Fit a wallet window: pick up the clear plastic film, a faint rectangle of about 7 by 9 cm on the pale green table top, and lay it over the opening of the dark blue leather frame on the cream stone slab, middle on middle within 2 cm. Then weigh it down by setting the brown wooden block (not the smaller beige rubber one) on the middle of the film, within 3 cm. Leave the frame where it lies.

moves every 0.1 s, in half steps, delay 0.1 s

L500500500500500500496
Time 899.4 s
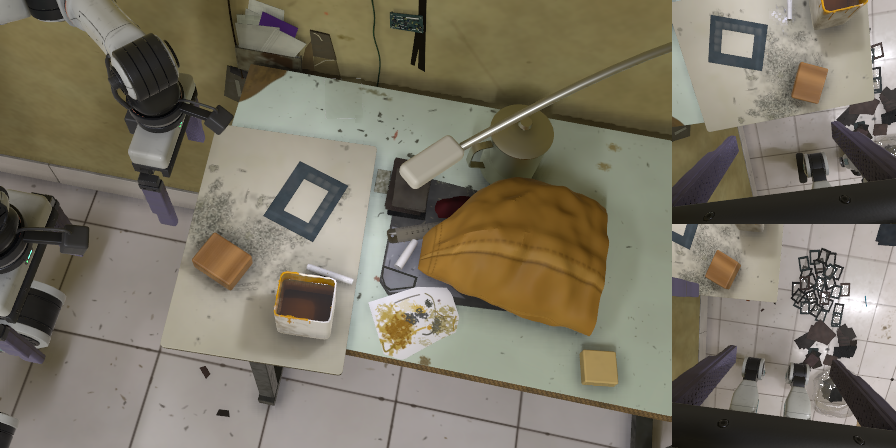C565 R419730328500600500479500402128e383690269 L450753383500600500479500402128e407714438

L507502507500498498500
L517506521499494496485e493486519
L534516542499486494500e484476536
L553526563498478488487e479484543
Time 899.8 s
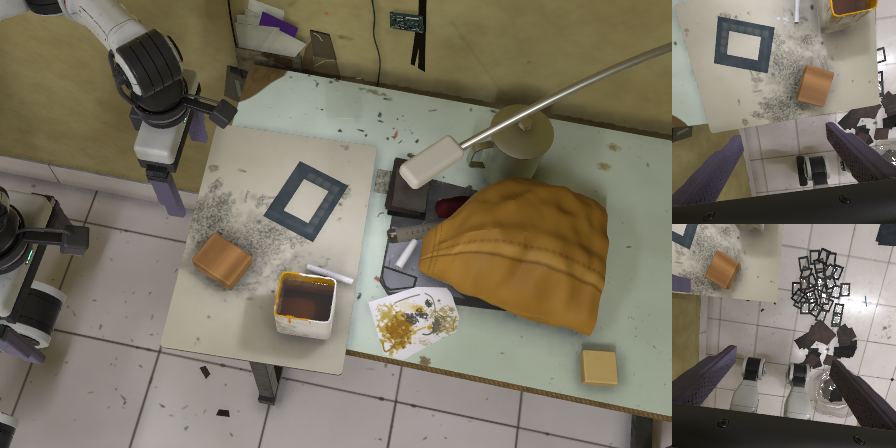C565 R419730328500600500479500402128e383691269 L453754387502600500482500402113e407713440

L569534577498474486500
L578540585498472484488
L580540587501472482500
L575538589501472482493
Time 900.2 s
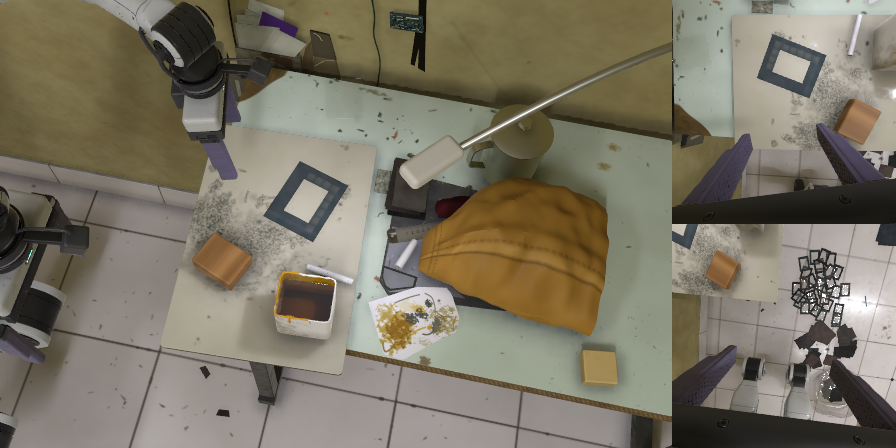C565 R419730328500600500479500402128e383690269 L468762403513599500502500400089e403712448

L572534586502474484500
L568528581502476488500
L560522572502480490500
L549520562501486494500
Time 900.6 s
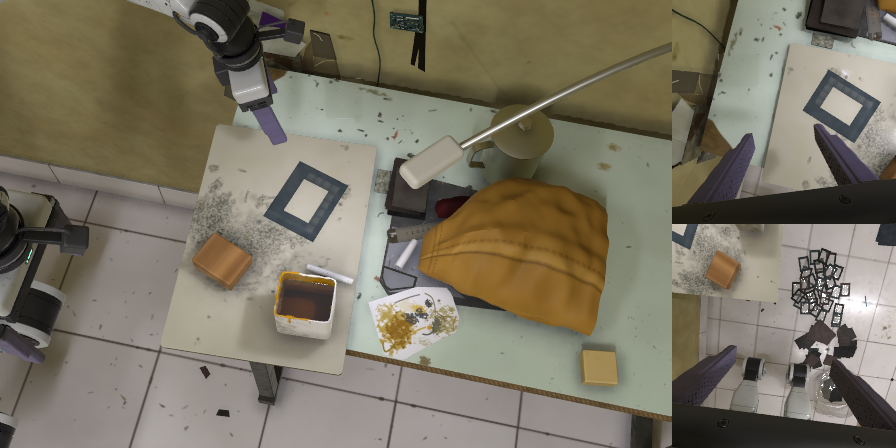C565 R419730328500600500479500402128e383690269 L483769422521598504521500402082e401714450

L535516546503490496500
L521510532502494498503
L512504516
hold
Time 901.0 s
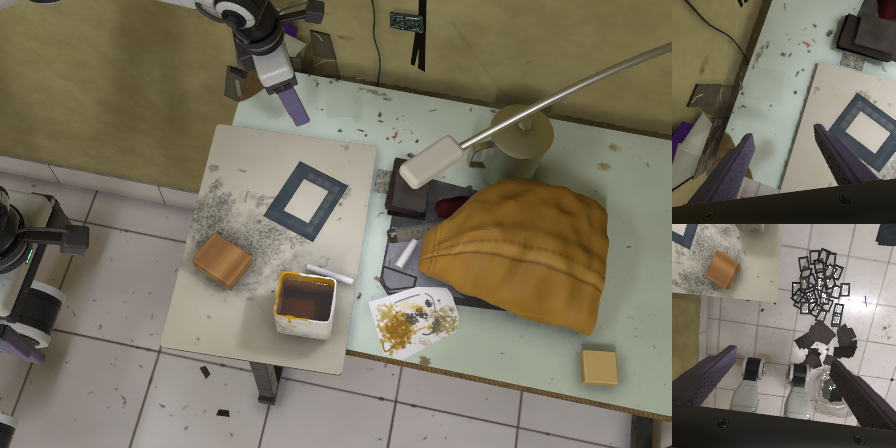C565 R419730328500600500479500402128e383690269 L489772431523597507527500404082e402715448

hold
L500500500500500498503
L500500500500500500495
L500500500500500500500
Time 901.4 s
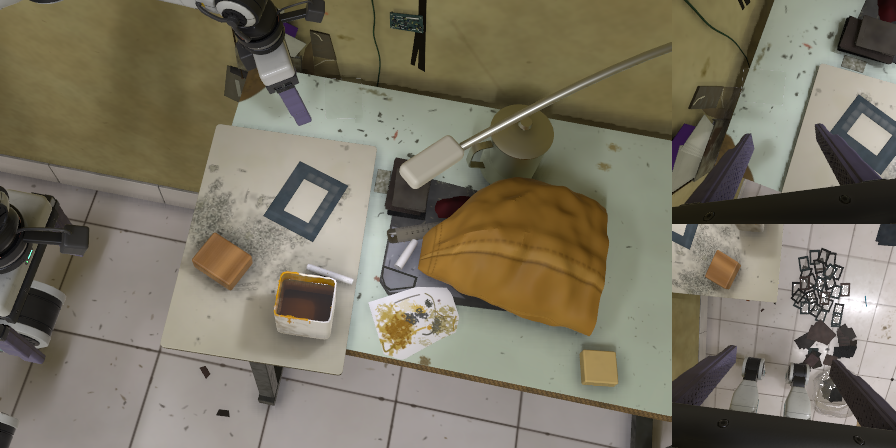C565 R419730328500600500479500402128e383690269 L490772432524597507527500404085e402715448

hold
L500500500500500500505
hold
hold
hold
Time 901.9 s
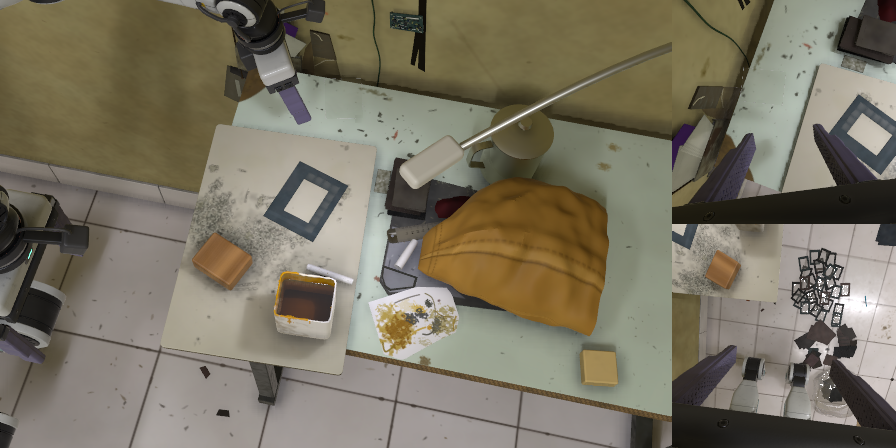C565 R419730328500600500479500402128e383690269 L490772431523597507527500404080e403715448

L509502505501500494491
L523502510504500484465
L540502514508502473500
L556502517510504461467
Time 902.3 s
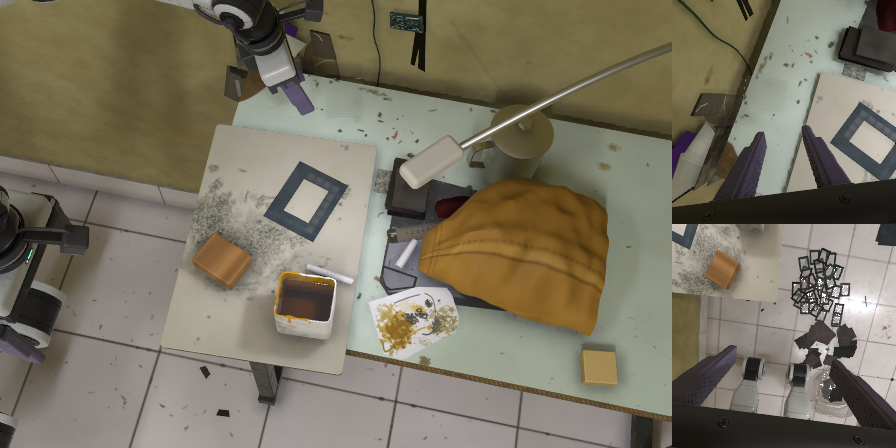C565 R419730328500600500479500402128e383690269 L493772433531595509527500404045e402715449

L573506525511506455500
L584514531511506453477
L582528535508506461500
L571538537507504471500
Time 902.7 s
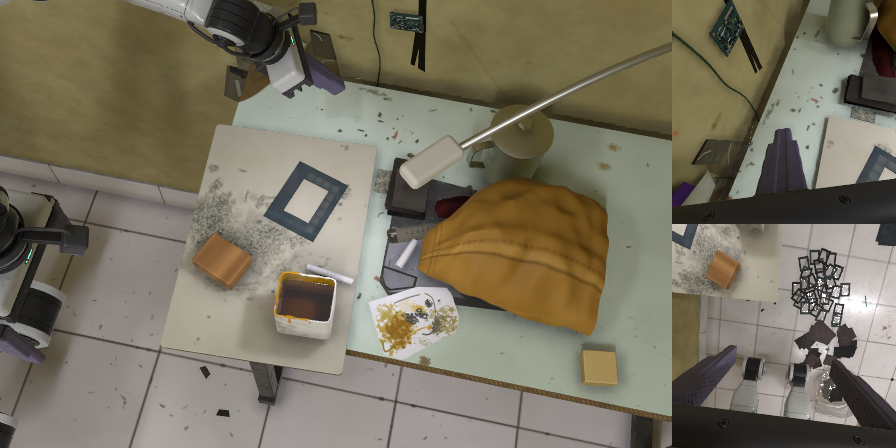C565 R419730328500600500479500402128e383690269 L509774438559579514523500403000e398720453

L556544531503502482500
L543544523501502492500
L530534517
L519522511
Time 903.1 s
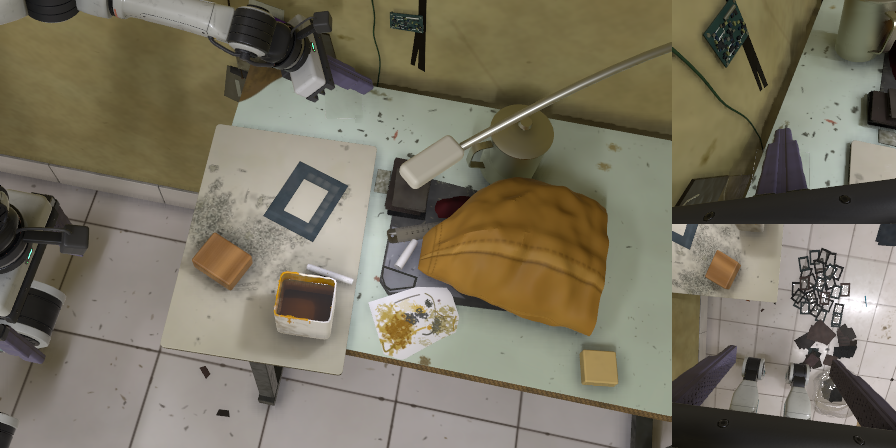C565 R419730328500600500479500402128e383690269 L521783445567572514521500402000e401725448

L509510505500500498500
hold
hold
hold
L500506500
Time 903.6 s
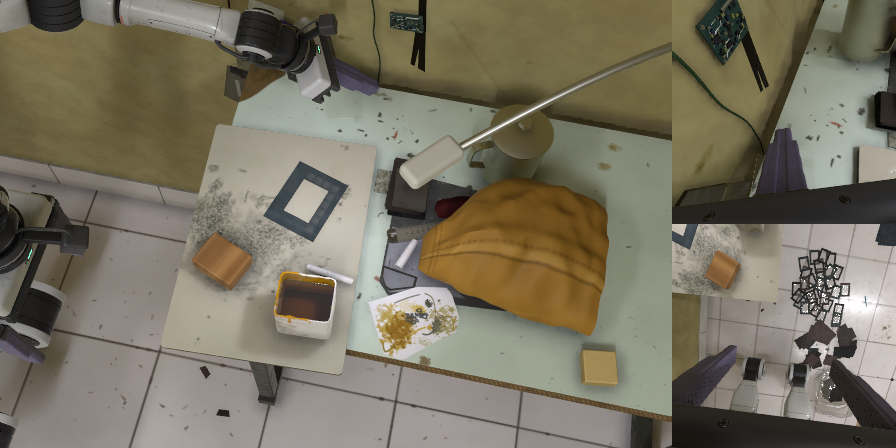C565 R419730328500600500479500402128e383690269 L522785445568572514521500402000e402727445

L498518502
L498526502
L500526502
L502520500
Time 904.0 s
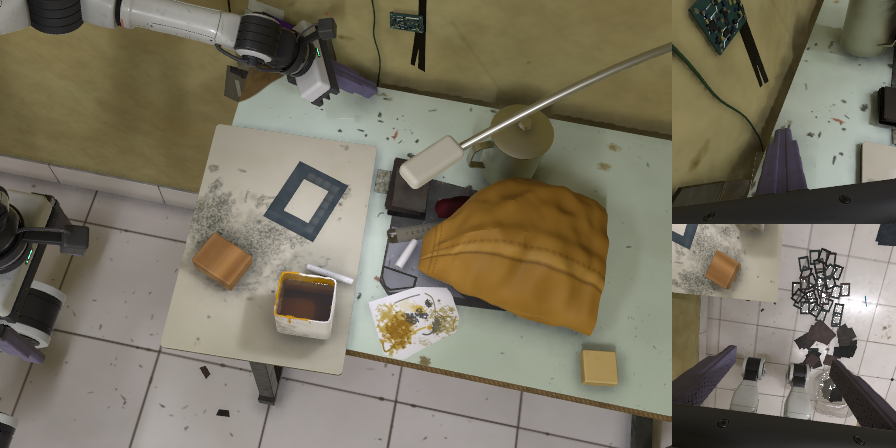C565 R419730328500600500479500402128e383690269 L522788446568572515521500402000e402728444

L502512500
L502506500
hold
hold
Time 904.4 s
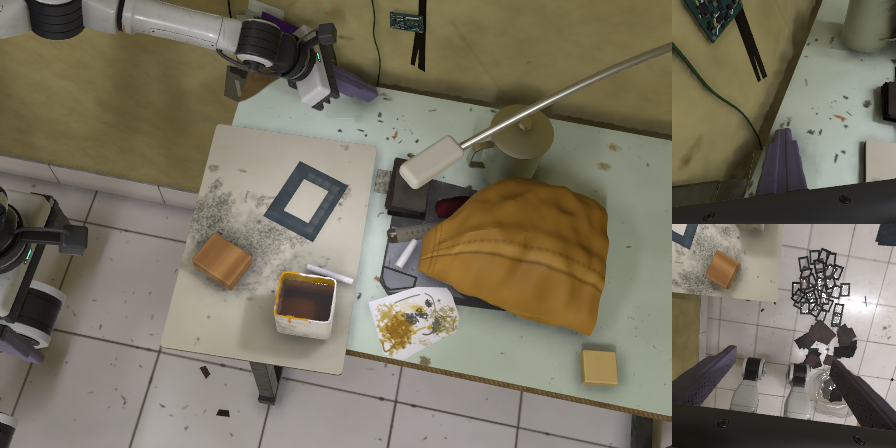C565 R419730328500600500479500402128e383690269 L522791446568572515521500402000e403729443

hold
L496504501
L486502500
L474500500502500502500
L466500499
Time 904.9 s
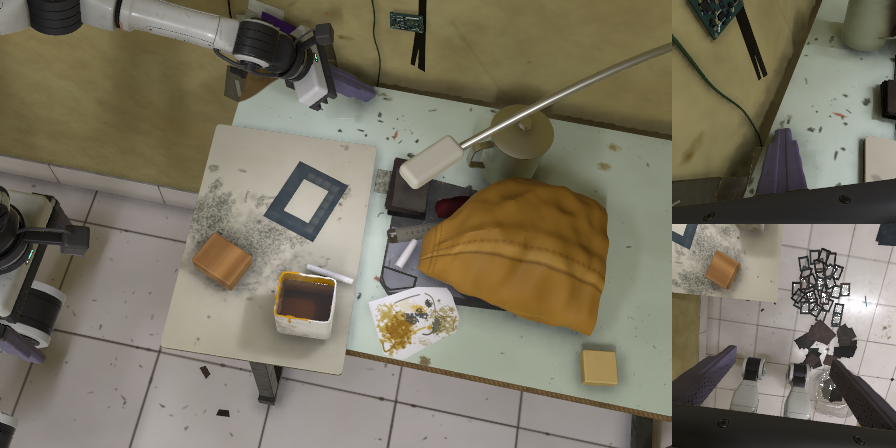C565 R419730328500600500479500402128e383690269 L520791446568572515521500402000e402729445

L466500499
L467500501
L467500501
L467502501
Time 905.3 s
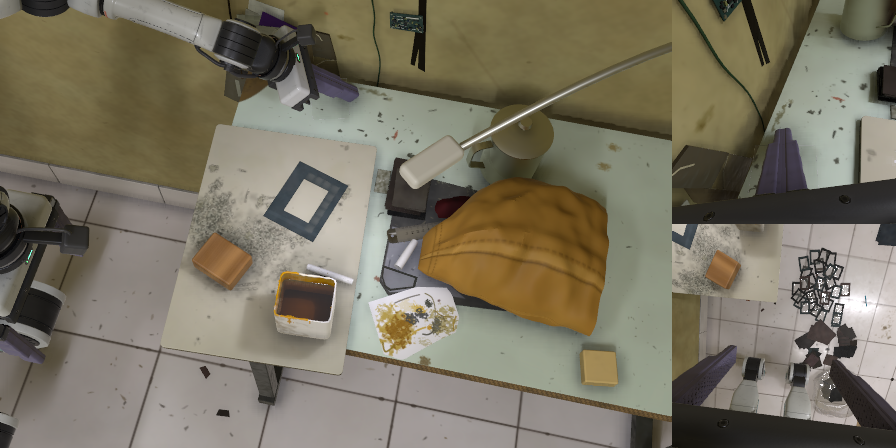C565 R419730328500600500479500402128e383690269 L513791446568572515521501402000e397728453

L470502499
L470502499
L468502499
L466502499
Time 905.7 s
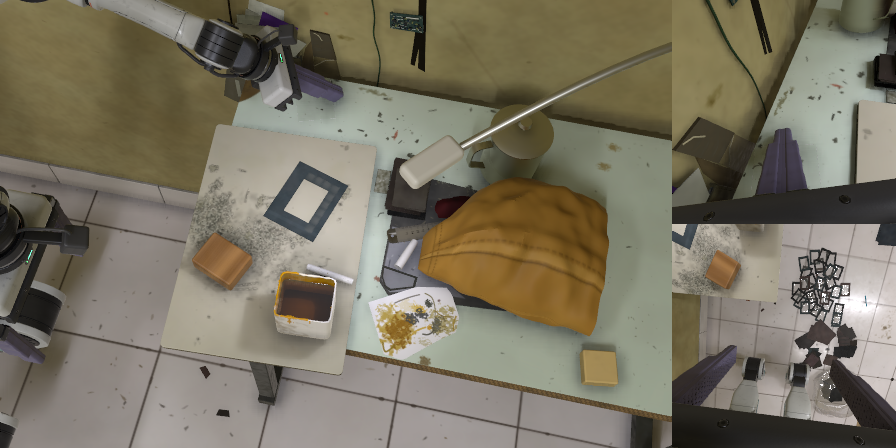C565 R419730328500600500479500402128e383690269 L506791446568571515521501402000e392727459

L466502499
L465502501
L465504501
L468504499
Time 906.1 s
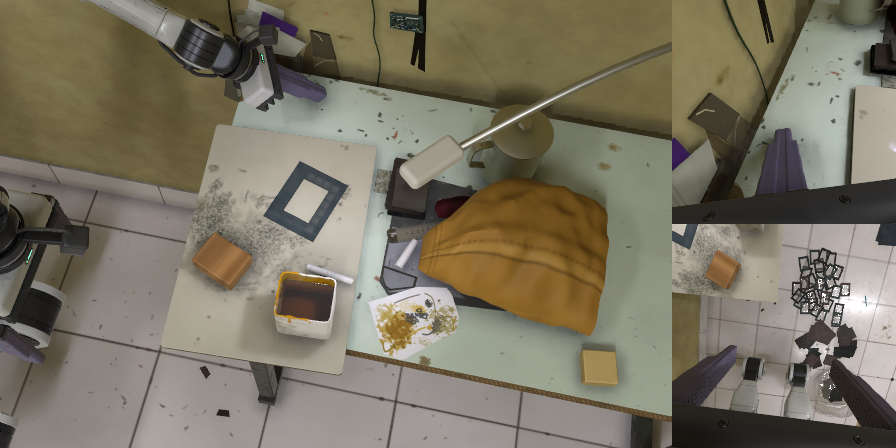C565 R419730328500600500479500402128e383690269 L499791445568571515521501402000e387726465

L468504499
L470502499500500502514
L472492498499494506508
L478480497496486510530
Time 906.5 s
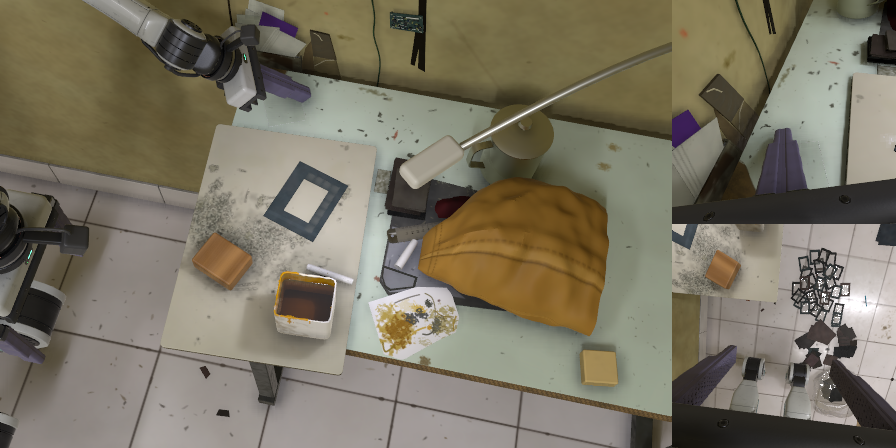C565 R419730328500600500479500402128e383690269 L492791445568572516522501402000e382725469

L485476492493468517500
L485482490490454525538
L486488486488448526500
L486494488486446526540
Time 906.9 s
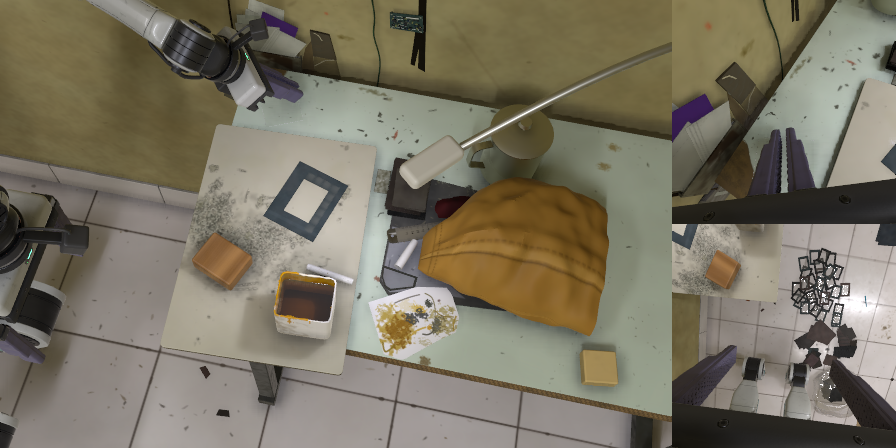C565 R419730328500600500479500402128e383690269 L488787444551582527546500411019e387724465

L486496488482446526536
L483498489480446523523
L483500489479446519500
L486500488477446517531
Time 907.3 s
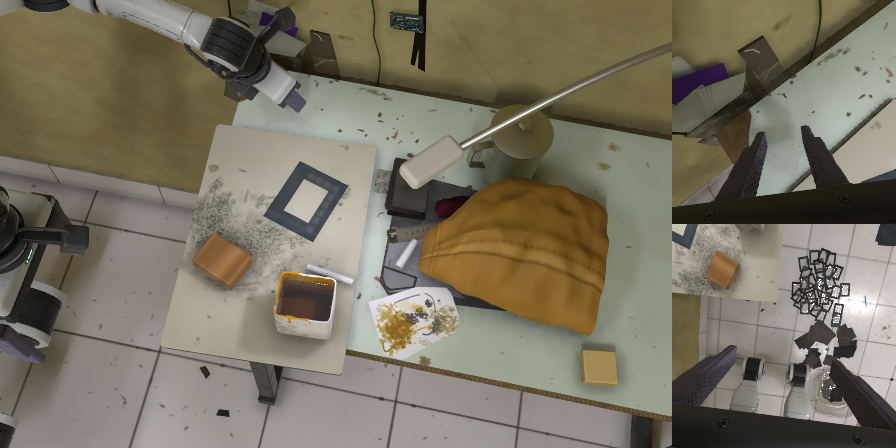C565 R419730328500600500479500402128e383690269 L485786441523593530578500437048e399724452

L487502490476446514500
L487502490474446512509
L485506490472448508500
L487506490473450504500
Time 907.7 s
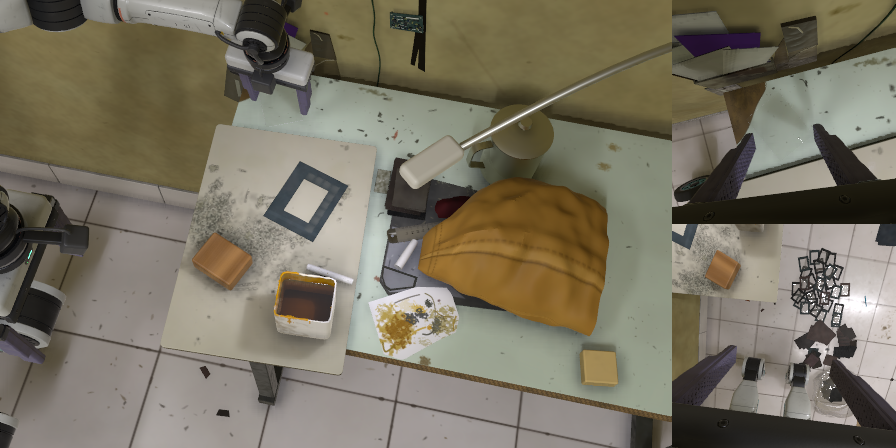C565 R419730328500600500479500402128e383690269 L482786438503599516596501474080e405722441

L489504494477458503500
L493502495484470502500
L496502499492486501500
L500500500498496500500
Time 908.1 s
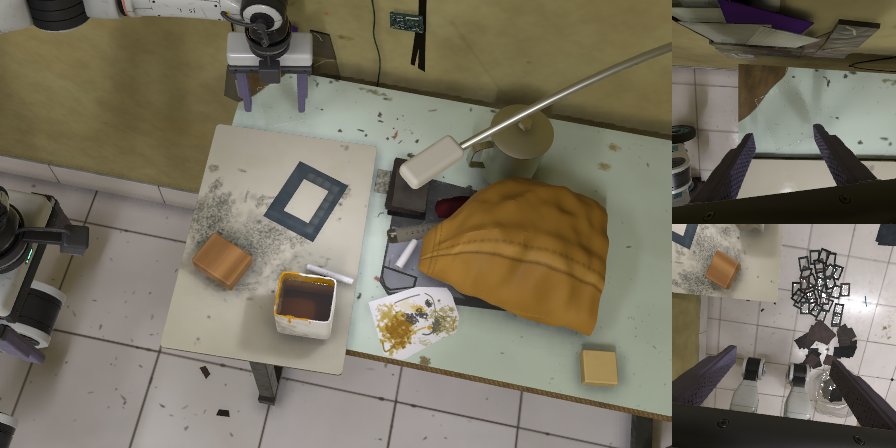C565 R419730328500600500479500402128e383690269 L480787437499600501600501501080e405722441

hold
L500500500
hold
hold
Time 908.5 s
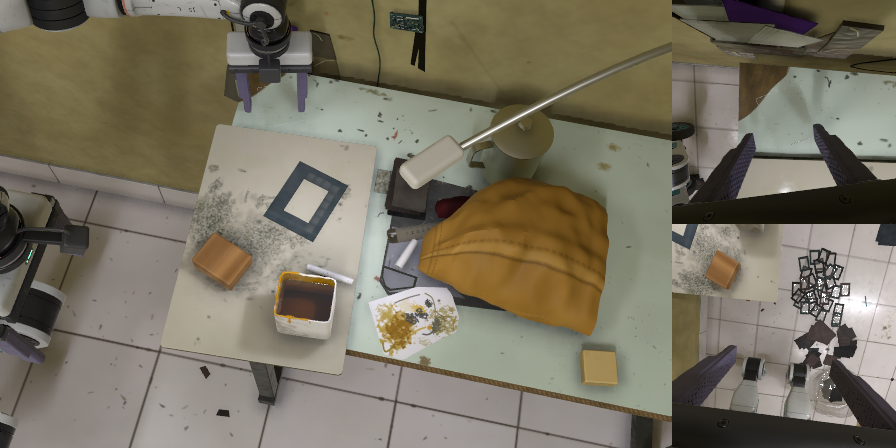C565 R419730328500600500479500402128e383690269 L480787437499600501600501502080e405722441

L502500500500496500500
L504502499500492500500
L507504493500486500500
L511508492498480500500
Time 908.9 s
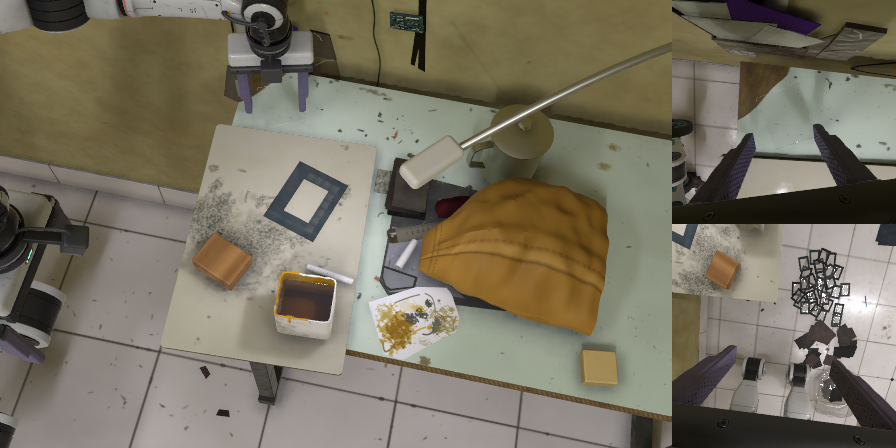C565 R419730328500600500479500402128e383690269 L480788437499600501600501506080e406722441

L513514492498478498500
L511518492500480498500
L507516493500488500500
L502510498
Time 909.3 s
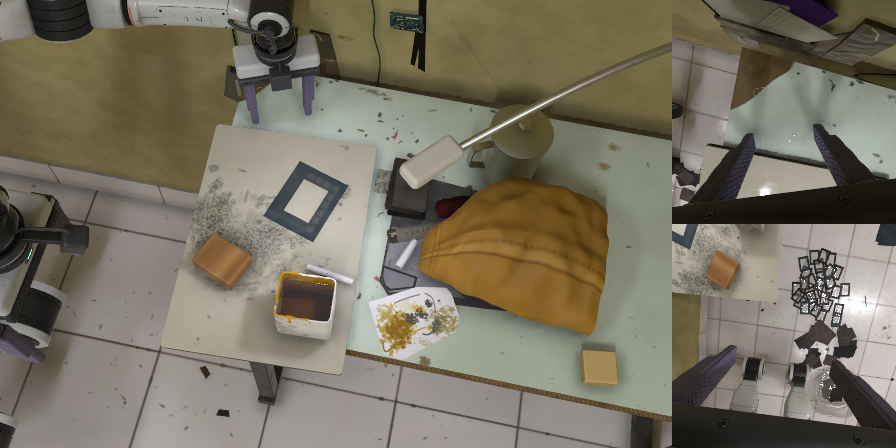C565 R419730328500600500479500402128e383690269 L483791435500600500598500521080e407723436

hold
hold
hold
L500502500
L502504500502498500500
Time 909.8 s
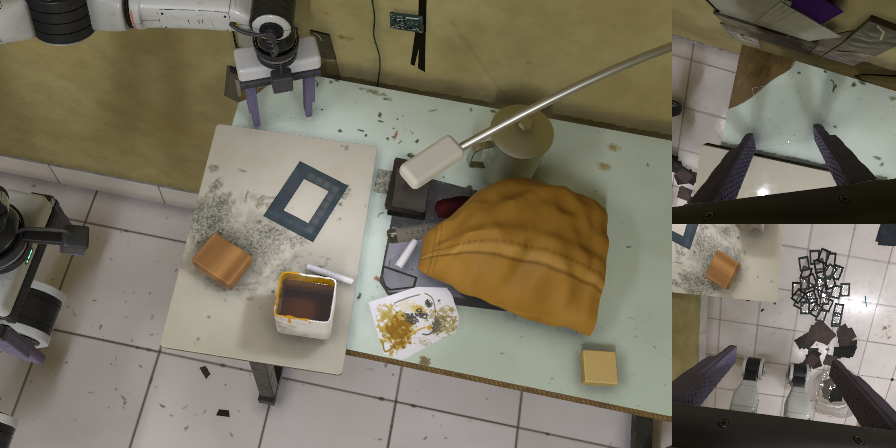C565 R419730328500600500479500402128e383690269 L483791435500600500598500521080e408723435

L504506501
L502508500
L500508502
L500508500
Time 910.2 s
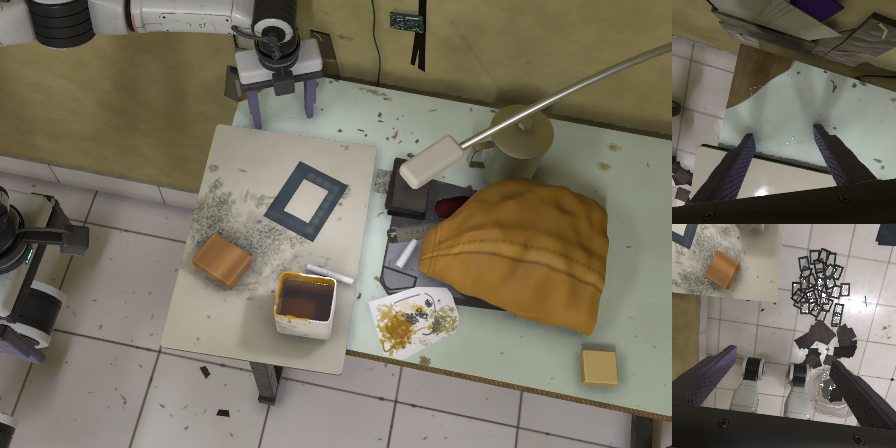C565 R419730328500600500479500402128e383690269 L483793435500600500597500522080e408723434

L500510500
hold
hold
L500510500500500500497
L500508500
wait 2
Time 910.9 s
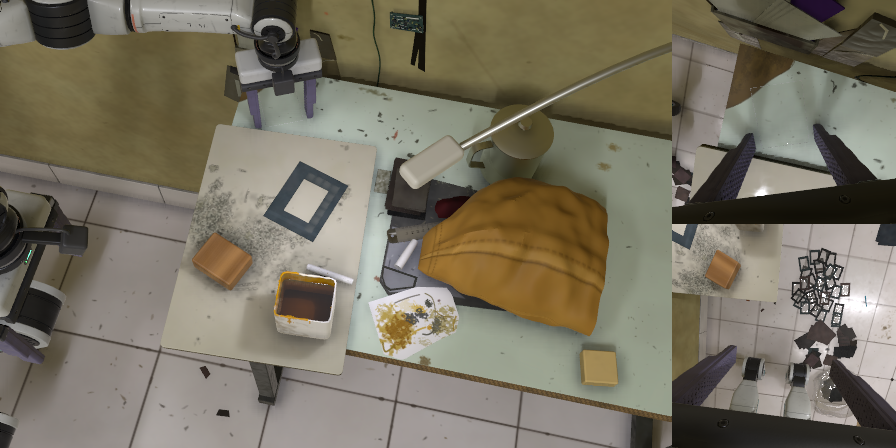C565 R419730328500600500479500402128e383690269 L483793435500600500597500522080e408723434

L500508500500500500497
hold
L500508500500500500497
hold
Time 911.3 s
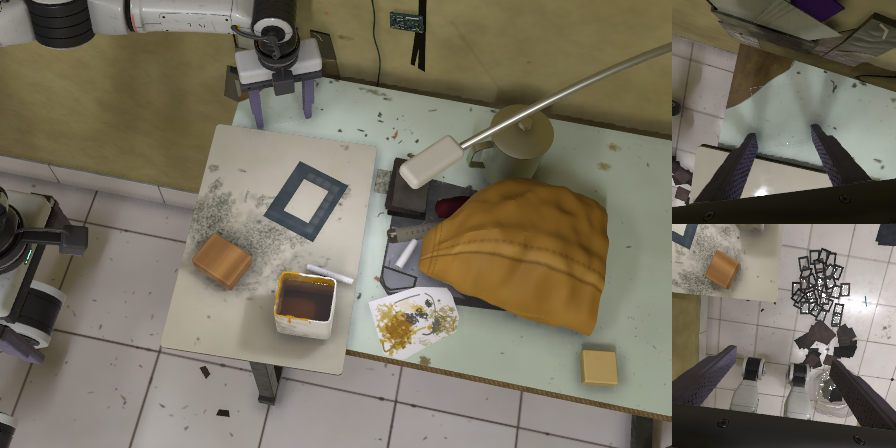C565 R419730328500600500479500402128e383690269 L483793435500600500597500522074e408723434

L500508500500500500497
hold
L500508502500500500497
hold
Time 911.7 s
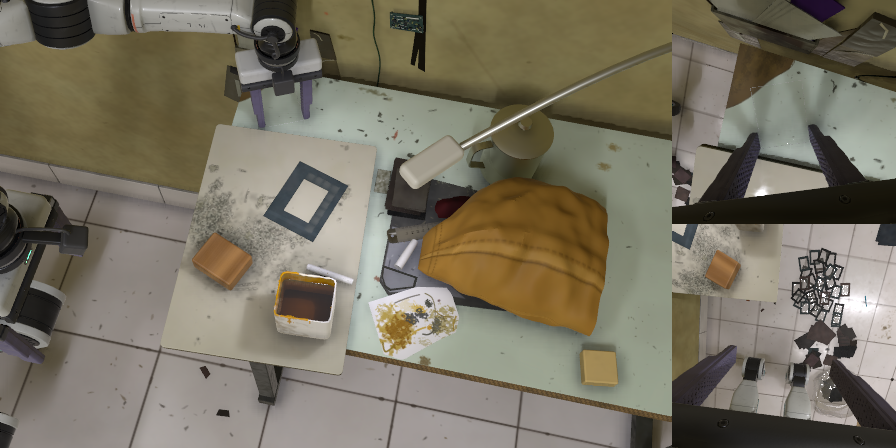C565 R419730328500600500479500402128e383690269 L483793435500600500597500522067e408723434

L500506502500500500497
hold
L500508502500500500497
hold
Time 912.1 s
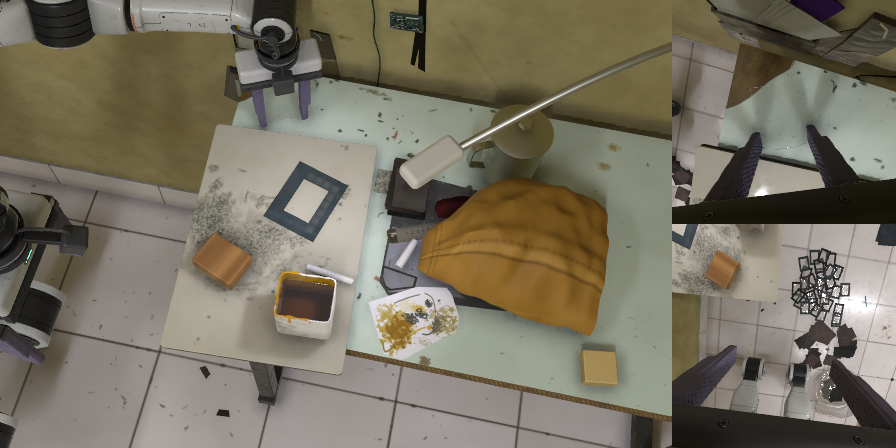C565 R419730328500600500479500402128e383690269 L483793435500600500598500522062e408723434

L500508500500500500497
hold
L500508500500500500497
hold
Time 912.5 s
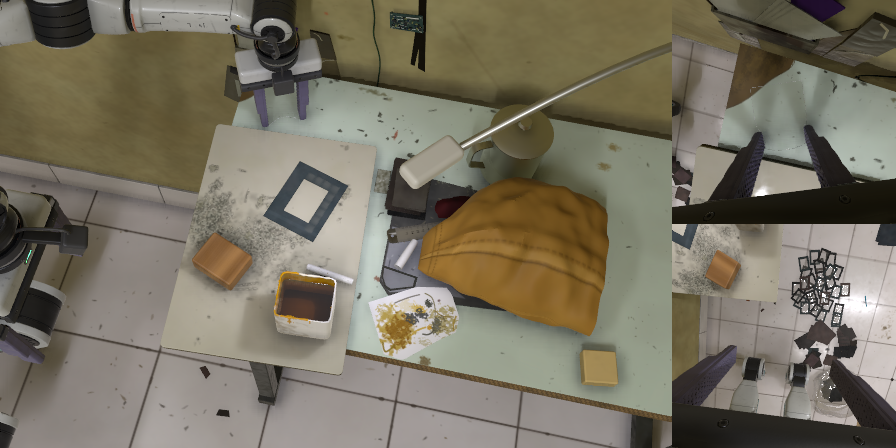C565 R419730328500600500479500402128e383690269 L483793435500600500598500522055e408723434

L500508502500500500497
hold
L500508502500500500497
hold
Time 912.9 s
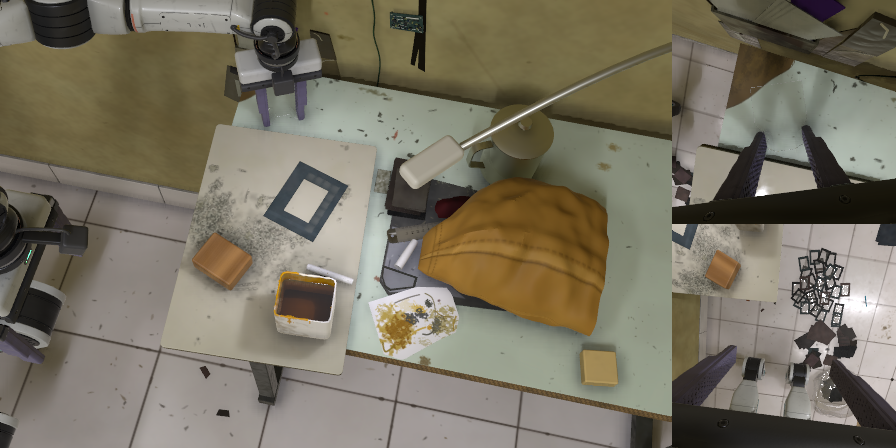C565 R419730328500600500479500402128e383690269 L483793435500600500598500522049e408723434

L500508502500500500497
hold
L502508502500500500497
hold
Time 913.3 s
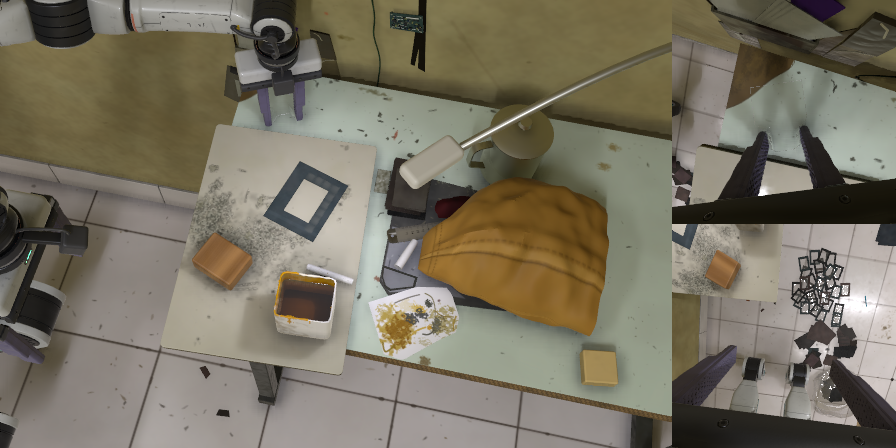C565 R419730328500600500479500402128e383690269 L483793435500600500598500522043e408723434

L502508500500500498497
hold
L500508500500500500497
hold
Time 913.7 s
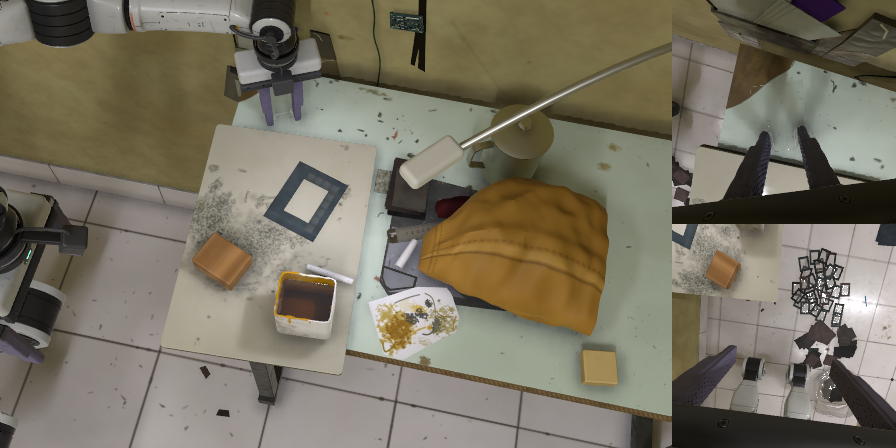C565 R419730328500600500479500402128e383690269 L483793435500600500598500522037e408723435

L504508501500500500497
hold
L502508500500500498497
hold
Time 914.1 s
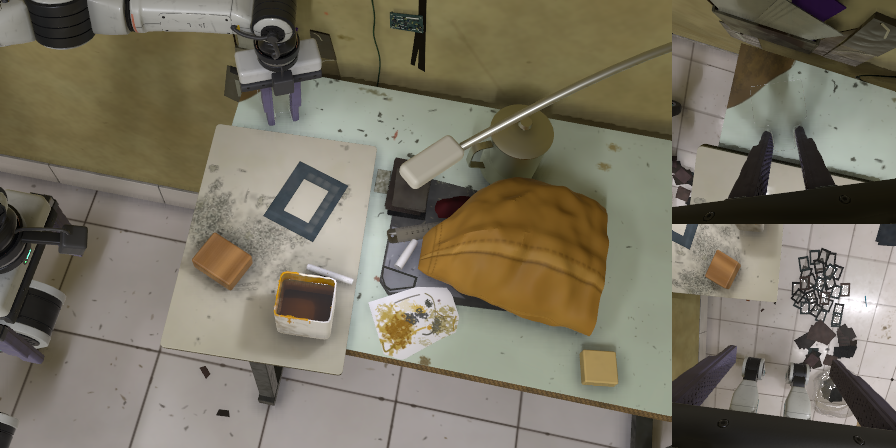C565 R419730328500600500479500402128e383690269 L483793435500600500597500522031e408723434

L500508502500500500497
hold
L504508503500500500497
hold
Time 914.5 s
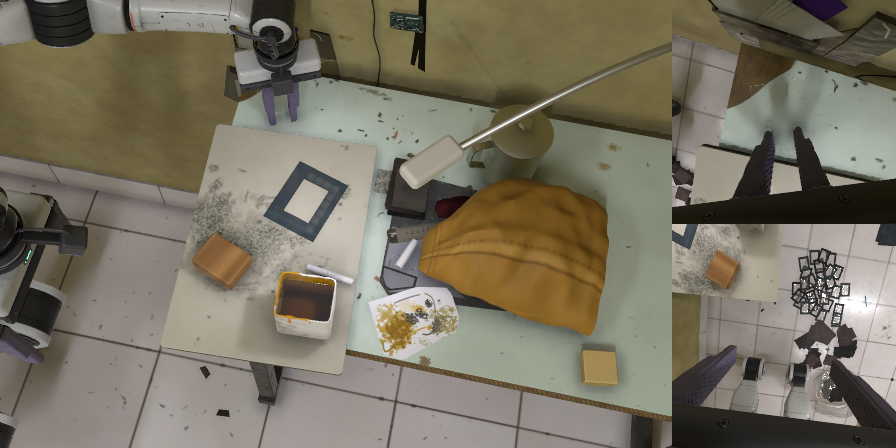C565 R419730328500600500479500402128e383690269 L483793435500600500598500522025e408723435

L502508502500500498497
hold
L502508502500500500500
hold
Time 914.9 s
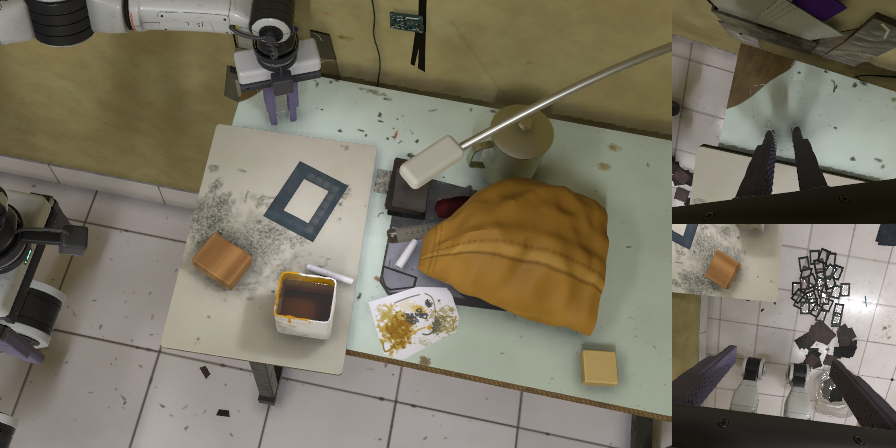C565 R419730328500600500479500402128e383690269 L483793435500600500598500522022e408723435

hold
L502494500
L502478498
L503456494
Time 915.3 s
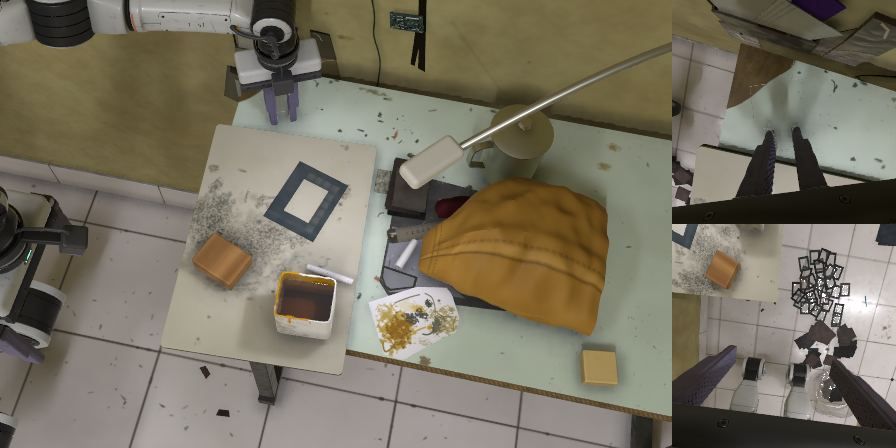C565 R419730328500600500479500402128e383690269 L483793435500600500598500522022e408723435

L502446486500504498500
L506452462500516498500
L512462437501530496500
L512480411501542494500
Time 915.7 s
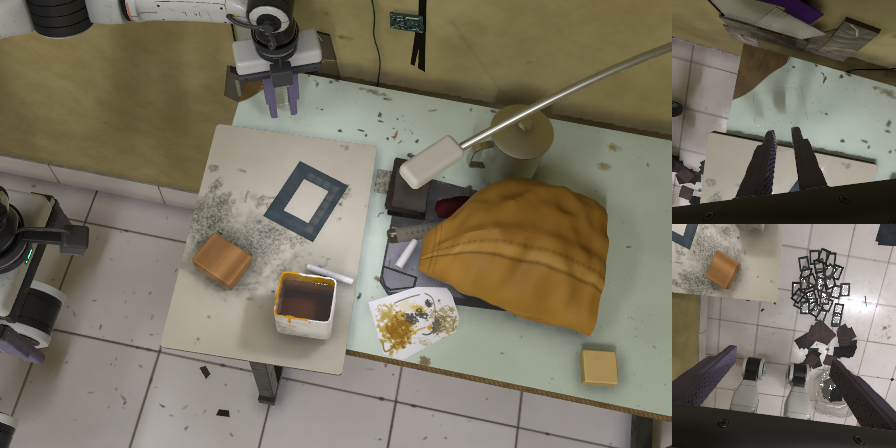C565 R419730328500600500479500402128e383690269 L484783431501600500599499517022e408719436

L510496398501548494500
L510504394499550494500
L515502393497550493500
L514500395497550493500
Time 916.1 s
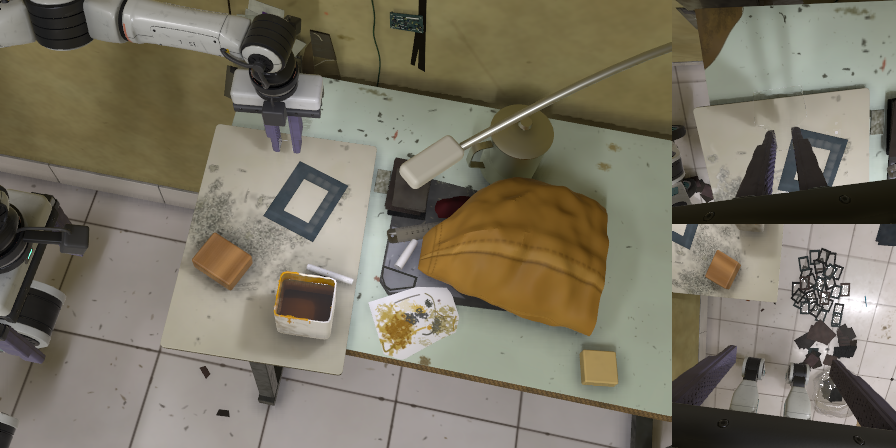C565 R419730328500600500479500402128e383690269 L486780410506600500598494483022e410720430

L513500401497546493500
L509516427499532496500
L507532457498518498500
L503532480
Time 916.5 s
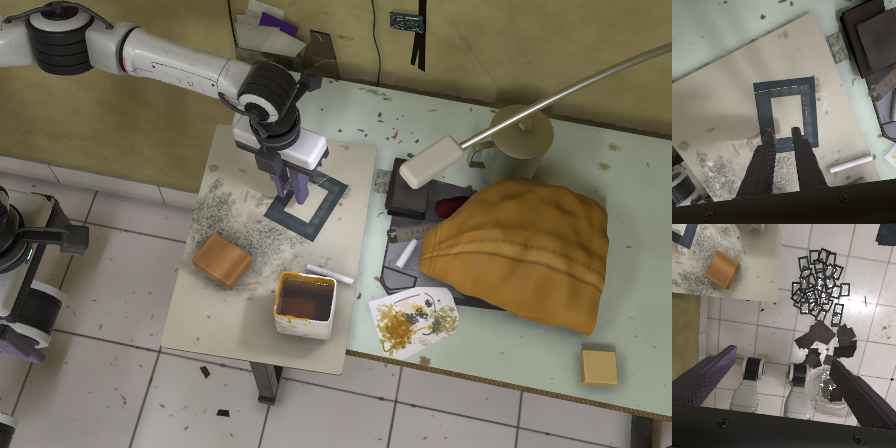C565 R419730328500600500479500402128e383690269 L489781390509599496587490452022e412720419

L503518492
hold
hold
L500500500
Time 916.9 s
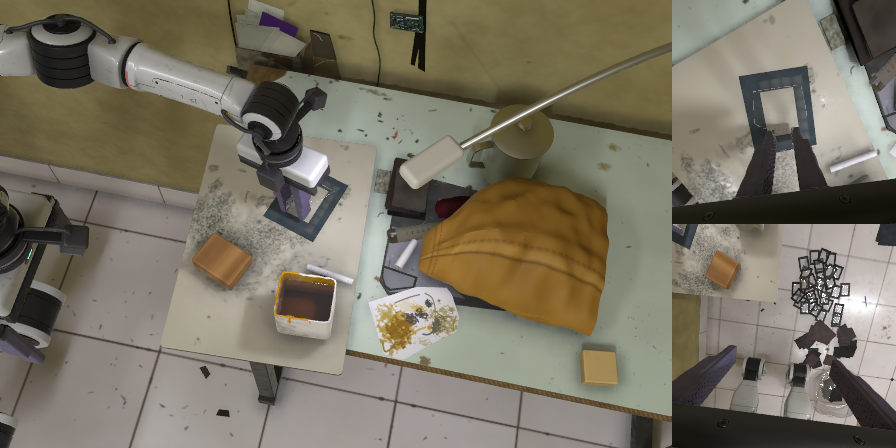C565 R419730328500600500479500402128e383690269 L489786387509599495586489450022e413721416

hold
L500500500500500500540
L500500500502500500540
L500500500500500500540
L500500500500500500540
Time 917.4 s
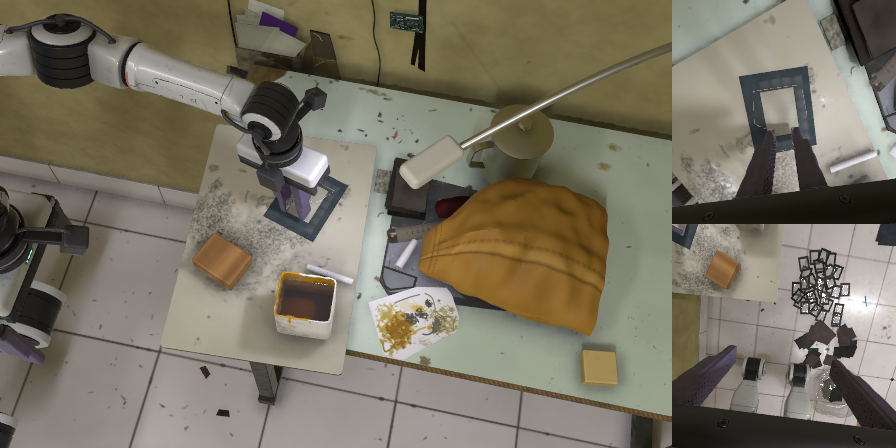C565 R419730328500600500479500402128e383690269 L489786387509599495586490450022e413721416

L500500502500500500540
L500500500500500500530
hold
hold
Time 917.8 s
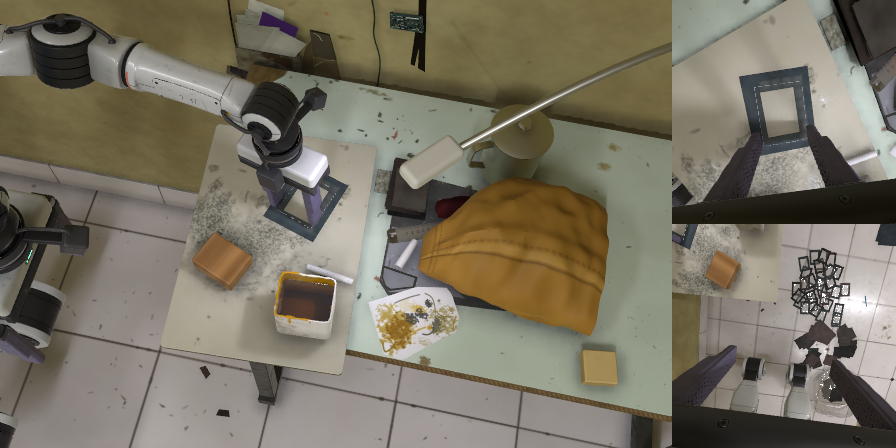C565 R419730328500600500479500402128e383690269 L489786387509599495586490450062e413721416

hold
hold
L500498500
L500492498
L502482498
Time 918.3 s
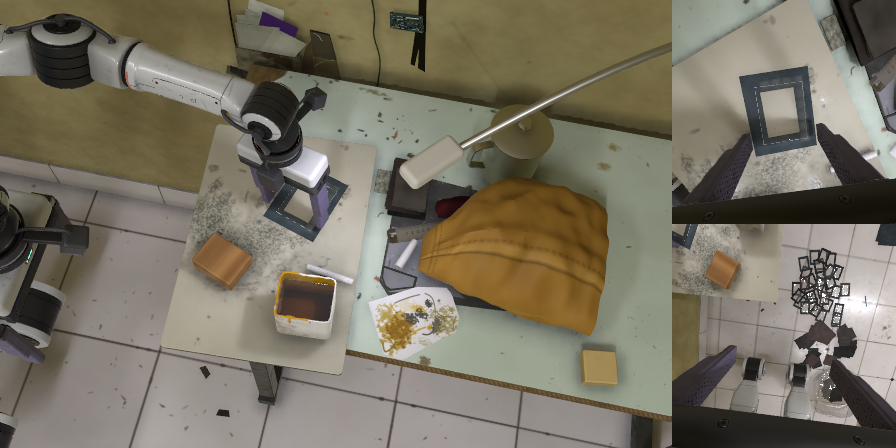C565 R419730328500600500479500402128e383690269 L489786387509599495586490450088e413721416

L500474498
L500472500
L500482502
hold
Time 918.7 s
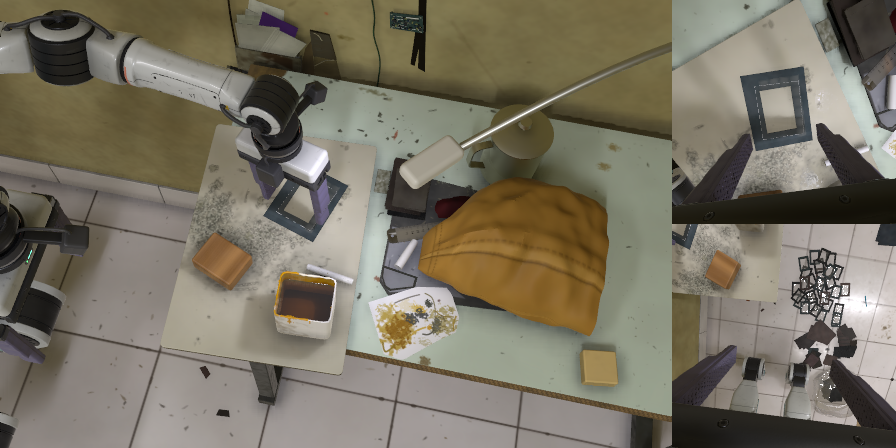C565 R419730328500600500479500402128e383690269 L490781387509599495586489450088e413719416

hold
L491494493500502502505
L478486484497502504514
L460480470495504509500
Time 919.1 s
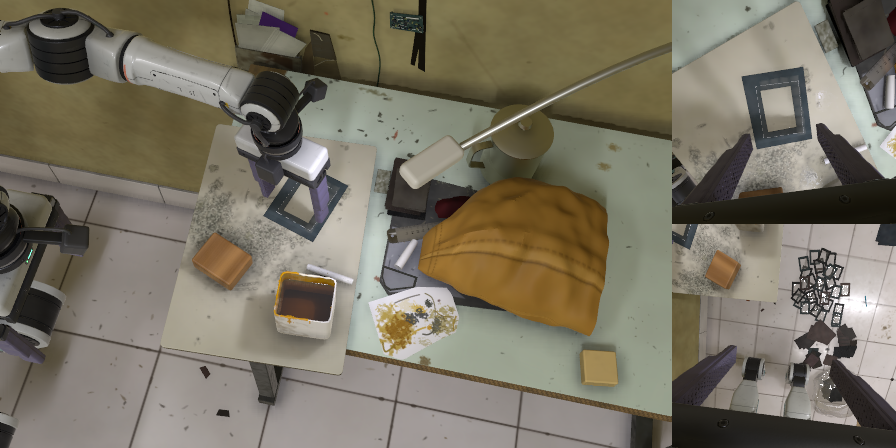C565 R419730328500600500479500402128e383690269 L489780386509599495586490449088e413718416

L440478454492504513506
L426486442489506517500
L419496437489508517500
L422506439491508517500e495528503
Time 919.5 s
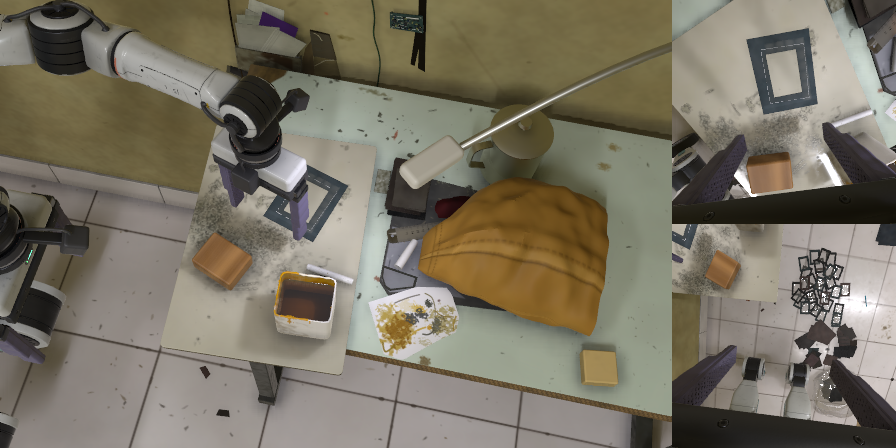C565 R419730328500600500479500402128e383690269 L477776377501599489585494447105e412720421

L432508445492506515500e496530497
L450508460494504513500
L469504477496504510500
L486502488
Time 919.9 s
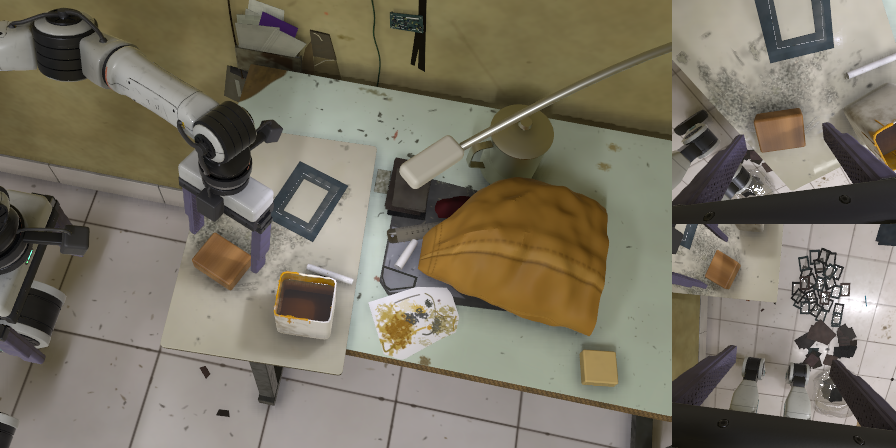C565 R419730328500600500479500402128e383691269 L463777366490598484583499443105e411726421

hold
hold
hold
L502512502498500500500
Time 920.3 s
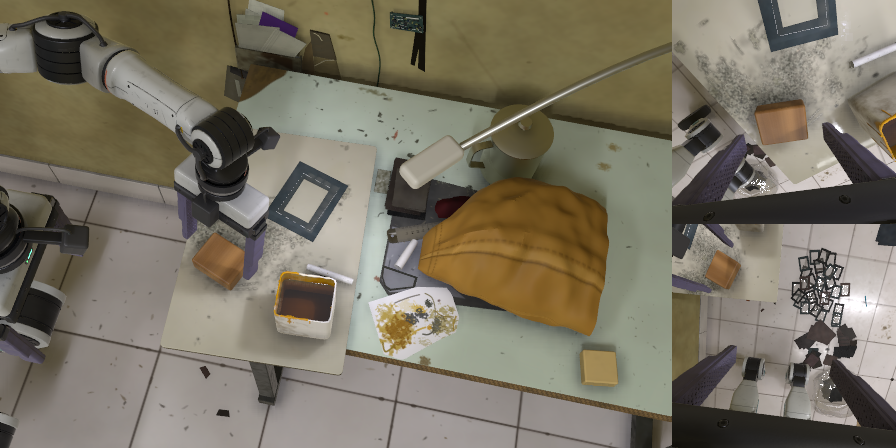C565 R419730328500600500479500402128e383691269 L461777364488598484582501443105e411726421

L502524502
L500540502
L498546500
L498540500
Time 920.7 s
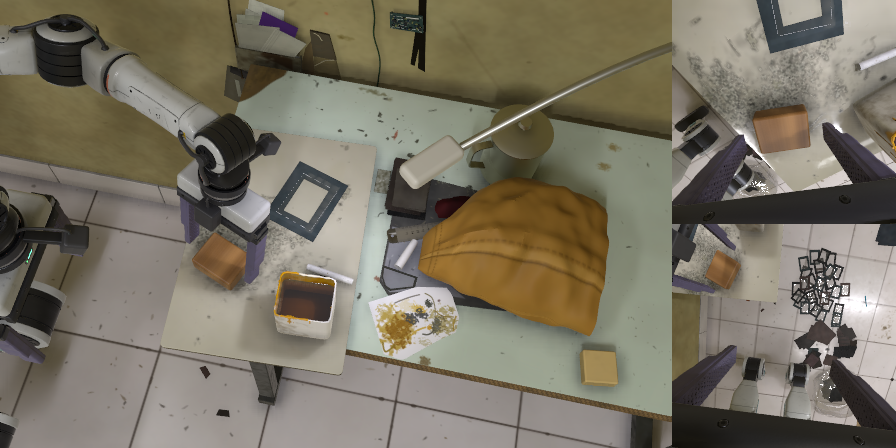C565 R419730328500600500479500402128e383691269 L461783365488598483582500443105e411728421

L500524500500500500460
L500512498500500500460
L498504498500500500460
hold
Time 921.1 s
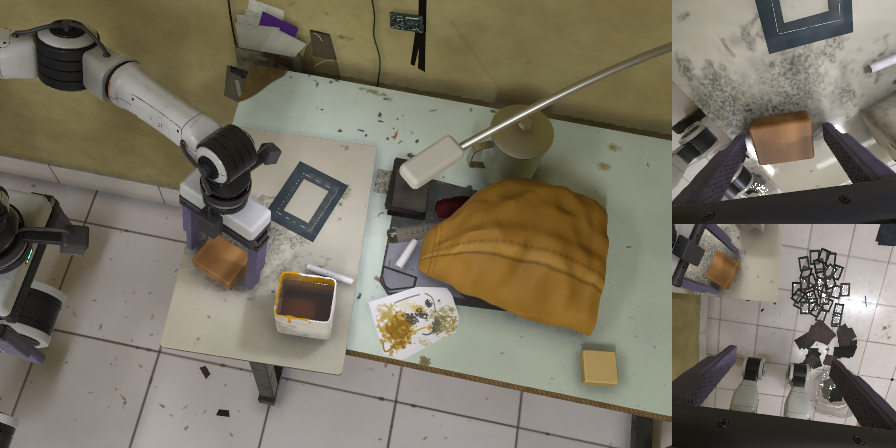C565 R419730328500600500479500402128e383691269 L461788364488598483582500442105e410731421

hold
hold
hold
L500500500500500500460
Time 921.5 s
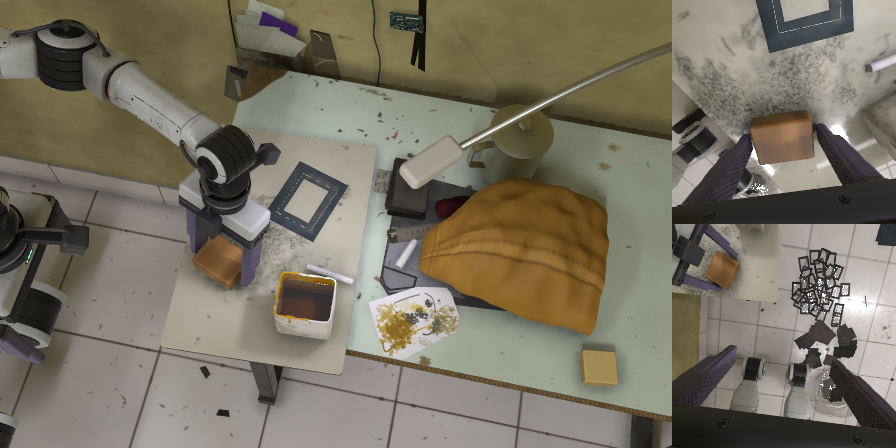C565 R419730328500600500479500402128e383691269 L461788364488598483582500443077e410731421

L500500500500500498490
L500500500500500498490
L500500500500500500490
hold
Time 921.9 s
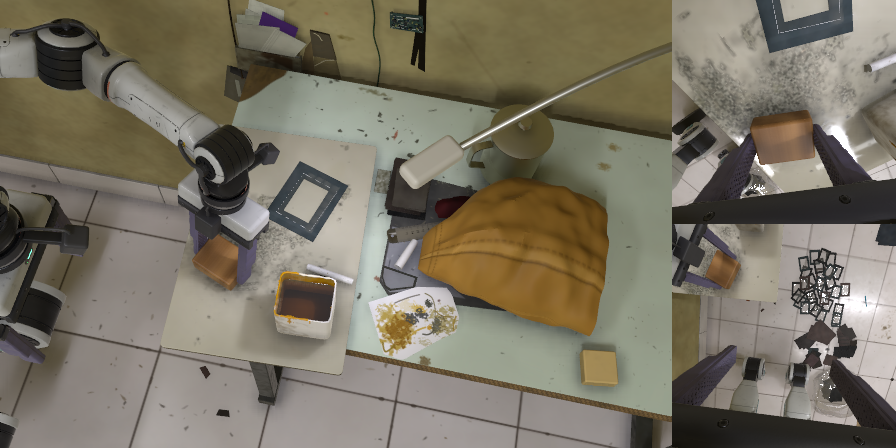C565 R419730328500600500479500402128e383691269 L461788364488598483582500443074e410731422

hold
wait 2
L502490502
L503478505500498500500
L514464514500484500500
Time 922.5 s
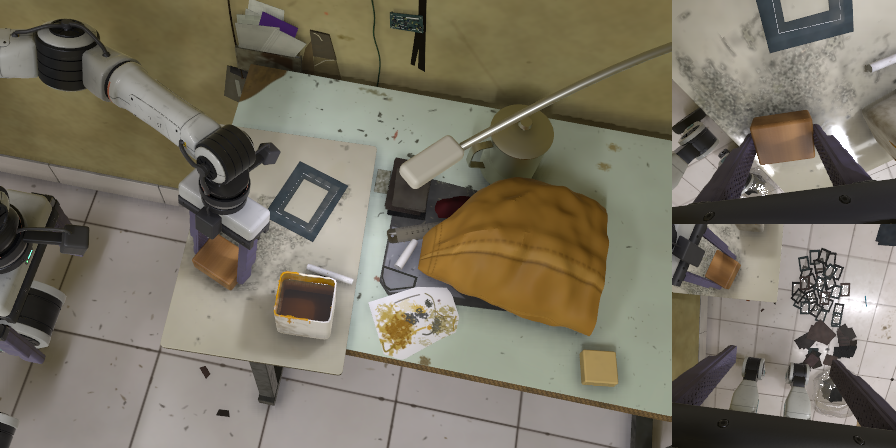C565 R419730328500600500479500402128e383691269 L461788365488598483582500443074e410731422

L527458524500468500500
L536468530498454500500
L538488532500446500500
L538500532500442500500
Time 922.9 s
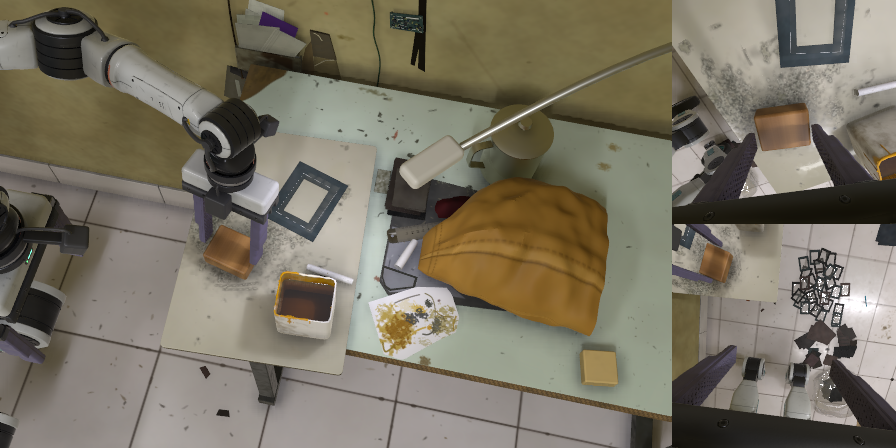C565 R419730328500600500479500402128e383691269 L466780369492598480592500462076e410727424

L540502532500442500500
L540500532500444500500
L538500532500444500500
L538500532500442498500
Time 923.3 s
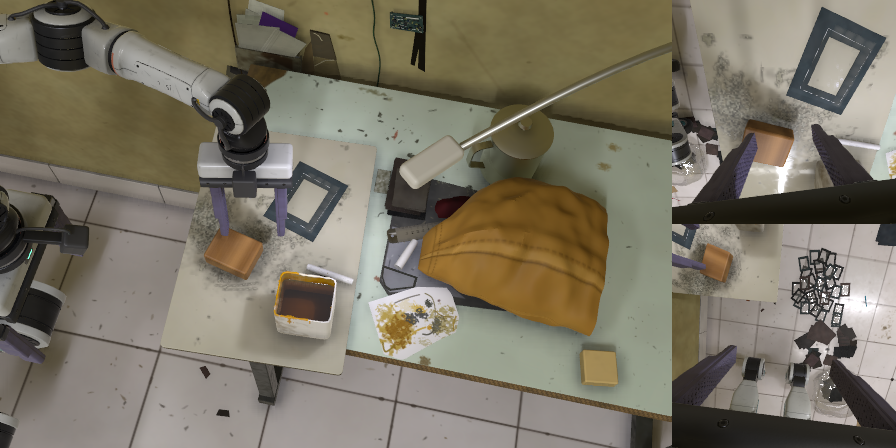C565 R419730328500600500479500402128e383691269 L474780376500598479600501504075e410727427

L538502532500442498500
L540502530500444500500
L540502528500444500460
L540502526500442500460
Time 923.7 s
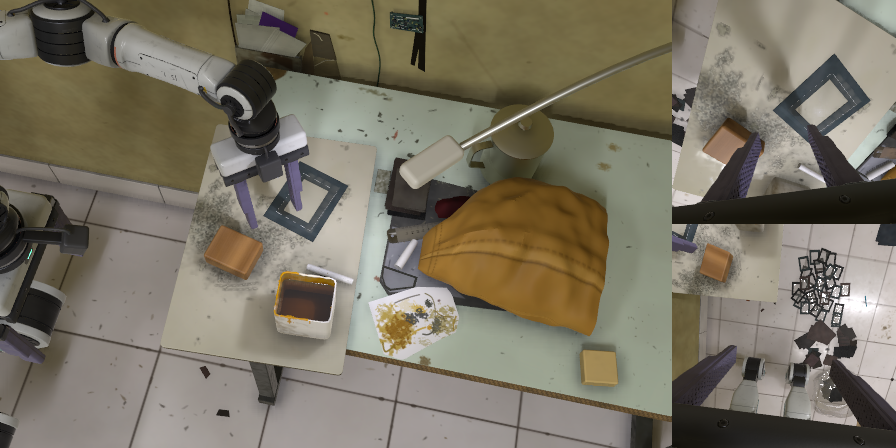C565 R419730328500600500479500402128e383691269 L483780383509598481589501546064e409726428

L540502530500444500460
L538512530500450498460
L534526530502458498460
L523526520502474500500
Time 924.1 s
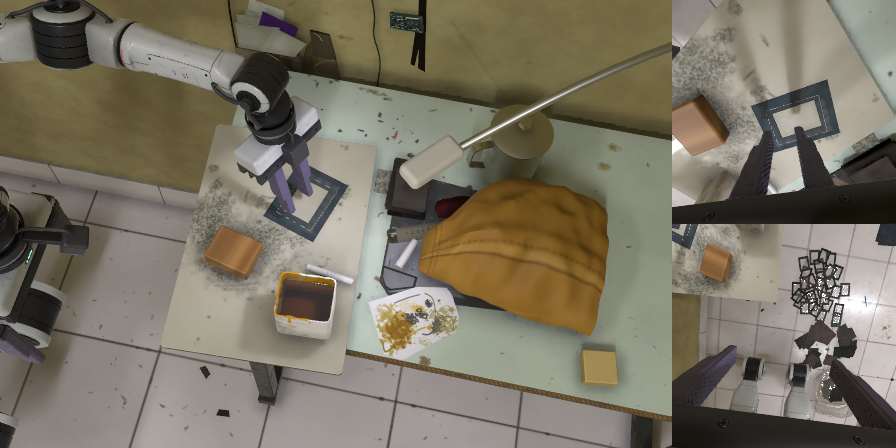C565 R419730328500600500479500402128e383691269 L491781389516598486563501578024e411725425

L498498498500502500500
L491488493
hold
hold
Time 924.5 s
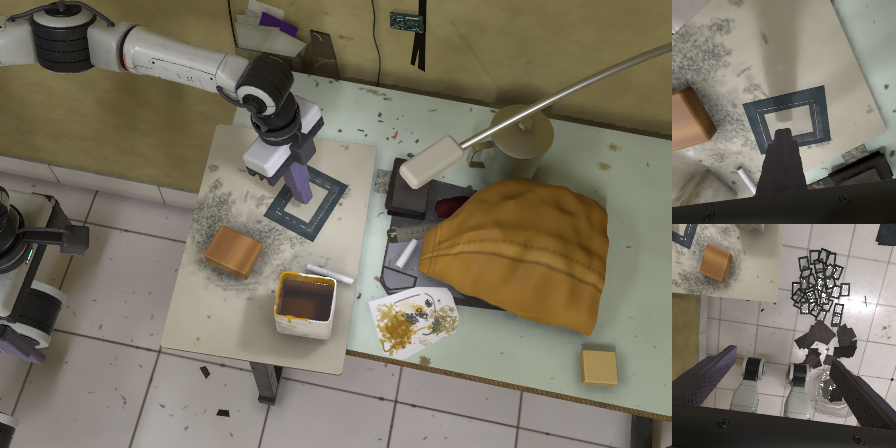C565 R419730328500600500479500402128e383691269 L493783391517598488557501582000e411725424

hold
L496490497500498500515
L491478495500498500540
L478466484500496500540
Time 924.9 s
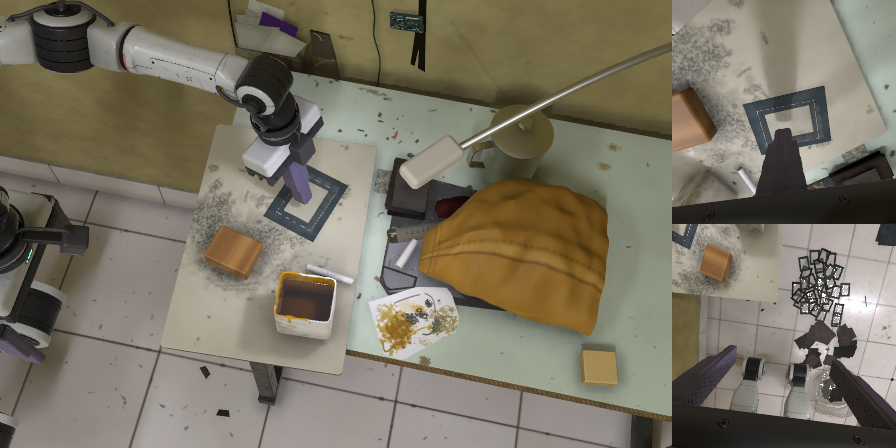C565 R419730328500600500479500402128e383691269 L492782391517598488557501582000e411724424

L464462474500492500540
L449476464500490500540
L438494456500490500540
L433504449500492502533
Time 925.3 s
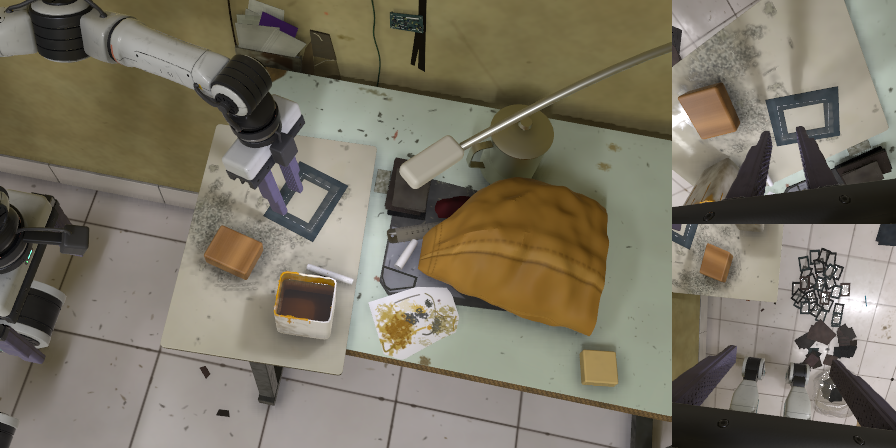C565 R419730328500600500479500402128e383691269 L485776385518598489552500585042e409725430

L431502447500492502523
L435502447500492502500
L443502453500492502504
L459504465500494502500
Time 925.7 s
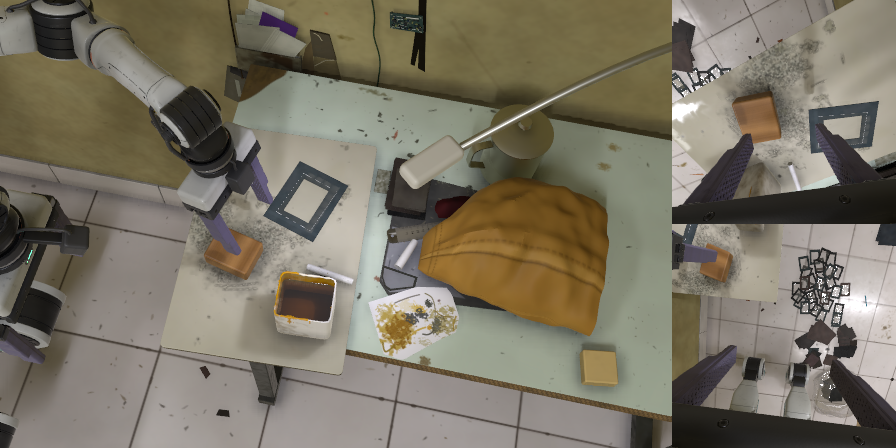C565 R419730328500600500479500402128e383691269 L471776374519598490547500588086e407729433

L475504480
L487504490
hold
hold
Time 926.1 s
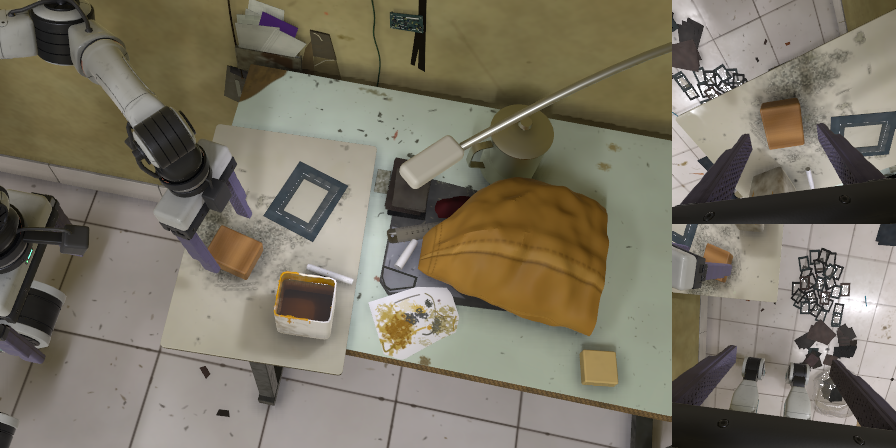C565 R419730328500600500479500402128e383691269 L464776369519598491544500590090e407731432

hold
L500510498
L501524496500498500500
L503542496
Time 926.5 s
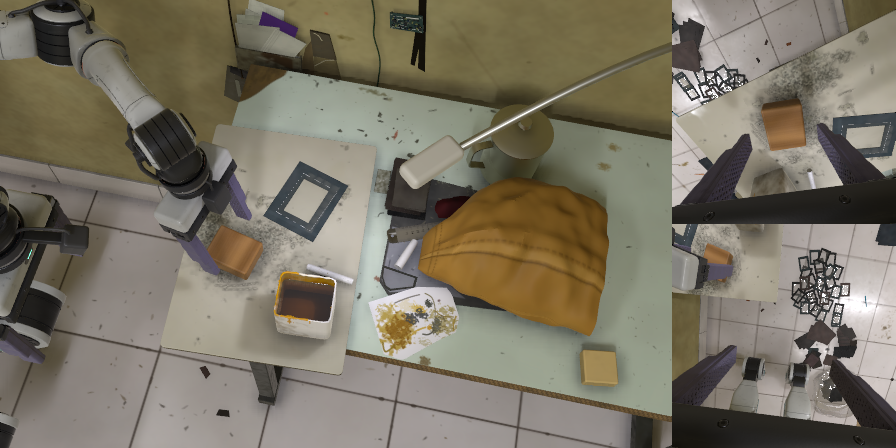C565 R419730328500600500479500402128e383691269 L464778368519598491544500590090e407731432

L506550499
L505542497500500500500
L503526496500500500460
L500512498500500500460
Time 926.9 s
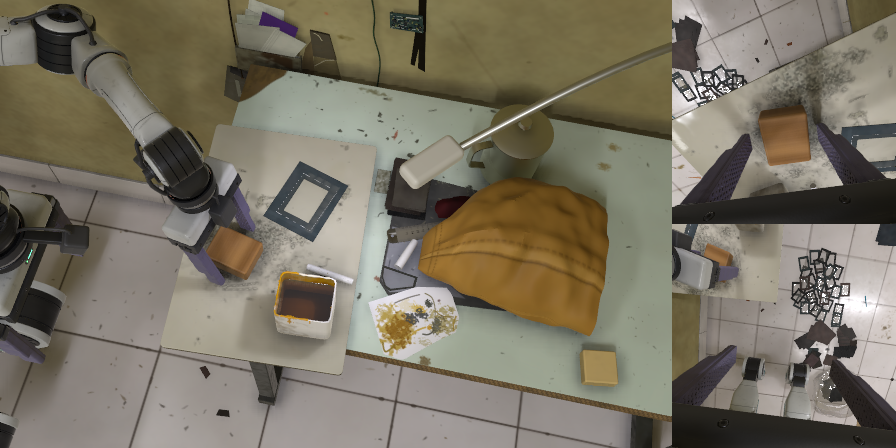C565 R419730328500600500479500402128e383691269 L465787368518598491543500590090e406735431

L500504500500500500460
hold
L500500500500500500460
L500500498500500500460
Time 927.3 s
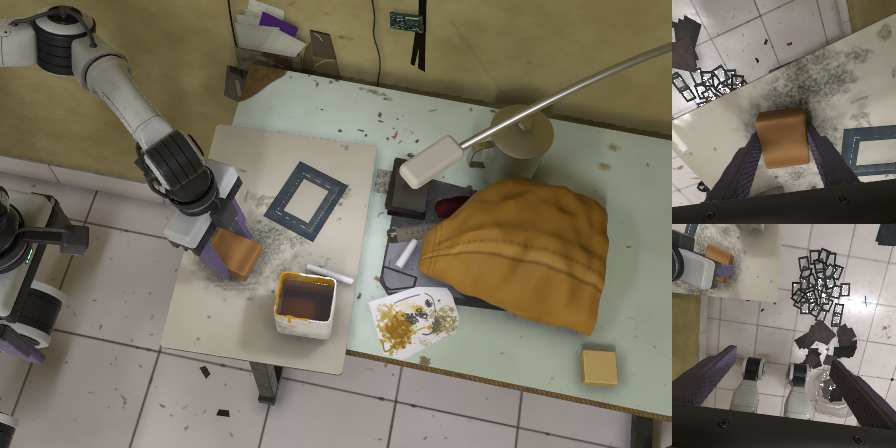C565 R419730328500600500479500402128e383691269 L465788368518598491543500590059e406735431

L500500500500500500490
L500500500500500500490
L500500500500500500490
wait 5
L502490502
L505478505
L518462517500502500500
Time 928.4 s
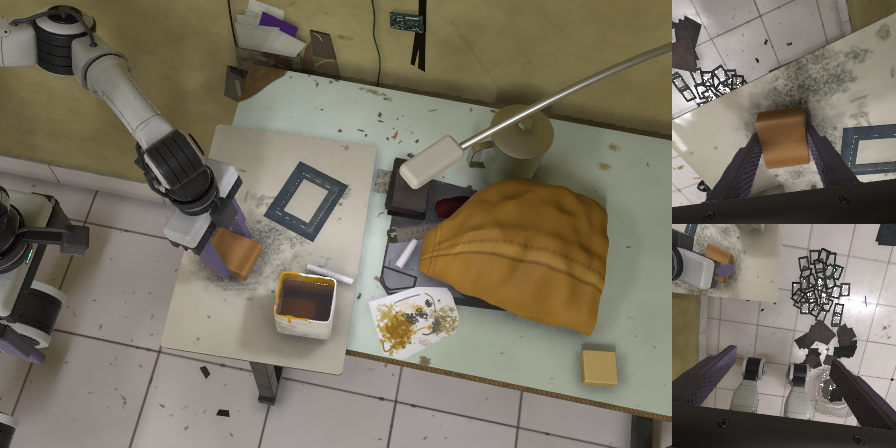C565 R419730328500600500479500402128e383691269 L466787368518598491543500590059e406735431

L536456532500504500500
L559470550500506500500
L577490565500508500500
L584498570500510500500
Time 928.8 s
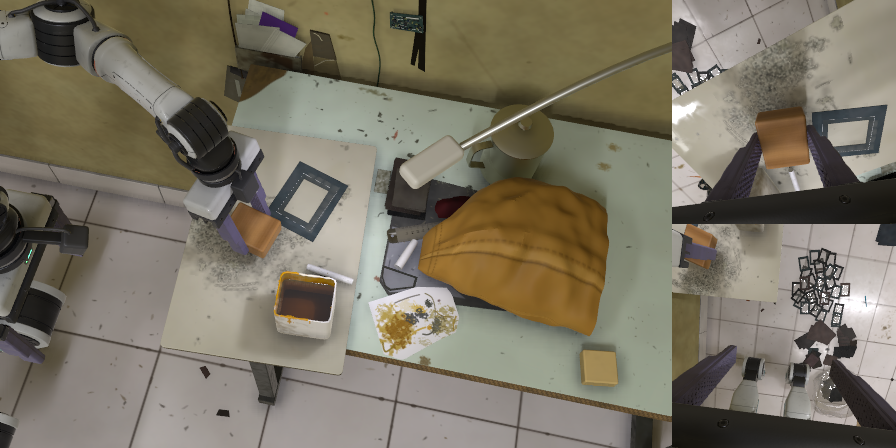C565 R419730328500600500479500402128e383691269 L475780376517598491547500588059e408730431

L583502567500510498500
L570512557501508496500
L554524545501506496500
L530524527
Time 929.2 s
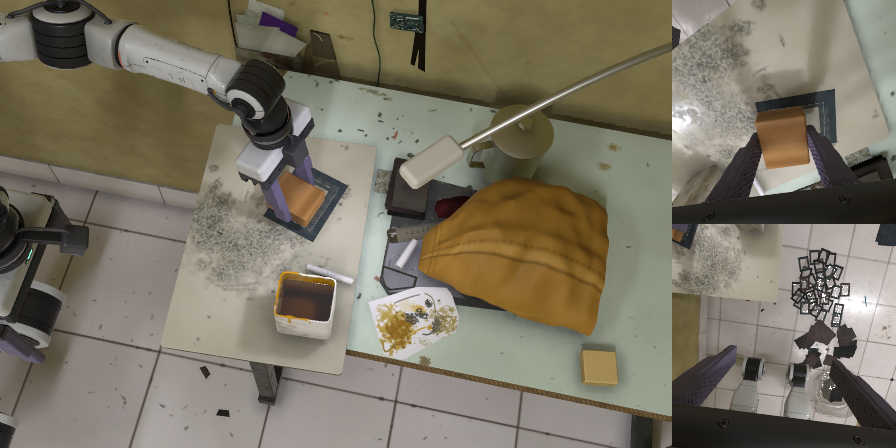C565 R419730328500600500479500402128e383691269 L491782390516598489553501585059e410725426

L512516512
L504508503
L500504500
hold
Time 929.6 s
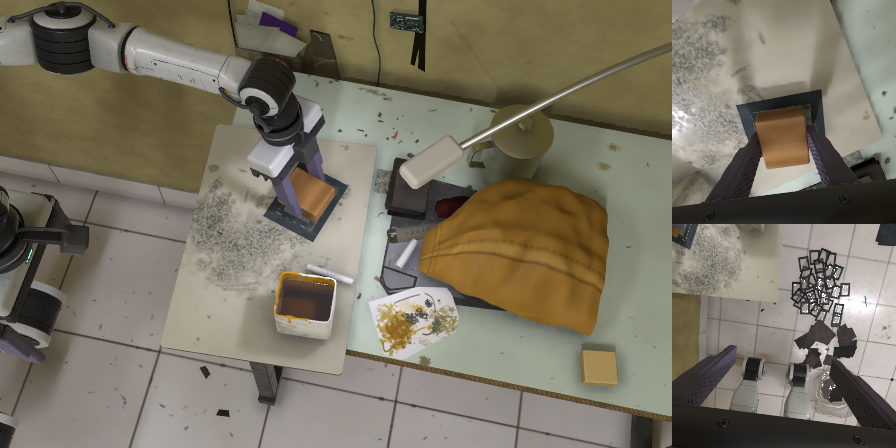C565 R419730328500600500479500402128e383691269 L494785392518598489553500585059e411725424

hold
L502504498
L504510499
L504512499
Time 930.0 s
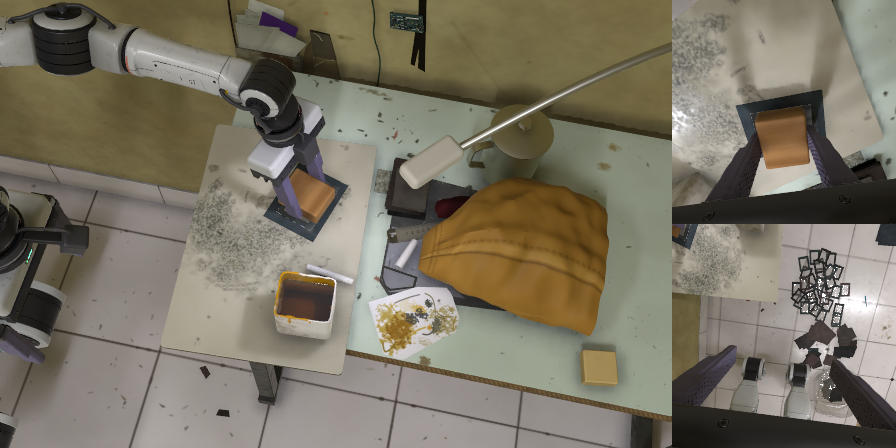C565 R419730328500600500479500402128e383691269 L494786392517598489553500585059e411725423

L504510501
L502506500
hold
hold
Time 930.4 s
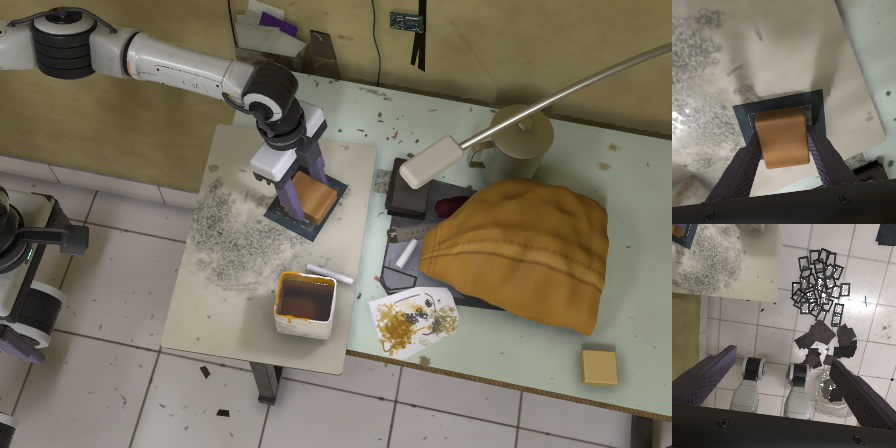C565 R419730328500600500479500402128e383691269 L495788392517598489553500585059e411725422

L500502500500500500531
L500500500
L502490502
L501474504
L493450507
L485432508
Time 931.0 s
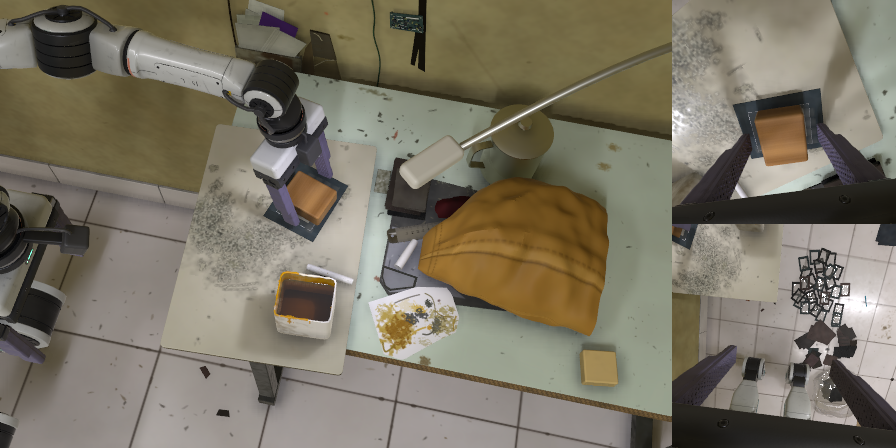C565 R419730328500600500479500402128e383691269 L495785393517598489553500585090e411724422

L479422505500500502500
L476420496
L476434488
L478452484
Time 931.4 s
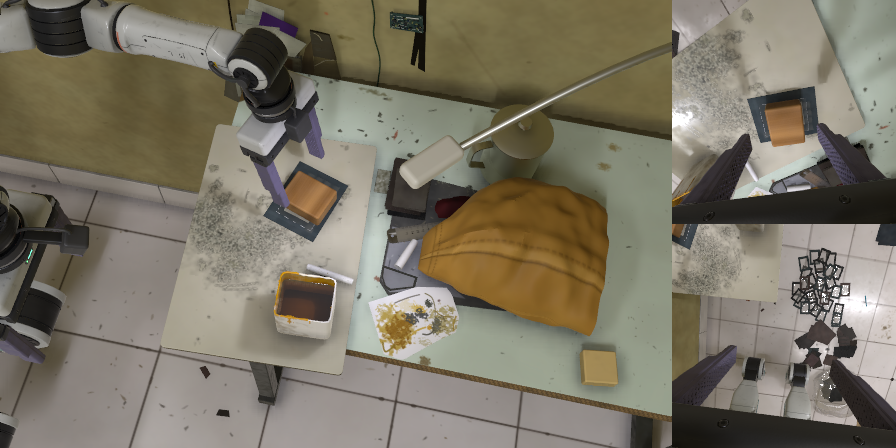C565 R419730328500600500479500402128e383691269 L491769393517598489553500585090e411719428

L488474488
hold
hold
hold
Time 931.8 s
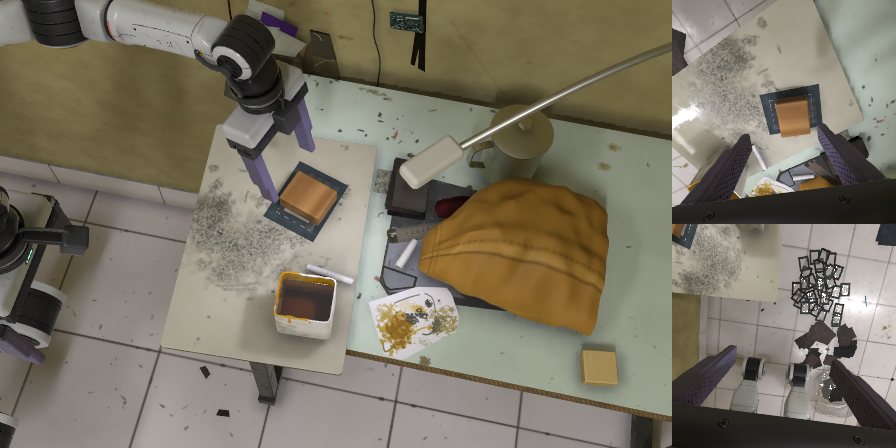C565 R419730328500600500479500402128e383691269 L488762391517598489553500585090e411716429

hold
hold
hold
hold
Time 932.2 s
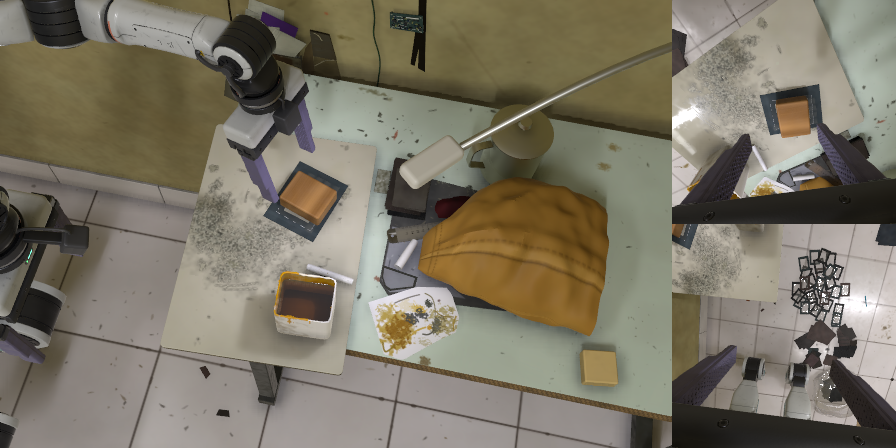C565 R419730328500600500479500402128e383691269 L488762391517598489553500585090e411716429

hold
hold
hold
hold
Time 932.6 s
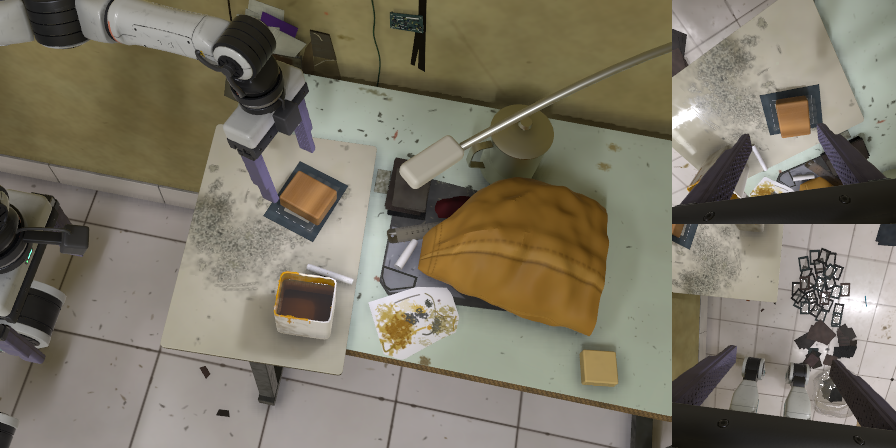C565 R419730328500600500479500402128e383691269 L488762391517598489553500585090e411716429

done
